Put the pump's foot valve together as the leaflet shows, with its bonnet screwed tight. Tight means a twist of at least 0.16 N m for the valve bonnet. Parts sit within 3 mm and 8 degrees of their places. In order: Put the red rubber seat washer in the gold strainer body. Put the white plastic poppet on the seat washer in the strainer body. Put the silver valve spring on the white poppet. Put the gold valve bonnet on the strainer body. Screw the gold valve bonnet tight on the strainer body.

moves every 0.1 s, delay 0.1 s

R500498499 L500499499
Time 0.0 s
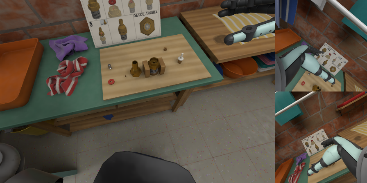C559 R534527296409530528531507595080t513490603i518589604m503589605e620506213 L448502322569530566572466440081t513510603i518411604m503411605e375520263

B501495500
B504482500
R504499498 L503498498 B507467500
B509458500
B510458500
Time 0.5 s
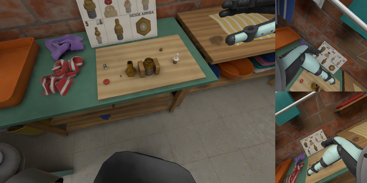C559 R535527297409531528531507595080t513490603i518589604m503589605e622507212 L449502322569530566572466440081t513510603i518411604m503411605e377520263

B508465500
B505479500
hold
hold
hold
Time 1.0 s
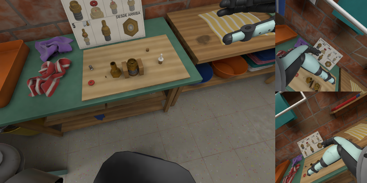C559 R533527296409531528531507595080t513490603i518589604m503589605e620506213 L448502322569530566572466440081t513510603i518411604m503411605e375521264

hold
hold
hold
R500499499
hold
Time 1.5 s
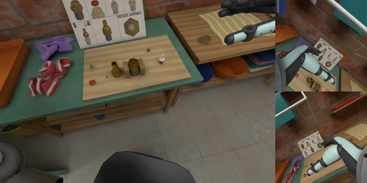C559 R534528296409530528531507595080t513490603i518589604m503589605e620506213 L448502322569530566572466440081t513510603i518411604m503411605e375520264

hold
hold
Lm500501500
Li498500500m500513500
Li497500500m500540488
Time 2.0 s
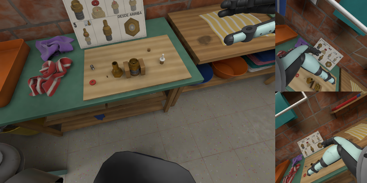C559 R534527296409530528531507595080t513490603i518589604m503589605e620506213 L448502322569530566572466440081t513510603i517411604m503413605e375520264

Li496500500m501547471
Li497500500m502537460
Li498500500m502517468
hold
hold
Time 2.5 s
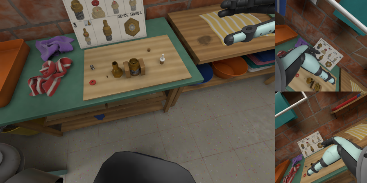C559 R534527296409531528531507595080t513490603i518589604m503589605e620506213 L448502322569530566572466440061t513511603i513411604m505463564e375520264

Lm500500498
L499506499500501501500m500500499
L497519501499501503500
L496529503497503506500
L495534504495506511500
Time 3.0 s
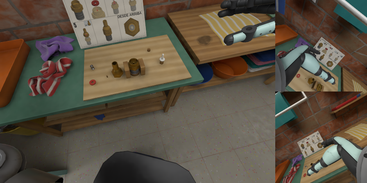C559 R534528297409531528531507595080t513490603i518589604m503589605e620506213 L447510323569535563572468438061t513511603i513411604m505463562e375529270

L496536504494507515500
L497535503494508516500
L497534503494508515500
L496534503493508515500
L496534504493508516500t500495501i500505501
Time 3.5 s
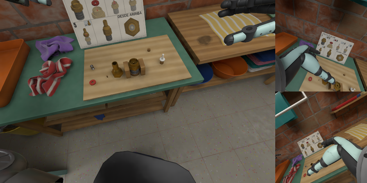C559 R534527296409531528531507595080t513490603i518589604m503589605e620506213 L445531325564561547569481430061t513511603i513411604m505463562e373540270

L496534504494508516500t500491500i499510498e498508498
L497534503494508515500t500488496i500511496
L497533503493508515500t500487489i500512489
L497533504493507516500t500488487i500511488
L498533504494507516500t500491491i500508493
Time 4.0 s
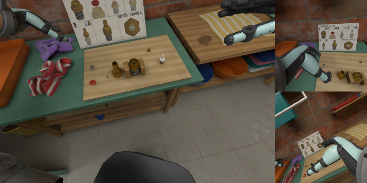C559 R534527296409531528531507595080t513490603i518589604m503589605e620506213 L443550327550581531563491423037t513495598i513427598m505463562e372542269

L498533503494508515500t500493499i501506499m500500499e502490501
L497533503494508515500t500501500i500499499m499500500e502491503
L496534503494508515500t500500499i500500499m499500500e505492507
L497534503493508515500t500489497i501510496m500500498e506501514
L498533504494508515500t500500498i500499499m501500500e508512520
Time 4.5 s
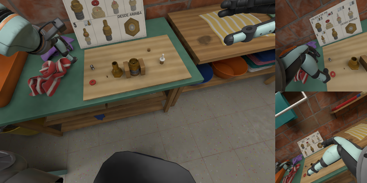C559 R534528297409531528531507595080t513490603i518589604m503589605e620506213 L441573329524596512550498414026t513488592i513434592m505463562e374537271

L499534504494508515500t500496498i500504498
L498538504494508514500t500504499i499495500
L497543503495507513500m500500501
L497543502497504509500e507510512
L498538502499502504500e506495509
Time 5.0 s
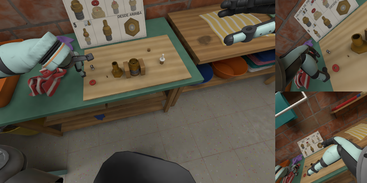C559 R534528296409531528531507595080t513490603i518589604m503589605e620506212 L439596331501600500539500408026t513487590i513434591m506463562e378545280

L498534501e508483510
L499529500e511477513
L500523499e514474516
L499519499e517473517
Re499498501 L497511499e514479511
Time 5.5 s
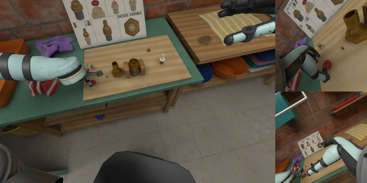C559 R534528296409531528531507595080t513490603i518589604m503589605e620506212 L439611332500600501538501408026t513488590i513433591m505463563e383536286

Le507490504
hold
hold
hold
hold
L500498498
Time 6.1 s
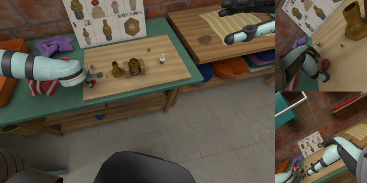C559 R533527296409531528531507595080t513490603i518589604m503589605e620506212 L438612332500600500538500408026t513488590i513433591m505463563e386530288

L501497497
hold
hold
hold
L501505500e508493507
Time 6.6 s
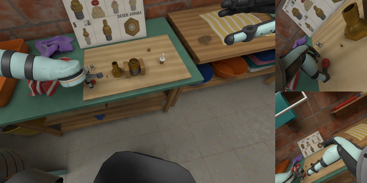C559 R534527296409530528531507595080t513490603i518589604m503589605e620506212 L438612332500600500538500408026t513488590i513433591m505463563e386530288

L500509500e517486513
L500506500e515485511
L499503499e512489508
Le506494504
L500499499
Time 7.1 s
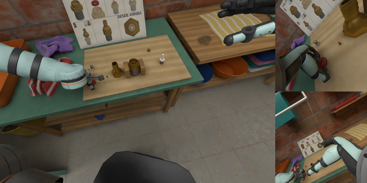C559 R534528296409530528531507595080t513490603i518589604m503589605e620506212 L438616332500600500538500408026t513488590i513433591m505463563e392524293

hold
Lt500498500i500502500
Lt500496500i500505500
hold
Lt501497500i501505500
Lt501498500i501504500
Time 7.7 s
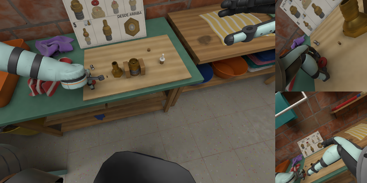C559 R534527296409531528531507595080t513490603i518589604m503589605e620506212 L438616332500600500538500408022t513485590i514437591m505463563e392524293

Li501504500
Lt500498500i500504500
Lt500497500i500504500
Li499499500
Lt500499500i500501500m500500499
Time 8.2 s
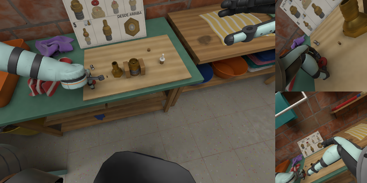C559 R534527296409530528531507595080t513490603i518589604m503589605e620506212 L438616332500600500538500408016t514482591i514442591m505463563e392524293

Lt500497499i500503499m500500497
Lt500498499i501504499
Lt500497499i501505499m500500497
Lm500500497
hold
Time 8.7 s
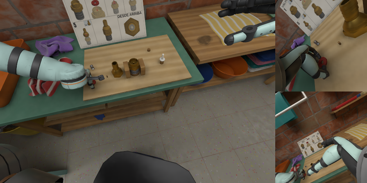C559 R534527296409530528531507595080t513490603i518589604m503589605e620506212 L438616332500600500538500408016t514481590i514442591m505463559e392524293

L499497499t500497499m500500497
L499495499
L500492499
L500490499m500499498
L500488499
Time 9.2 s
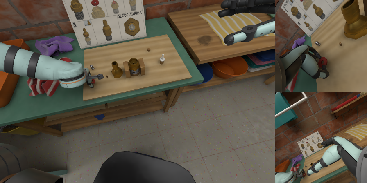C559 R534527296409531528531507595080t513490603i518589604m503589605e620506212 L438613332500600500538500408016t514481591i514442592m505463556e391523291

L500487499
L500491499
hold
hold
hold
hold
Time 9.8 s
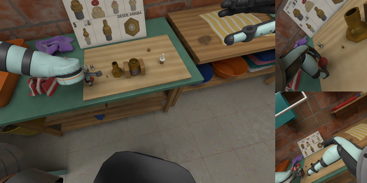C559 R534527296409530528531507595080t513490603i518589604m503589605e620506212 L438610332500600500538500408016t514481591i514442592m505462554e390521289

L504487500500501500500
L511476502500502499500
L523474506500505498500
L535477509501508498500
L542482511501509498500e526488519
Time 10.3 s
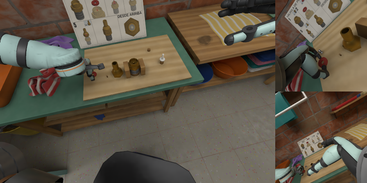C559 R534527296409531528531507595080t513490603i518589604m503589605e620506212 L446601334502600500533500406016t514481591i514442592m505462554e391518289

L545485512500509497500
L547487512500509497500
L547489511501509497500
L547490511501509497500
L546490511501508497500
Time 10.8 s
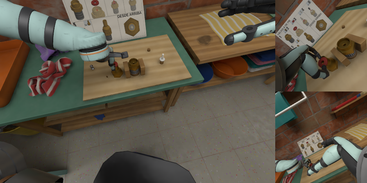C559 R533527296409531528531507595080t513490603i518589604m503589605e620506212 L474594342507600500514499401016t514481591i514442592m505462554e411514302

L542493511501505498500
L535497509
L521503505
L508507502
L501505500
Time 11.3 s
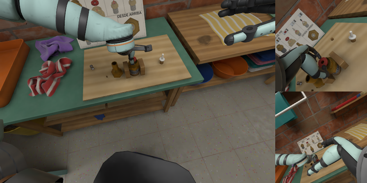C559 R533527296409530528531507595080t513490603i518589604m503589605e619506212 L490594346508600500510499401016t514481591i514442592m505462554e423515308

L499501499501500499500
hold
hold
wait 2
L498498500
hold
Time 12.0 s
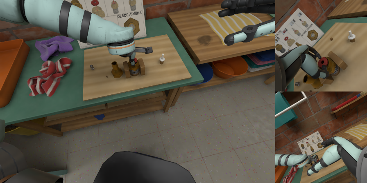C559 R533527296409530528531507595080t513490603i518589604m503589605e620506212 L490595346509600501510500401016t514481591i514442592m505462554e423516308

hold
L499499499
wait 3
L499500499
L499503499
L499505499
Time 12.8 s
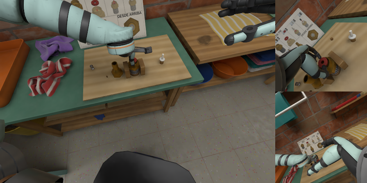C559 R533527296409530528531507595080t513490603i518589604m503589605e620506212 L489595346509600501510500401016t514481591i514442592m505462554e423516308

hold
hold
L500498499
L500497498
hold
hold
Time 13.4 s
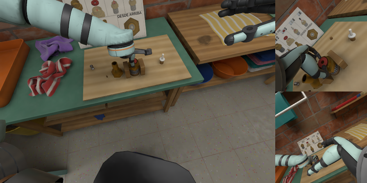C559 R533527296409530528531507595080t513490603i518589604m503589605e620506212 L490596346509600501510500401016t514481591i514442592m505462554e423517308

L499500499
L499502499
hold
L500501499
hold
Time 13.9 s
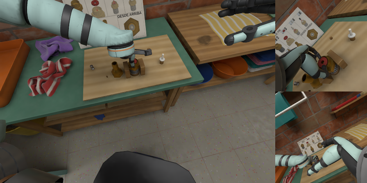C559 R533527296409530528531507595080t513490603i518589604m503589605e620506212 L490597346509600501510500401016t514481591i514442592m505462554e423517309

hold
Lt500498499i500504498
Lt500499500i500501500
Lt500501500i500499500
Lt500502500i500499500
Lt500503500i500498500
L499500499t500504500i500497500
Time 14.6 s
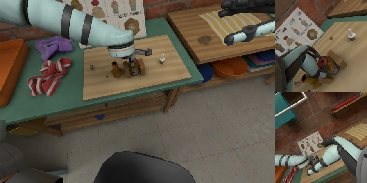C559 R534527296409530528531507595080t513490603i518589604m503589605e620506212 L490597346509600501510500401016t514481590i514441591m505462554e424517309

Lt499507501i499492501m500500501
Lt498507501i499491501m500501504
Lt499505501i498491501m500500505
Lt500501500m500500505
Lt501499500i499495501m500500504
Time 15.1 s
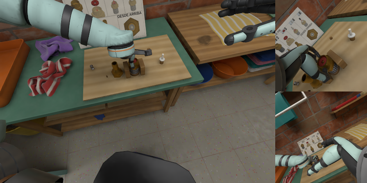C559 R533527296409530528531507595080t513490603i518589604m503589605e620506212 L490597346509600501510500400027t512489591i513434591m505463558e423517309

Lm500501503
hold
Li499498501
L499498499i499499501
L499491499i499500501
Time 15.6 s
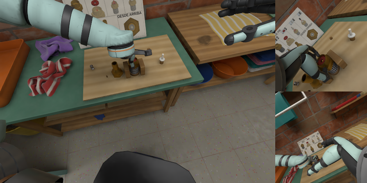C559 R533527296409530528531507595080t513490603i518589604m503589605e620506212 L490597346509600501510501400027t513487591i513432591m505464562e423517309

L499482500
L499475499i500503500
L500473498
L500482499
hold
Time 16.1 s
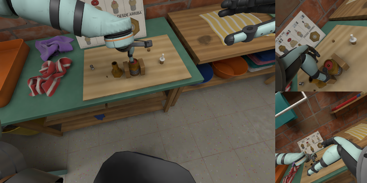C559 R533527296409530528531507595080t513490603i518589604m503589605e620506212 L490587346509600501510500400026t513487591i513433592m505464562e421511305

hold
hold
hold
Lt500501503i499498504
Lt502507509i499491510
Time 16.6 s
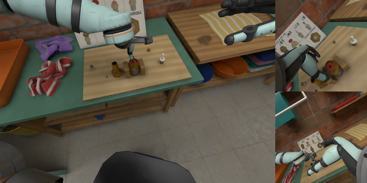C559 R533527296409530528531507595080t513490603i518589604m503589605e620506212 L490586346509600501510500401026t513488591i513433593m505464562e421511305

Lt501515513i499482512
Lt500520509i501481507
Lt500516504
Lt499509501i501495500
Lt498504500
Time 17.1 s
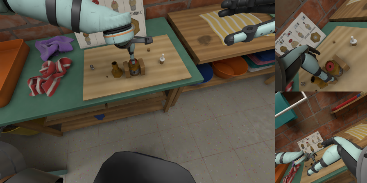C559 R533527296409530528531507595080t513490603i518589604m503589605e620506212 L490586346509600501510500401059t514509604i513412604m505464562e421511305

hold
Lt499501500
L501499500t500498501i500507502
L509500505500501499500t500492501i500513501
L517502511500502497500t500488501i500515501
L519502513499504492500t500488500i500512500
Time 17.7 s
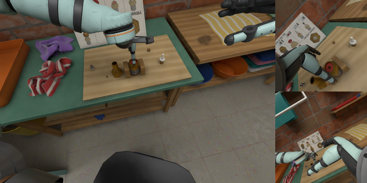C559 R533527296409530528531507595080t513490603i518589604m503589605e620506212 L491586347509600501509500400054t513508604i513417605m505464562e423512306

L517502512499506487500t500489500i500511500
L515502510499507485500t500488500i500512500
L513501510499507484500t500486500i500512500
L513502510499507484500t500489500i500512500
L514503510499507484500t500490500i500505500e494520504
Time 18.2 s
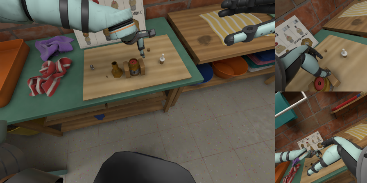C559 R533527296409530528531507595080t513490603i518589604m503589605e620506212 L503588355533594496497497400023t513487605i513439605m505464562e420523309

L515503511499508483500t500491500i500505500
L515504510499508483500t500492498i501511497
L514505509499507484500t500500499i500502500
L515506509499507484500t500498500i500502500
L516510508500506484500t501485496i502512496m500500499
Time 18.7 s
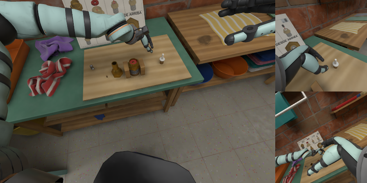C559 R533527296409530528531507595080t513490603i518589604m503589605e620506212 L512591360558581487481497402009t513478604i513448605m506464562e419534311

L517514506500505487500t500501501i500498501m500500501
L515517502500503492500t500502501i499495501
L511518498
L506511497500500499500
Li500499500
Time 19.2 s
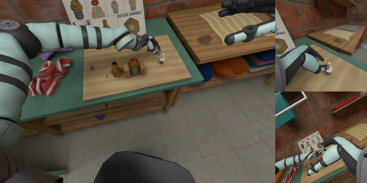C559 R533527296409530528531507595080t513490603i518589604m503589605e620506212 L520599362568571482475500403009t513476604i513445605m506464563e423545313

hold
hold
L503504497
L507508496
L508508496
L506506497
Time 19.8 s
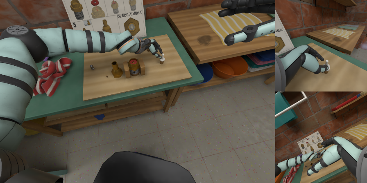C559 R533527296409530528531507595080t513490603i518589604m503589605e620506212 L523602361568571482475500403010t513477605i513445605m506464563e425549314

L503503498
L501500498
hold
hold
hold
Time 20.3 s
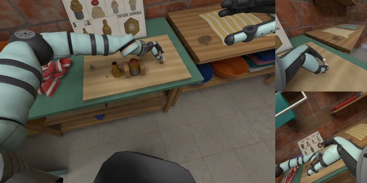C559 R533527296409530528531507595080t513490603i518589604m503589605e620506212 L524604361568571482475500403010t513477605i513445605m506464563e425550314

hold
L499498499
L498498499t500496500i500503500
Lt500494500i500505500
Li500505500
Lt500498500i500502500
Lt500495499i501505499m500500498
Lt500498500i500502500m500500499
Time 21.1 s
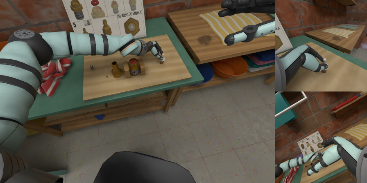C559 R533527296409530528531507595080t513490603i518589604m503589605e620506212 L524604361568571482475500403002t513472605i513450605m506464563e425550314

L499497498t500497499i500504499
L499494498t500497499m500500498
L500490499t500496499i501505499
L500483499m500500497
L500479498
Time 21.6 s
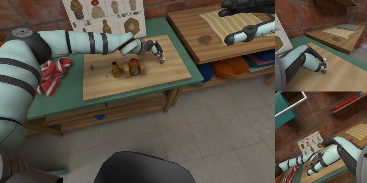C559 R533527296409530528531507595080t513490603i518589604m503589605e620506212 L524602361569571482475500403000t513470604i513452605m506464560e425548314

L499485498i500503499m500500498
Lt500497499i500502499
hold
L500499499t500498499i500501499m500500501
L499498498
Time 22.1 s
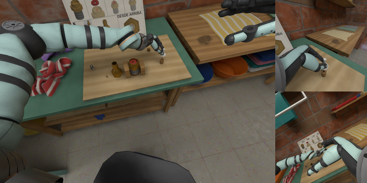C559 R533527296409530528531507595080t513490603i518589604m503589605e620506212 L524596361569571482475500403000t513470604i513452605m506463558e424544314

L492492495500499500500t501497499i501503499
L483485492500498500500t501496499i501504499
L474483488500496499500m500500499
L468485485500494499500
L465486484500494500500
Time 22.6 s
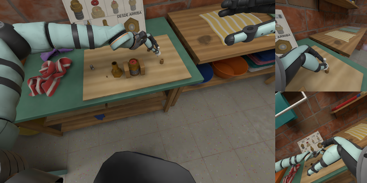C559 R533527296409530528531507595080t513490603i518589604m503589605e620506212 L513590357570570487481500402000t513470604i514452605m506463558e412542310

L464486484499494500500m500500499
L464486483499494499500
L465487483499495500500
L467489485499497500500
L471492487500498500500
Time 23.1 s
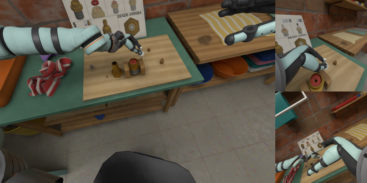C559 R533527296409530528531507595080t513490603i518589604m503589605e620506212 L494583349571570494492500400000t513470604i514452605m506463558e394537298

L481500490
L491506495e494500495
L497505498e500499500
L499501499
hold
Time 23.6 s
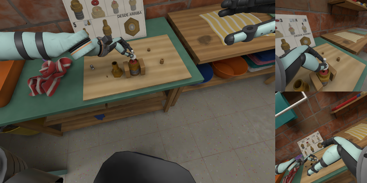C559 R534527296409530528531507595080t513490603i518589604m503589605e620506212 L488585346571570494493500400000t513470604i514452605m506463558e390536294

hold
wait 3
L501498499
hold
hold
hold
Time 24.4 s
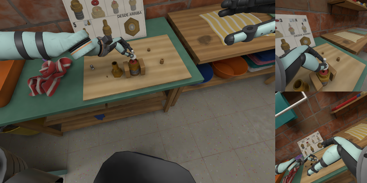C559 R533527296409530528531507595080t513490603i518589604m503589605e620506212 L489585346571570494492500400000t513470604i514452605m506463558e391536295

L499502499
L499505499
L500503499
hold
hold
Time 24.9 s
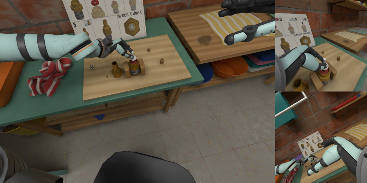C559 R533527296409530528531507595080t513490603i518589604m503589605e620506212 L489586346571570494492500400000t513470604i514452605m506463558e391537295

L499501499
L499503499
L500504500
L500504500
L500504499
L500504499
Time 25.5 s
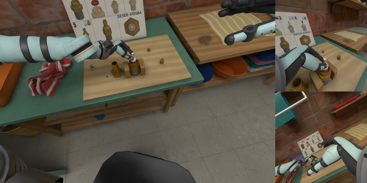C559 R533527296409530528531507595080t513490603i518589604m503589605e620506212 L488589346571570494492500400000t513470604i514452605m506463558e391539295

L500506499
L500506499
L499503499
hold
L500499499
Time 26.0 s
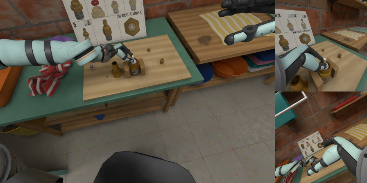C559 R533527296409530528531507595080t513490603i518589604m503589605e620506212 L488592346571570494492500400000t513470604i514452605m506463558e391541295

hold
Lt501497499i500503499
Lt500499500i500501500
Lt500501500i500499500
L500498499t500501500i500498500
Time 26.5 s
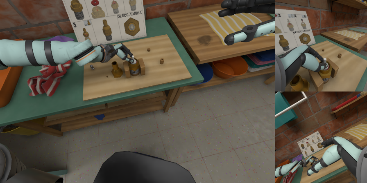C559 R533527296409530528531507595080t513490603i518589604m503589605e620506212 L488592347571570494492500400000t513471604i514452605m506463558e391541295

Lt500502500i500498500
Lt500503500i500497500
Lt500504500i500496500
Lm500500502
Li499497500
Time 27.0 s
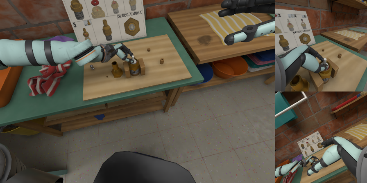C559 R533527296409530528531507595080t513490603i518589604m503589605e620506212 L488592347571570494492500400006t513474604i514448605m506463558e391541295

Lm500499503
Lm500500502
hold
L499497499t500503500i500497500m499500502
L493489499t500505500i500495500
L485480500
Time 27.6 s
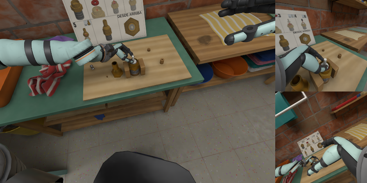C559 R533527296409530528531507595080t513490603i518589604m503589605e620506212 L487590347571570494492500400011t513477604i513444605m505463562e390540294

L475477501500497500500
L466480501500493501500
L459491501500490502500
L455503501499488502500
L454509501499487502500
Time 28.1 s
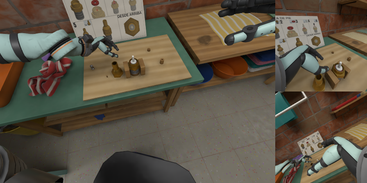C559 R534527296409530528531507595080t513490603i518589604m503589605e620506212 L467584348570571505507499400015t513480604i513441605m505463562e381532281

L454511502500486502500
L454512502500486503500
L454513502500486503500
L455513502500486503500
L457514502500487502500
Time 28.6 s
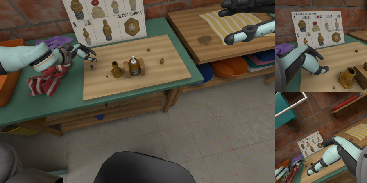C559 R534527296409530528531507595080t513490603i518589604m503589605e620506212 L441592350563574522533500406015t513480604i513441605m505463562e375529269

L468515503500492501500
L480515503500497501500
L485515503e497513500
L489516502500499501500e495520499
L497519502e495528501
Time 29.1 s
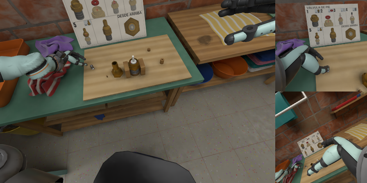C559 R534527296409530528531507595080t513490603i518589604m503589605e620506212 L429601352560576527541500409015t513480604i513441605m505463562e373533267

L505517502e496531503
L504509501
L501501499
L501499498
hold
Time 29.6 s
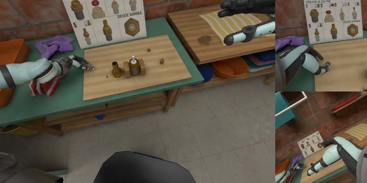C559 R534528296409531528531507595080t513490603i518589604m503589605e620506212 L430607353560576527541500409015t513480604i513441605m505463562e372542268

L501500499
L504505500
L507508502e500521503
L507508502e500523502
L505506501
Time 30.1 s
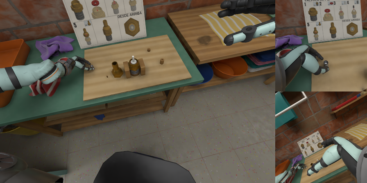C559 R534528296409531528531507595080t513490603i518589604m503589605e620506212 L432610354560576527541500409015t513480604i513441605m505463562e372546269

L503502500
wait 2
Lt500499500i500501500
L500499499t500496500i500505500
hold
Lt500496500i500505500
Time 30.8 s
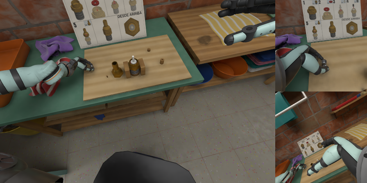C559 R534527296409531528531507595080t513490603i518589604m503589605e620506212 L433611355560576527541500409014t513479604i513442605m505463562e372550269

Lt500496500i500505500
hold
Lt500499500
Lt500497499i500504499m500500498
Lt500496499i501505499m500500497
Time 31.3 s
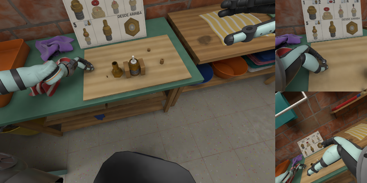C559 R534527296409531528531507595080t513490603i518589604m503589605e620506212 L433611355560576527541500409006t513474604i513448606m505463562e372550269

L500496499
L500492499m500500497
L500486499i500503499
L500482499
L500485499t500496499
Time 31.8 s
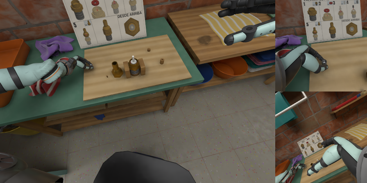C559 R534527296409531528531507595080t513490603i518589604m503589605e620506212 L433608355560576527541500409005t513474604i514450605m505463558e372547269

hold
hold
L509491497500502500500
L518483496500504500500
L528480494500508500500
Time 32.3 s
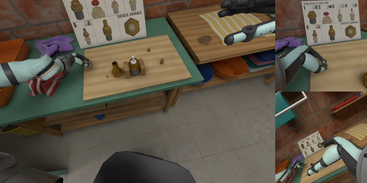C559 R534527296409531528531507595080t513490603i518589604m503589605e620506212 L436603354560576526539500408005t513474604i513449605m505463558e373543270

L535480493500511499500
L538481494500512499500
L538483495500512500500
L538482495500513500500
L538481494500513499500
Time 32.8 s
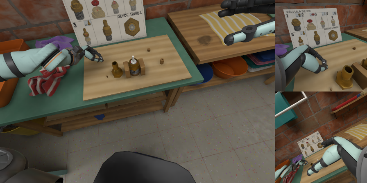C559 R534527296409531528531507595080t513490603i518589604m503589605e620506212 L456593351564576512519500402005t513474604i513449605m505463558e376545277

L538482494500512499500
L538483494500512500500
L538483494500512500500
L537483494501510499500
L536485494501506499500
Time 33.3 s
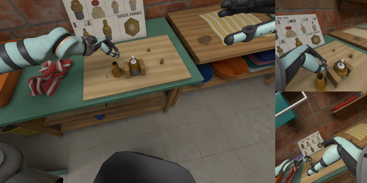C559 R534527296409531528531507595080t513490603i518589604m503589605e620506212 L475585348565576498498500400005t513474604i513449605m505463558e382548286

L533489494
L522497496
L511504497
L503504498
hold
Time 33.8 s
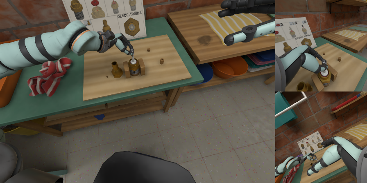C559 R533527296409530528531507595080t513490603i518589604m503589605e620506212 L489582346566575495493500400005t513474604i513449605m505463558e390553295

hold
L500498499
hold
L500501500
L499503500
hold
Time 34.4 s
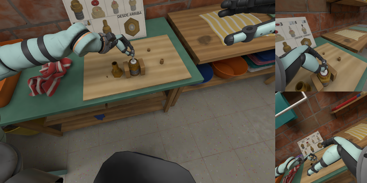C559 R533527296409530528531507595080t513490603i518589604m503589605e620506212 L489583346566575495493500400005t513474604i513449605m505463558e390553295

hold
hold
L500501499
L500503499
L499504499
L499506499
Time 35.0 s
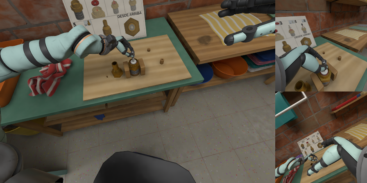C559 R533527296409530528531507595080t513490603i518589604m503589605e620506212 L489585347566575496493500400005t513474604i513449605m505463558e390555294

L500508499
L500510498
L500510498
L500508499
L500504499
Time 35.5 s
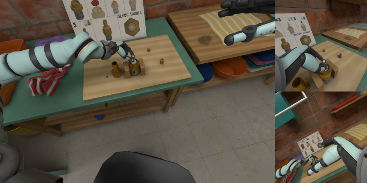C559 R534527296409530528531507595080t513490603i518589604m503589605e620506212 L489590346566575495493500400005t513474604i513449605m505463558e390557294

hold
L500499499
hold
Lt501497499i500502499
Lt500499500i500501500
Lt500501500i500499500
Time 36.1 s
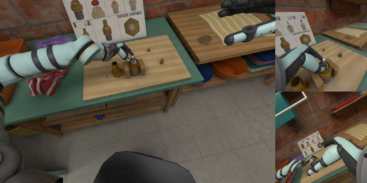C559 R534527296409530528531507595080t513490603i518589604m503589605e620506212 L489592346566575496493500400005t513474604i513449605m505463558e390558294

Lt500502500i500499500
L499498499t500502500i500498500
Lt500503500i500497500
Lt500505500i500494500m500500501
Lt500503500m500500502
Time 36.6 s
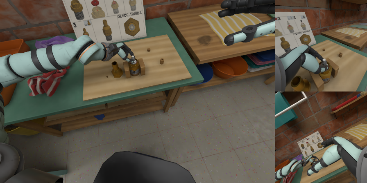C559 R534527296409530528531507595080t513490603i518589604m503589605e620506212 L489592346566575496493500400009t513477604i513447605m505463558e390558294

Lt500502500m500501503
Lm500501503
Lm500500502
hold
L499497499m500500501
L494488499500500502500
L489480500500500504500
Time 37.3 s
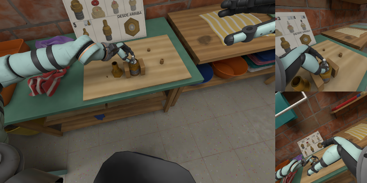C559 R533527296409530528531507595080t513490603i518589604m503589605e620506212 L488591346566575495493500400014t513480604i513442605m505464562e390556294

L490478500500499509500
L492479499500499514500
L491483499501499517500
L488488499501498517500
L485494497500498517500
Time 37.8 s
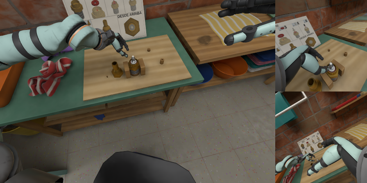C559 R533527296409530528531507595080t513490603i518589604m503589605e620506212 L482581347547588497495500400014t513480604i513442605m505464562e391544296

L484499496500498517500
L484502497501498517500
L485504497501498518500
L486506497501498518500
L487508497501498516500
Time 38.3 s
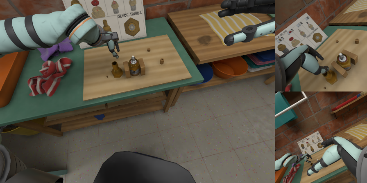C559 R534527296409530528531507595080t513490603i518589604m503589605e620506212 L473583346519598499499499400014t513480604i513442605m505464562e393539297

L491513498500499512500
L494517499500500507500
L497511499500500503500
L499503498
hold
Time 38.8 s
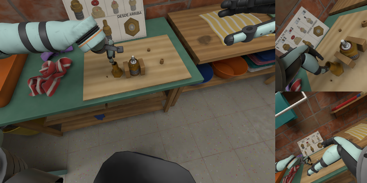C559 R533527296409531528531507595080t513490603i518589604m503589605e620506212 L468590345500600500501500400014t513480604i513442605m505464562e396538300

L500498499
Li499499500
Lt500504501i500495501m500500504
Lt500513502i500485502m499495519
Lt500523501i502477500m498476537
Lt500526499i502476498m499456538
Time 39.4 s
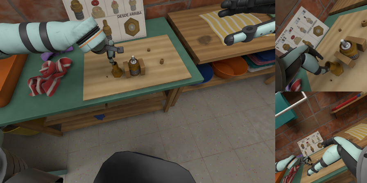C559 R533527296409530528531507595080t513490603i518589604m503589605e620506212 L468590345500600500501500400021t513483605i513436607m504464568e396538300

Lt500520497i502483497m500455524
Li502491498m499467508
Li503497499m500483500
hold
L500500499t500497501i501503501m500503500
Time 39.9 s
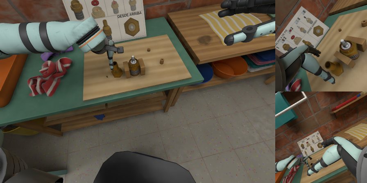C559 R533527296409530528531507595080t513490603i518589604m503589605e620506212 L468590345500600500500500400081t513510603i517412605m504413605e396538300

L500508499t500491501i500507500m500510500
L500517499t500493501i500505501m500501500
L500525499t500492502i500505501m500502500
L500530498t500499500i500499500m500502500
L499529498t500497500i500502499
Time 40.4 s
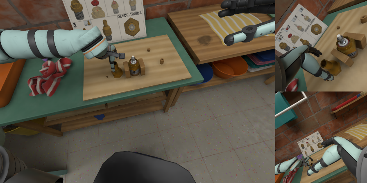C559 R534527296409530528531507595080t513490603i518589604m503589605e620506212 L468598345500600500500500400073t513503605i518419606m504416605e397542301

L499524499t500499499i500501499m500505500
L499517499t500498499i500502499
L500510499t500496500i500502500
L500505499t500485501i500509501m500506500
Lt499500500i500501500m500501500
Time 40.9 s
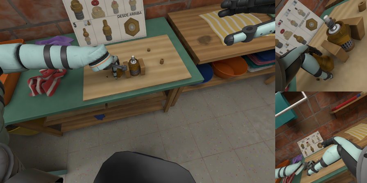C559 R533527296409531528531507595080t513490603i518589604m503589605e620506212 L468610345500600500501500400065t513499604i518422605m504422605e397549301

Lt500503500m500499500
Lt500505499i500499499m500502500
L500498499t500503500i500503500m500505500
Lt500502500i500505500m500505500
Lt500502500i500505500m500505500
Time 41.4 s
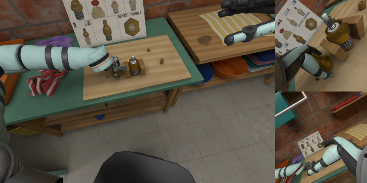C559 R533527296409530528531507595080t513490603i518589604m503589605e620506212 L468611345500600500501500400059t513498605i517426605m504427605e398549301

Lt500502500i500504500m500505500
Li500505500m500505500
Lt500502500i500505500m500505500
Li500505500m500500499
Lt500499500i500501500m500501500
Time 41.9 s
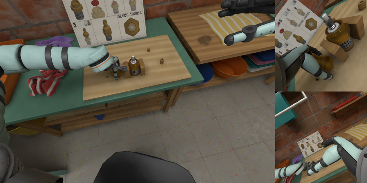C559 R533527296409530528531507595080t513490603i518589604m503589605e620506212 L468611345500600500501500400056t512501605i517432605m504433606e398549301

Lt501490500i500505499m500503499
Lt501481500i500510498m500506499
Lt501475499i500515497m500508498
Lt501479499
Lt501477497i499516497m500509498
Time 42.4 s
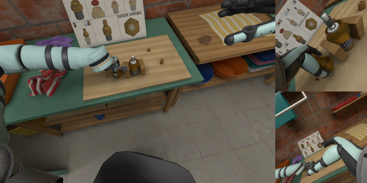C559 R533527296409530528531507595080t513490603i518589604m503589605e620506212 L468611345500600500501500400045t513494605i518436605m504436605e397549301

hold
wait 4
L500497499
L500495499
L500490499
L500486499
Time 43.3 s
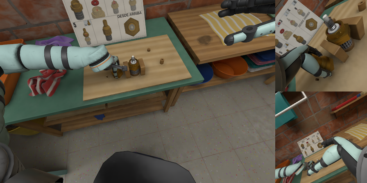C559 R533527296409530528531507595080t513490603i518589604m503589605e620506212 L468609345500600500500500400045t513494605i517437605m503437605e397548301

L500482499
L500480499
L500486499
hold
hold
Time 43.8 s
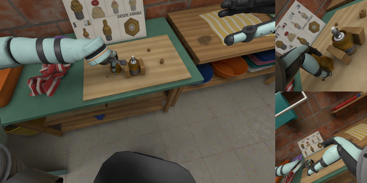C559 R533527296409530528531507595080t513490603i518589604m503589605e620506212 L468603345500600500500500400045t513494605i517437605m503437605e397544301

hold
L500489499500494500500
L501479499500489500500
L502479499500486501500
L502482499500483501500
L502483499500482500500e516486509
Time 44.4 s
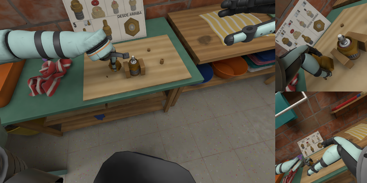C559 R533527296409530528531507595080t513490603i518589604m503589605e620506212 L469596345500600500518500402045t513494605i517437605m503437605e401540304

L502483500500483500500t500477497e519483509
L504483500500483500500e521482509
L505484499500482500500e521481508
L508485499500483500500e525480508
L509486499500483501500e527482508
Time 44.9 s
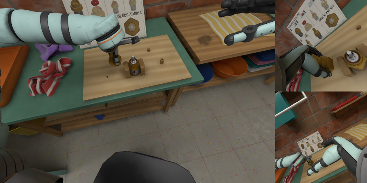C559 R533527296409530528531507595080t513490603i518589604m503589605e620506212 L471588345501600500550499414045t512494605i517437605m503437605e412529308

L510486500500483501500e527484507
L512487501500483500500e528485506
L512489500500482500500e529486505
L512490500501483500500e529488504
L513491500501483500500e528490503
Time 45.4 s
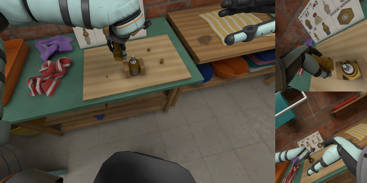C559 R533527296409530528531507595080t513490603i518589604m503589605e620506212 L477582346500600500576500435045t512494605i517437605m503437605e427521311

L513492500500483500500
L514493500500483500500
L514494500500483500500e528495501
L514496500500483500500
L513500500501483500500
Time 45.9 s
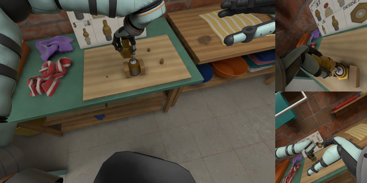C559 R533527296409530528531507595080t513490603i518589604m503589605e620506212 L485579347500600500593500464045t512494605i517437605m503437605e442518312

L510510500501486500500
L506519500500490500500
L502520500500495499500
L500515499
L499507498
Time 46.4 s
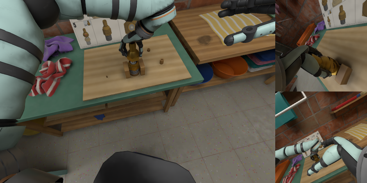C559 R533528296409530528531507595080t513490603i518589604m503589605e619506212 L490587347500600500599500483045t512494605i517437605m503437605e448524313

hold
hold
hold
L499498500500499500500
hold
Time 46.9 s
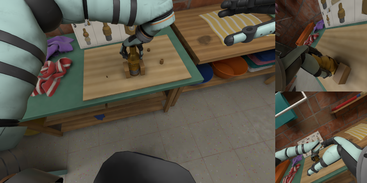C559 R533527296409530528531507595080t513490603i518589604m503589605e620506212 L490589347500600500599500483045t512494605i517437605m503437605e448526314

L497500499
L496504498
L496504498
hold
hold
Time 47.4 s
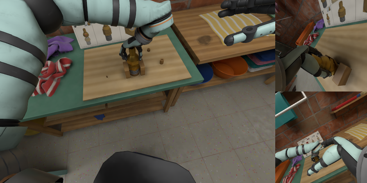C559 R533527296409530528531507595080t513490603i518589604m503589605e620506212 L489591347500600500599500484045t512494605i517437605m503437605e447527314

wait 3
L498498499t502477497
hold
L498498499
hold
hold
L500498499
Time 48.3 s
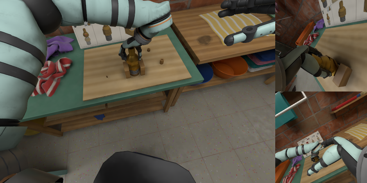C559 R533527296409530528531507595080t513490603i518589604m503589605e620506212 L488591347500600500599500484045t512494605i517437605m503437605e447527314

hold
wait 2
L499498498
L500498497
hold
hold
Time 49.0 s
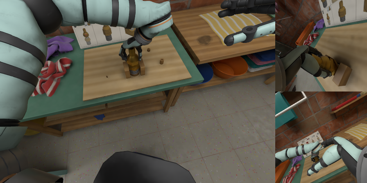C559 R533527296409530528531507595080t513490603i518589604m503589605e620506212 L489591347500600500599500484045t512494605i517437605m503437605e447527314

hold
L498498500
L498499500
L499500499
L499501499
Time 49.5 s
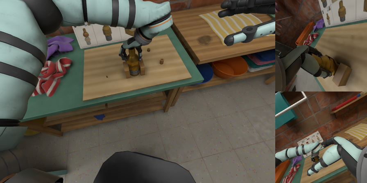C559 R533527296409530528531507595080t513490603i518589604m503589605e620506212 L488592347500600500599500484045t512494605i517437605m503437605e447527314

L499502499
L499502499
L499501499
L499501499
hold
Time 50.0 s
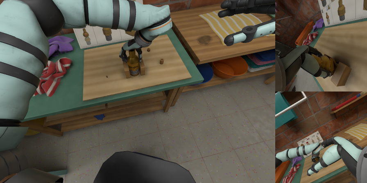C559 R533527296409530528531507595080t513490603i518589604m503589605e620506212 L489594347500600500599500484045t513494605i517437605m503437605e447528314

hold
L499499500500522500500t502474496i500516496
L499499500500544500500m501509498e477497500
L500499500500551500500
L500499500500552500500
L500499500500551500500t500474496
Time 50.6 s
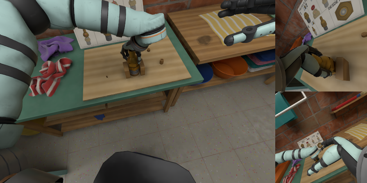C559 R533528296409530528531507595080t513490603i518589604m503589605e620506212 L489594347500600500570500428045t514494605i518437605m504437605e434526314

L501499499499551499500
L501499499499551499500
L500499498500551499500
L500499498500552499500
L500500498499552500500
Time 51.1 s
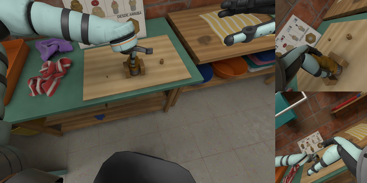C559 R534528296409530528531507595080t513490603i518589604m503589605e620506212 L490594347500600500488500401044t513494605i518437605m504437605e417528309

L499500497499551500500
L499500497499547499500
L499499499500529498500
L498499499500510498500
hold
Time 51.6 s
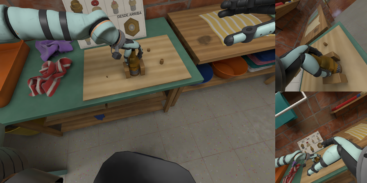C559 R533528296409530528531507595080t513490603i518589604m503589605e620506212 L491594346500600501418500443044t513493605i518436605m504436605e406530305

hold
L499500500499499500500t501481498i499513497m500508498
L499500500499498500500t500494500i499505500m500503500
Lt500501500i500499500m500499500
L499500499500498500500t500501500i500499500m500498500
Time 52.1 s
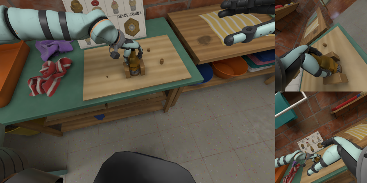C559 R533528296409530528531507595080t513490603i518589604m503589605e620506212 L491594346501600500417500444045t513494605i518436605m504436605e406530305

L498499498500496500500t500501500i500498500m500498500
L497498498500491501500t500502500i500498500m500498500
L497499498499473501500t500505500i500493500m500493500
L498499498500456500500t500507500i499487500m500487500
L499498500501448500500t500504500i499487499m500487499
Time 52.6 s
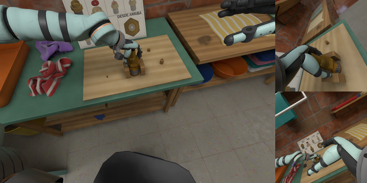C559 R533528296409530528531507595080t513490603i518589604m503589605e620506212 L490594346500600499431499427054t513497605i519430605m504430606e406529305

L501498501501446500500t500501500i499493500m500492500
L501498500501446501500t500498500i499500500m500499500
L500498499500446501500i500503500m500503500
L500498499500446501500
L499499499500446501500
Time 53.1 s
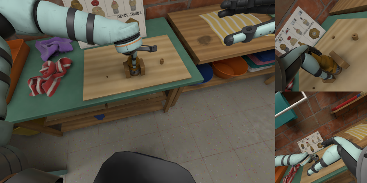C559 R533528296409530528531507595080t513490603i518589604m503589605e620506212 L490594347501600499525499403067t513500605i517421605m504420605e424526312

L499498499501446501500
L499498499500446501500e539509504
L499498498500446501500
L499499498500447501500
L499499498500447500500
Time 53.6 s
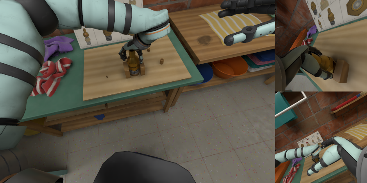C559 R533528296409530528531507595080t513490603i518589604m503589605e619506212 L489594347500600500596500473065t513499605i518422605m504422605e446528315

L499499498500448500500
L499499499500448500500
L499498499500447500500e510513500
L499499498500448500500
L499499498500448500500
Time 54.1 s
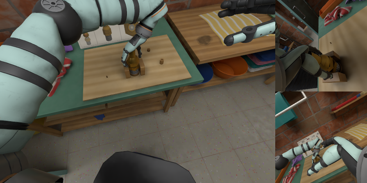C559 R533528296409530528531507595080t513490603i518589604m503589605e619506212 L489594346500600500565500576065t513499605i518422605m504422605e454537315

L498499498500448500500
L498499498500448499500
L498500498500447499500
L498499499501447500500
L499498499501447500500e461545490
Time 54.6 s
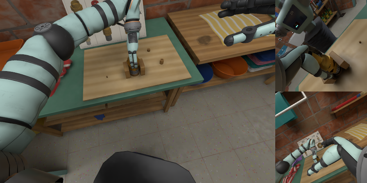C559 R533528296409530528531507595080t513490603i518589604m503589605e620506212 L489594346499600500479500598065t513499605i518422605m504422605e440550316

L499498499501447499500
L499499499501446499500
L500498499501446499500
L500498500501447499500e482539479
L500498500501447499500t500498500i500505500m500503500
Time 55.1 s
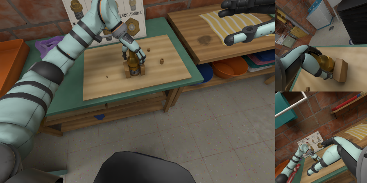C559 R533527296409530528531507595080t513490603i518589604m503589605e620506212 L489594345498600499405499532065t513499605i518422605m504422605e421573307

L501498499501447499500t500496500i500507500m500505500
L501498499501451499500
L500498499500470499500t500496500i500506500m500505500
L500499499500490499500t500496500i500506500m500505500
Lt500496500i500506500m500505500
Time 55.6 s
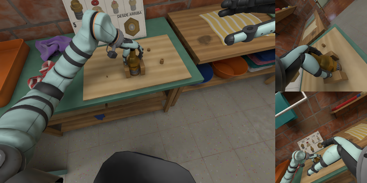C559 R533527296409530528531507595080t513490603i518589604m503589605e620506212 L490594346500600500416500446054t513495605i518430605m504428605e416586300

Lt500496500i500500501m499505500
L499498499t500496500i500499500m499505500
Lt500501500m500505500
Lt500496500i500505500m500501500
Lt501485499i499511499m500505499
Lt501474496i499517498m500508498
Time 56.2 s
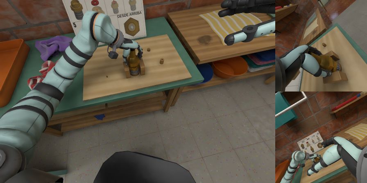C559 R533527296409530528531507595080t513490603i518589604m503589605e620506212 L490594346500600500416500446048t513492605i518432605m503432606e416586300

Lt502472495i499517497m500509498
Lt502472494i500519496m501511497
hold
Li499520496
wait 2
L500498498500522500500e504496504
L500498498500543501500
L499499499500550500500
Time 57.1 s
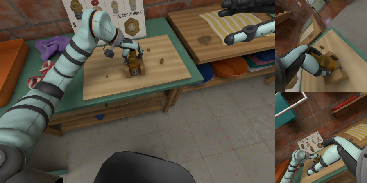C559 R533527296409530528531507595080t513490603i518589604m503589605e620506212 L490594346500600500405500467044t513490605i518433605m503433605e417585300

L498499499500551500500
L498499499500550500500
L499499499500550500500
L499499499500550500500e530462519
L499499499500550500500
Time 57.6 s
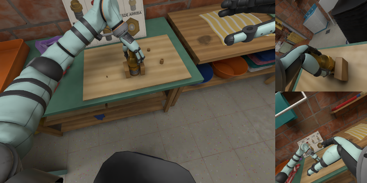C559 R533527296409530528531507595080t513490603i518589604m503589605e620506212 L489594346500600500420500560044t513490605i517433605m503434605e423568310

L499499499500551500500
L498499499501551500500
L499499499501550500500
L499499500501550500500
L499499500501551500500
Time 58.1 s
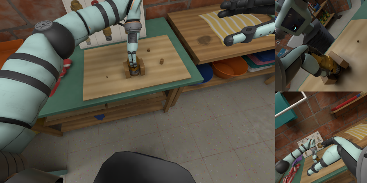C559 R533528296409530528531507595080t513490603i518589604m503589605e619506212 L489594346500600500504500600044t513491605i517434605m503434605e443546316

L499499499501551500500
L499499499501551500500
L499499499501552501500
L499499499500552501500e503486498
L499499499500551500500
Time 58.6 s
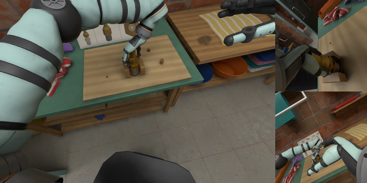C559 R533528296409530528531507595080t513490603i518589604m503589605e619506212 L489594347500600500590500543044t513491605i517434605m503434605e454531314

L499499500500550499500
L499499500500550500500
L499499499500550500500
L500499499500550500500
L500499499500550500500e468496499
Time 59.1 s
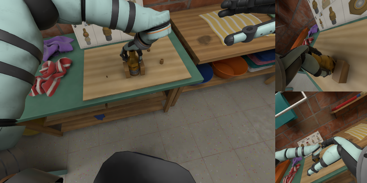C559 R533527296409530528531507595080t513490603i518589604m503589605e619506212 L489594347500600500590500457044t513491605i517434605m503434605e447524314

L500499499500550499500
L500499499499550499500
L500499499499549500500
L500499499500549500500
L500499498500550499500
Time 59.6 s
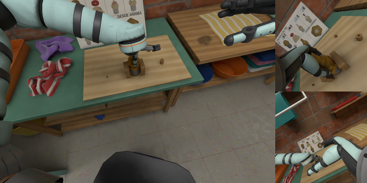C559 R534528296409530528531507595080t513490603i518589604m503589605e620506212 L490594347499600500515500401044t513491605i517434605m503434605e427522311

L499499498499550499500
L499499499499550499500
L499500498499550499500
L498500498499546499500
L498499500499527499500e499498499
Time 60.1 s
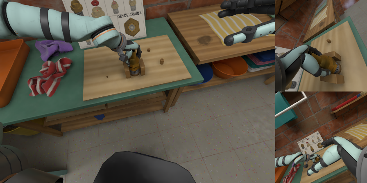C559 R534528296409530528531507595080t513490603i518589604m503589605e620506212 L490594346499600500427500432044t513490605i517433605m503434605e408525305

L499499500499508499500
hold
L499499499t501472493i500519496m500510498
Lt500478496i500514497m500507499
Lt500493500i500505500m500503500
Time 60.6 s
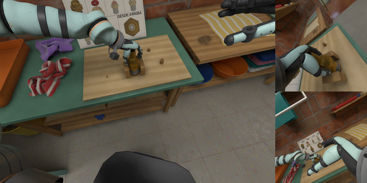C559 R533527296409530528531507595080t513490603i518589604m503589605e620506212 L490594346500600500417500444044t513490605i518433605m503434605e407524304

L499499499500499500500t500501500i499500500m501500500
Lt500502500i499499500m500499500
L499499499500498500500t500502500i499499500m500498500
L500498499500496500500t500502500i500498500m500498500
L500498499500491500500t501505500i500495500m500495500
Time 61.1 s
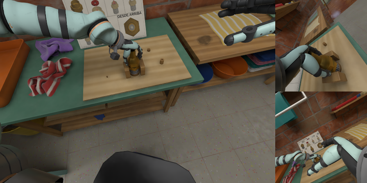C559 R533527296409530528531507595080t513490603i518589604m503589605e620506212 L490594346500600500419500441050t512493605i517431606m503431605e408524304

L499499498500475501500t501508500i500490500m500491500
L500499498500458501500t500506500i500492500
L501497500501450500500
L501497500501449500500
L500498500501448500500
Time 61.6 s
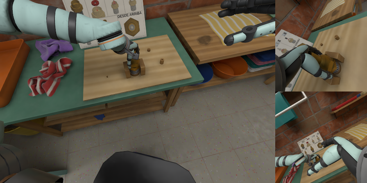C559 R533527296409530528531507595080t513490603i518589604m503589605e620506212 L490594346500600499481499402066t513500605i517422606m503422605e417522308

L500499500501448501500t500499500
L500498500500449501500
L499498499500449501500
L499498498500448501500
L499498498500448501500
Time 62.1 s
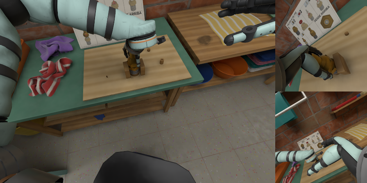C559 R533527296409530528531507595080t513490603i518589604m503589605e619506212 L490594347501600500572499430065t513500605i517422606m503422605e439521313

L499499499500449501500
L499499499500449501500
L499499498500450501500
L499499498500450500500
L499499499500450500500
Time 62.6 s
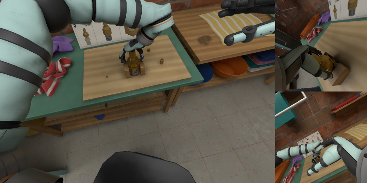C559 R533527296409530528531507595080t513490603i518589604m503589605e619506212 L489594347500600500599500512065t513500605i517422606m503422605e452525313

L498499498500450500500e508522503
L498498498501450500500
L498499498500450500500
L499499498500450500500
L499500498500450500500
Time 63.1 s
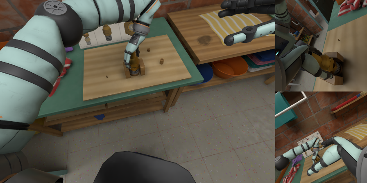C559 R533528296409530528531507595080t513490603i518589604m503589605e619506212 L489594346499600500535500594065t513500605i517422606m503422605e452538315

L498500498500450499500
L498499498500450499500e459535500
L498498498501450499500
L499499499501449499500
L500499499500449499500
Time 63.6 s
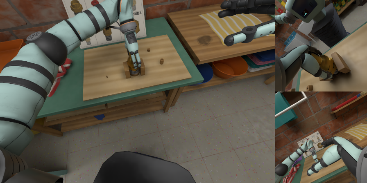C559 R533528296409530528531507595080t513490603i518589604m503589605e620506212 L489595345499600500442499582065t513500605i517422606m503422605e430557314

L500498499500449499500
L500498499501449499500e470536482
L500498500502449499500
L501498500501449499500
L501498499500450499500t500498500i500502500m500503500e487523485
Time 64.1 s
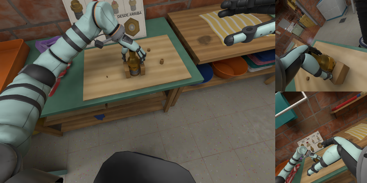C559 R533527296409530528531507595080t513490603i518589604m503589605e620506212 L490594346499600500400499506065t513500605i517422606m503422605e416572306

L500498499500450499500t500496500i500504500m500505500
L500499499500453500500t500496500
L501498499501471500500t500496500i500504500m500505500
L501498499501490499500t500496500i500504500m500505500
Lt500496500i500504500m500505500
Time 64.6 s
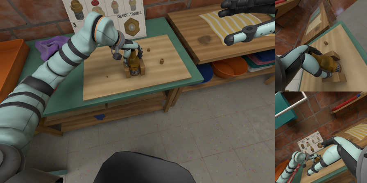C559 R533527296409530528531507595080t513490603i518589604m503589605e620506212 L490594346500600500423500436054t513495605i517427606m503429605e411579301

Lt500496500i500504500m500505500
Lt500496500i500504500m500505500
Lt500501500i500504500m500505500
Li500504500m501500500
Lt500499500i500501500m500501500
Lt500487499i500506499m500504499
Lt501477497i500512498m500508498
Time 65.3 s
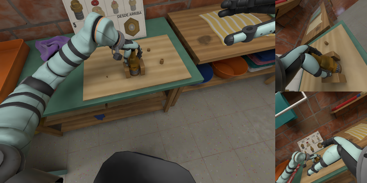C559 R533527296409530528531507595080t513490603i518589604m503589605e620506212 L490594346500600500423500436046t513491605i518433605m503433605e411579301

Lt502471494i500517497m500510497
hold
Lt501471493i499519496m500512497
Lt501472494
hold
L500498499500504500500
L499499499500522501500
L499499498500542501500
L499499499500550500500
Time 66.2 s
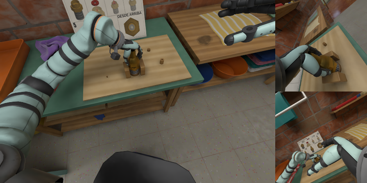C559 R533527296409530528531507595080t513490603i518589604m503589605e620506212 L490594346499600500410499457044t514490605i517433605m502434605e411577302

L499499499499551499500e515482514
L499499499499552500500
L499499499500552500500
L499499499500552500500
L499499499500552500500
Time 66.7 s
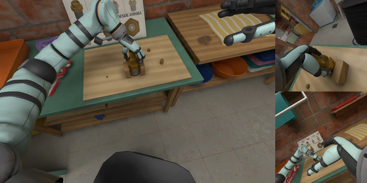C559 R534528296409530528531507595080t513490603i518589604m503589605e620506212 L490595346500600500410500543044t514491605i517433605m502434605e419566310

L499499499500551500500
L499499499500551500500
L499499499500552501500t500471494i500518497m502511498
L500499499501552501500
L500499499501551501500
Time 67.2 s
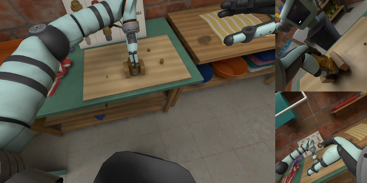C559 R533528296409530528531507595080t513490603i518589604m503589605e620506212 L489595346501600499497501600044t513491605i518434605m503434605e446543316

L499499499501552501500
L499499499501552501500
L499499499501552501500
L499499499501552501500e505484497
L500499499500552500500
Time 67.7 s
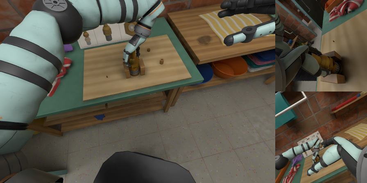C559 R533528296409530528531507595080t513490603i518589604m503589605e619506212 L489595346500600500576500565044t513490605i518434605m504433605e455532314

L500499499500552500500
L499499499501552500500
L500499499501552500500e478490500
L500499499500551500500
L500499499500551499500
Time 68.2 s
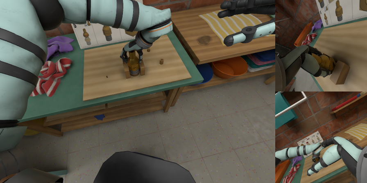C559 R533528296409530528531507595080t513490603i518589604m503589605e619506212 L489595347500600500596501471044t513490605i518434605m504434606e448524313

L500499499500551499500
L499499498500551500500
L499499498500551500500
L499500498499551499500
L499500498499551499500
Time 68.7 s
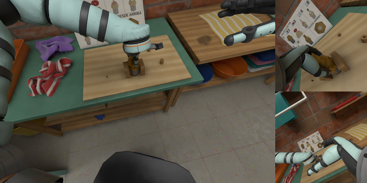C559 R533528296409530528531507595080t513490603i518589604m503589605e620506212 L490595346499600501528501404044t513490605i518434605m504433606e429520311

L499499498499551499500
L499499498499551499500
L498500498499551499500
L498500498499547499500
L499499499500529499500t503472494m500513497e497500499
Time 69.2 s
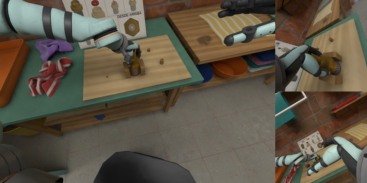C559 R533528296409530528531507595080t513490603i518589604m503589605e620506212 L490595345499600500428499431044t512490605i518433606m504433606e409523304

L499499500500510499500
hold
hold
Lt502479496i499514497m501511497
Lt502480497i499513498m501510498
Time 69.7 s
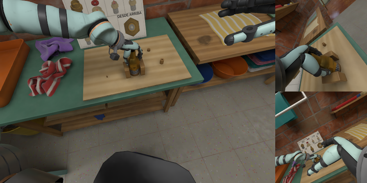C559 R533527296409530528531507595080t513490603i518589604m503589605e620506212 L490595346500600500417500444044t513491605i518434605m503433606e408523304

Lt501489499i499507499m501506499
L499499499500499500500t500498500i500501500m500501500
Lt499500500i500499500m499499500
L499499499500499500500t500501500i500498500m499498500
L499499499500497500500t500501500i500498500m500498500
L499499500500495500500t500502500i500498500m500497500
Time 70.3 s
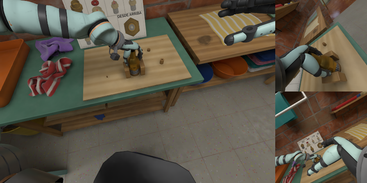C559 R533527296409530528531507595080t513490603i518589604m503589605e620506212 L490595346500600500418500443049t513493605i518431605m503431606e408523304

L499499500499486500500t500506500i500492500m500492500
L500499499499469500500t500508500i499490500m500491500
L501499499500455500500t500506500i499493500
L501498499501450500500
L501498499501449501500
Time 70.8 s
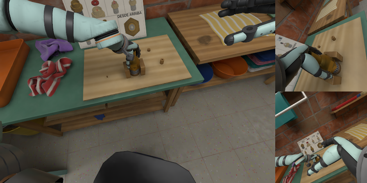C559 R533527296409531528531507595080t513490603i518589604m503589605e620506212 L490595346501600499468499405066t513500605i517422606m503422606e415521307

L500498500501449501500
L500498500501449501500t500499500
L500498499501449501500
L499499498500449501500
L499499498500448501500
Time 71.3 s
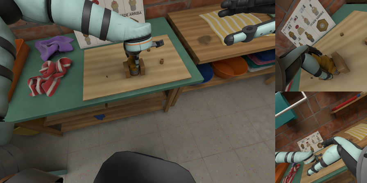C559 R533527296409530528531507595080t513490603i518589604m503589605e620506212 L490595347501600500553500415065t513500605i517422606m503422606e433519311

L499499498500448501500
L499499498499449501500
L499499498499450501500
L499499498500450500500
L499499499500450500500
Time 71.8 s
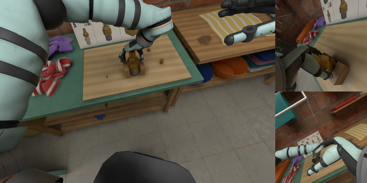C559 R533527296409530528531507595080t513490603i518589604m503589605e619506212 L489595347500600500600500499065t513499605i517422606m503422606e451524313

L498499499500450500500
L499498498500450500500
L499499498500450500500
L498500498500450500500
L498499498500450500500e480525506
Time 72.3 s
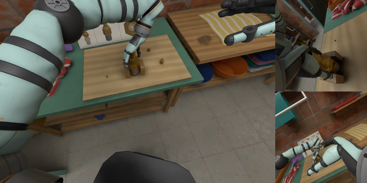C559 R533527296409530528531507595080t513490603i518589604m503589605e619506212 L489595346500600500548500588065t513499605i517422606m503422606e454535315

L498499499500450500500
L498499499500450499500
L498499498501450499500
L499499498501449500500
L499498498501449499500t500497500i500503500m500504500
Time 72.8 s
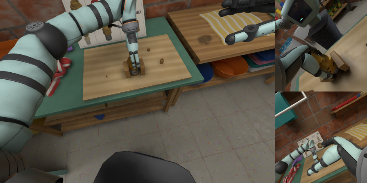C559 R533527296409530528531507595080t513490603i518589604m503589605e620506212 L489595345499600500463500593065t513499605i517422606m503421606e438547316

L500498499501449498500t500496500i500504500e458535487
L500498499500457498500i500504500m500504500
L499498499500477499500t500496500i500504500m500505500
L500499499501494499500t500496500i500504500m500505500
Lt500496500i500504500m500505500
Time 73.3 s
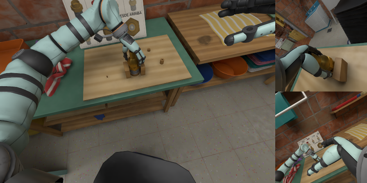C559 R533527296409530528531507595080t513490603i518589604m503589605e620506212 L490595346500600500412500547054t513494605i517427606m503428606e418561310

Lt500496500i500504500m500506500
Lt500496500i500504500m500505500
Lt500501500i500505500m500506500
Lm500501500
Lt500495500m501503499
Lt501476497i500512498m501508498
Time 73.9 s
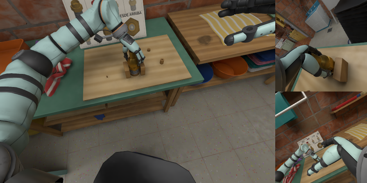C559 R533527296409530528531507595080t513490603i518589604m503589605e620506212 L490595345500600500412500547049t513494605i517432606m503433606e418562310

Lt503460490i500523495m501513496
Lt504455485i499527492m500516495
Lt503457485i499527492
Lt503456483i499529491m500519494
Lt503458484
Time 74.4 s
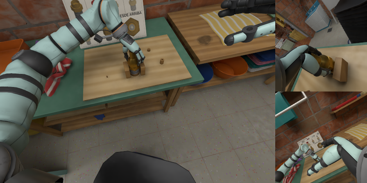C559 R533527296409530528531507595080t513490603i518589604m503589605e620506212 L490595346500600500412500547043t514490605i518434605m502434605e418562310

Lt502465489i499524494m501516496
Lt501468491i499521495m502514496
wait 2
L499498499500522500500
L499498499500544500500
L500499500500550500500t502465490i499522494m500515496
L499498500501551501500t503461487i499525493m500516495
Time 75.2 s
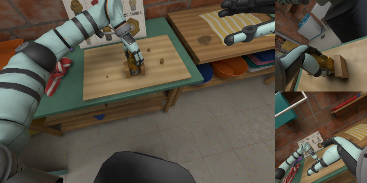C559 R533527296409531528531507595080t513490603i518589604m503589605e620506212 L489595346500600500432501574044t513490604i518434605m504434606e426556313

L499498499501551501500t503458485i499528492m500518495
L500499499500551500500t504456483i499529491m501519494
L500498499500551500500
L500498499501551501500
L499498499501552501500
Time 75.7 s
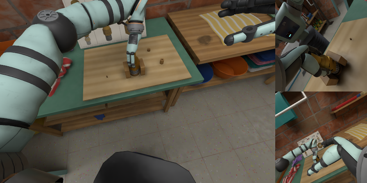C559 R533527296409530528531507595080t513490603i518589604m503589605e620506212 L489595346501600499533500595043t514490604i519434605m503434605e453537315

L499498499501552500500
L499498499501551500500
L499498499501552501500
L500498499501552500500e492484498
L500498499500551500500
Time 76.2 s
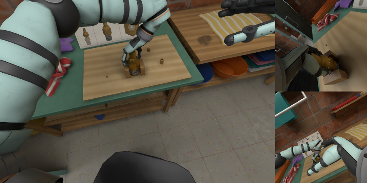C559 R533527296409530528531507595080t513490603i518589604m503589605e619506212 L489595346500600500597500524043t514490604i519434605m503434605e454526313

L499498500500551500500
L499498499500551500500e474489499
L499499499500550500500
L500498499500548499500
L500498499500539499500
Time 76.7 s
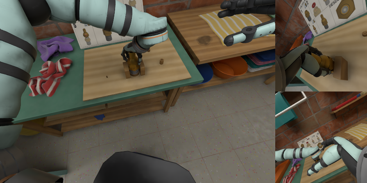C559 R533528296409530528531507595080t513490603i518589604m503589605e619506212 L490596347499600500580501439043t514490604i519434605m503434605e444520313

L499499499500529500500
L500498499500525500500t501460486i498526492m502517495
L500498499499525499500t500456484i498529491m502518495
L500498499500525499500
L500498499500523500500
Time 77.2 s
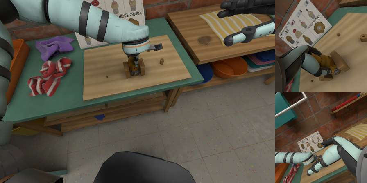C559 R534528296409530528531507595080t513490603i518589604m503589605e620506212 L490596347500600500526500403043t517490605i517434605m503435605e428519310

L500498499500514500500t498456483
hold
Lt492456483m502516495
hold
Lt494465490i501522494m502512496
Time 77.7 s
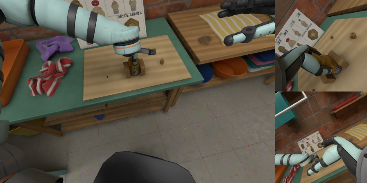C559 R534528296409530528531507595080t513490603i518589604m503589605e620506212 L490596347500600500510500401042t521490604i515434605m502436605e426519310

Lt497488499i501508499m501504499
Lt500501500i500499500m500499500
Lt500501500i500499500
Lt500502500i500499500m501498500
L500498499500501500500t500502500i500498500m501498500
Lt499505499i500495500m501495500
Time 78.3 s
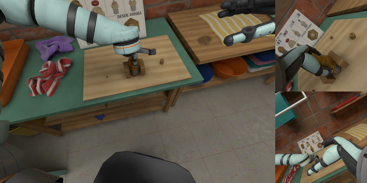C559 R533528296409530528531507595080t513490603i518589604m503589605e620506212 L490595347500600500509500400048t521493605i515431605m502432606e425519310

Lt495508499i501489500m501489499
Lt494510500i502486500m501485499
Lt494507500i502491500m501490499
Lt496503500i502497500m501496500
Lt497500500i501502500
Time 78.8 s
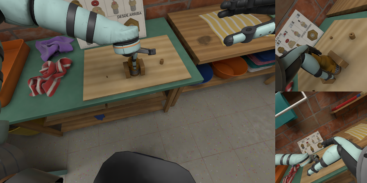C559 R533528296409530528531507595080t513490603i518589604m503589605e620506212 L490595347500600500509500400072t515503604i517417605m503419605e425519310

hold
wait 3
L500497499
L500487498
L499475499
L497465501
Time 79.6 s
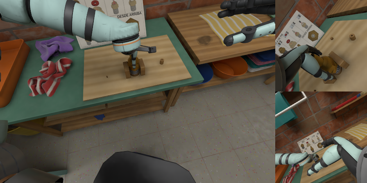C559 R533528296409530528531507595080t513490603i518589604m503589605e620506212 L490592346500600500509500400070t513502604i518420605m504419605e425518309

L493460503
L482464509502500500500
L472472516505500499500
L465481521510500499500
L462488522513500500500
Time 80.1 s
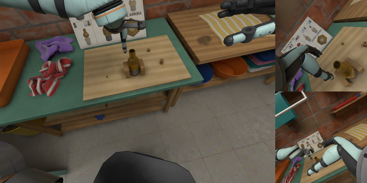C559 R534528296409530528531507595080t513490603i518589604m503589605e620506212 L479574354501600509508508401070t513502604i518420605m504419605e412510301

L461493523514500500500
L461495523515500499500
L461496522515499499500
L462496522515499499500
L466496520512500499500
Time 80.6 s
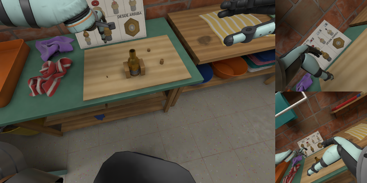C559 R534528296409530528531507595080t513490603i518589604m503589605e620506212 L457571368502594535509535407070t513502604i518420605m504419605e397516293

L472496516508500500500
L485497508
L496498501
L500498499501500500500
hold
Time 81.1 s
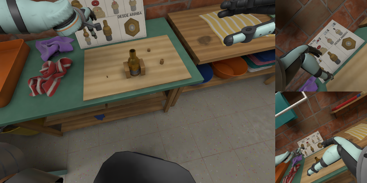C559 R534528296409530528531507595080t513490603i518589604m503589605e620506212 L450570373502591542509541409070t513502604i518420605m504419605e393518290

hold
hold
hold
L501498499
hold
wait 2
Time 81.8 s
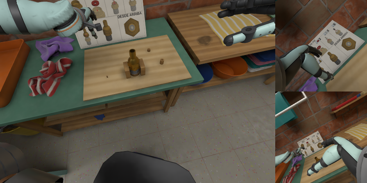C559 R534528296409530528531507595080t513490603i518589604m503589605e620506212 L450570373502591542509542410070t513502604i518420605m504419605e393518291

hold
hold
hold
hold
hold
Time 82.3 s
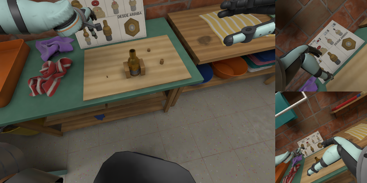C559 R534528296409530528531507595080t513490603i518589604m503589605e620506212 L450570373502591542509542410070t513502604i518420605m504419605e393518291

hold
hold
hold
hold
hold
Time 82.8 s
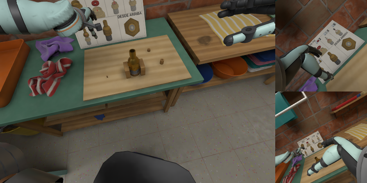C559 R534528296409530528531507595080t513490603i518589604m503589605e620506212 L450570373502591542509542410070t513502604i518420605m504419605e393518291

done
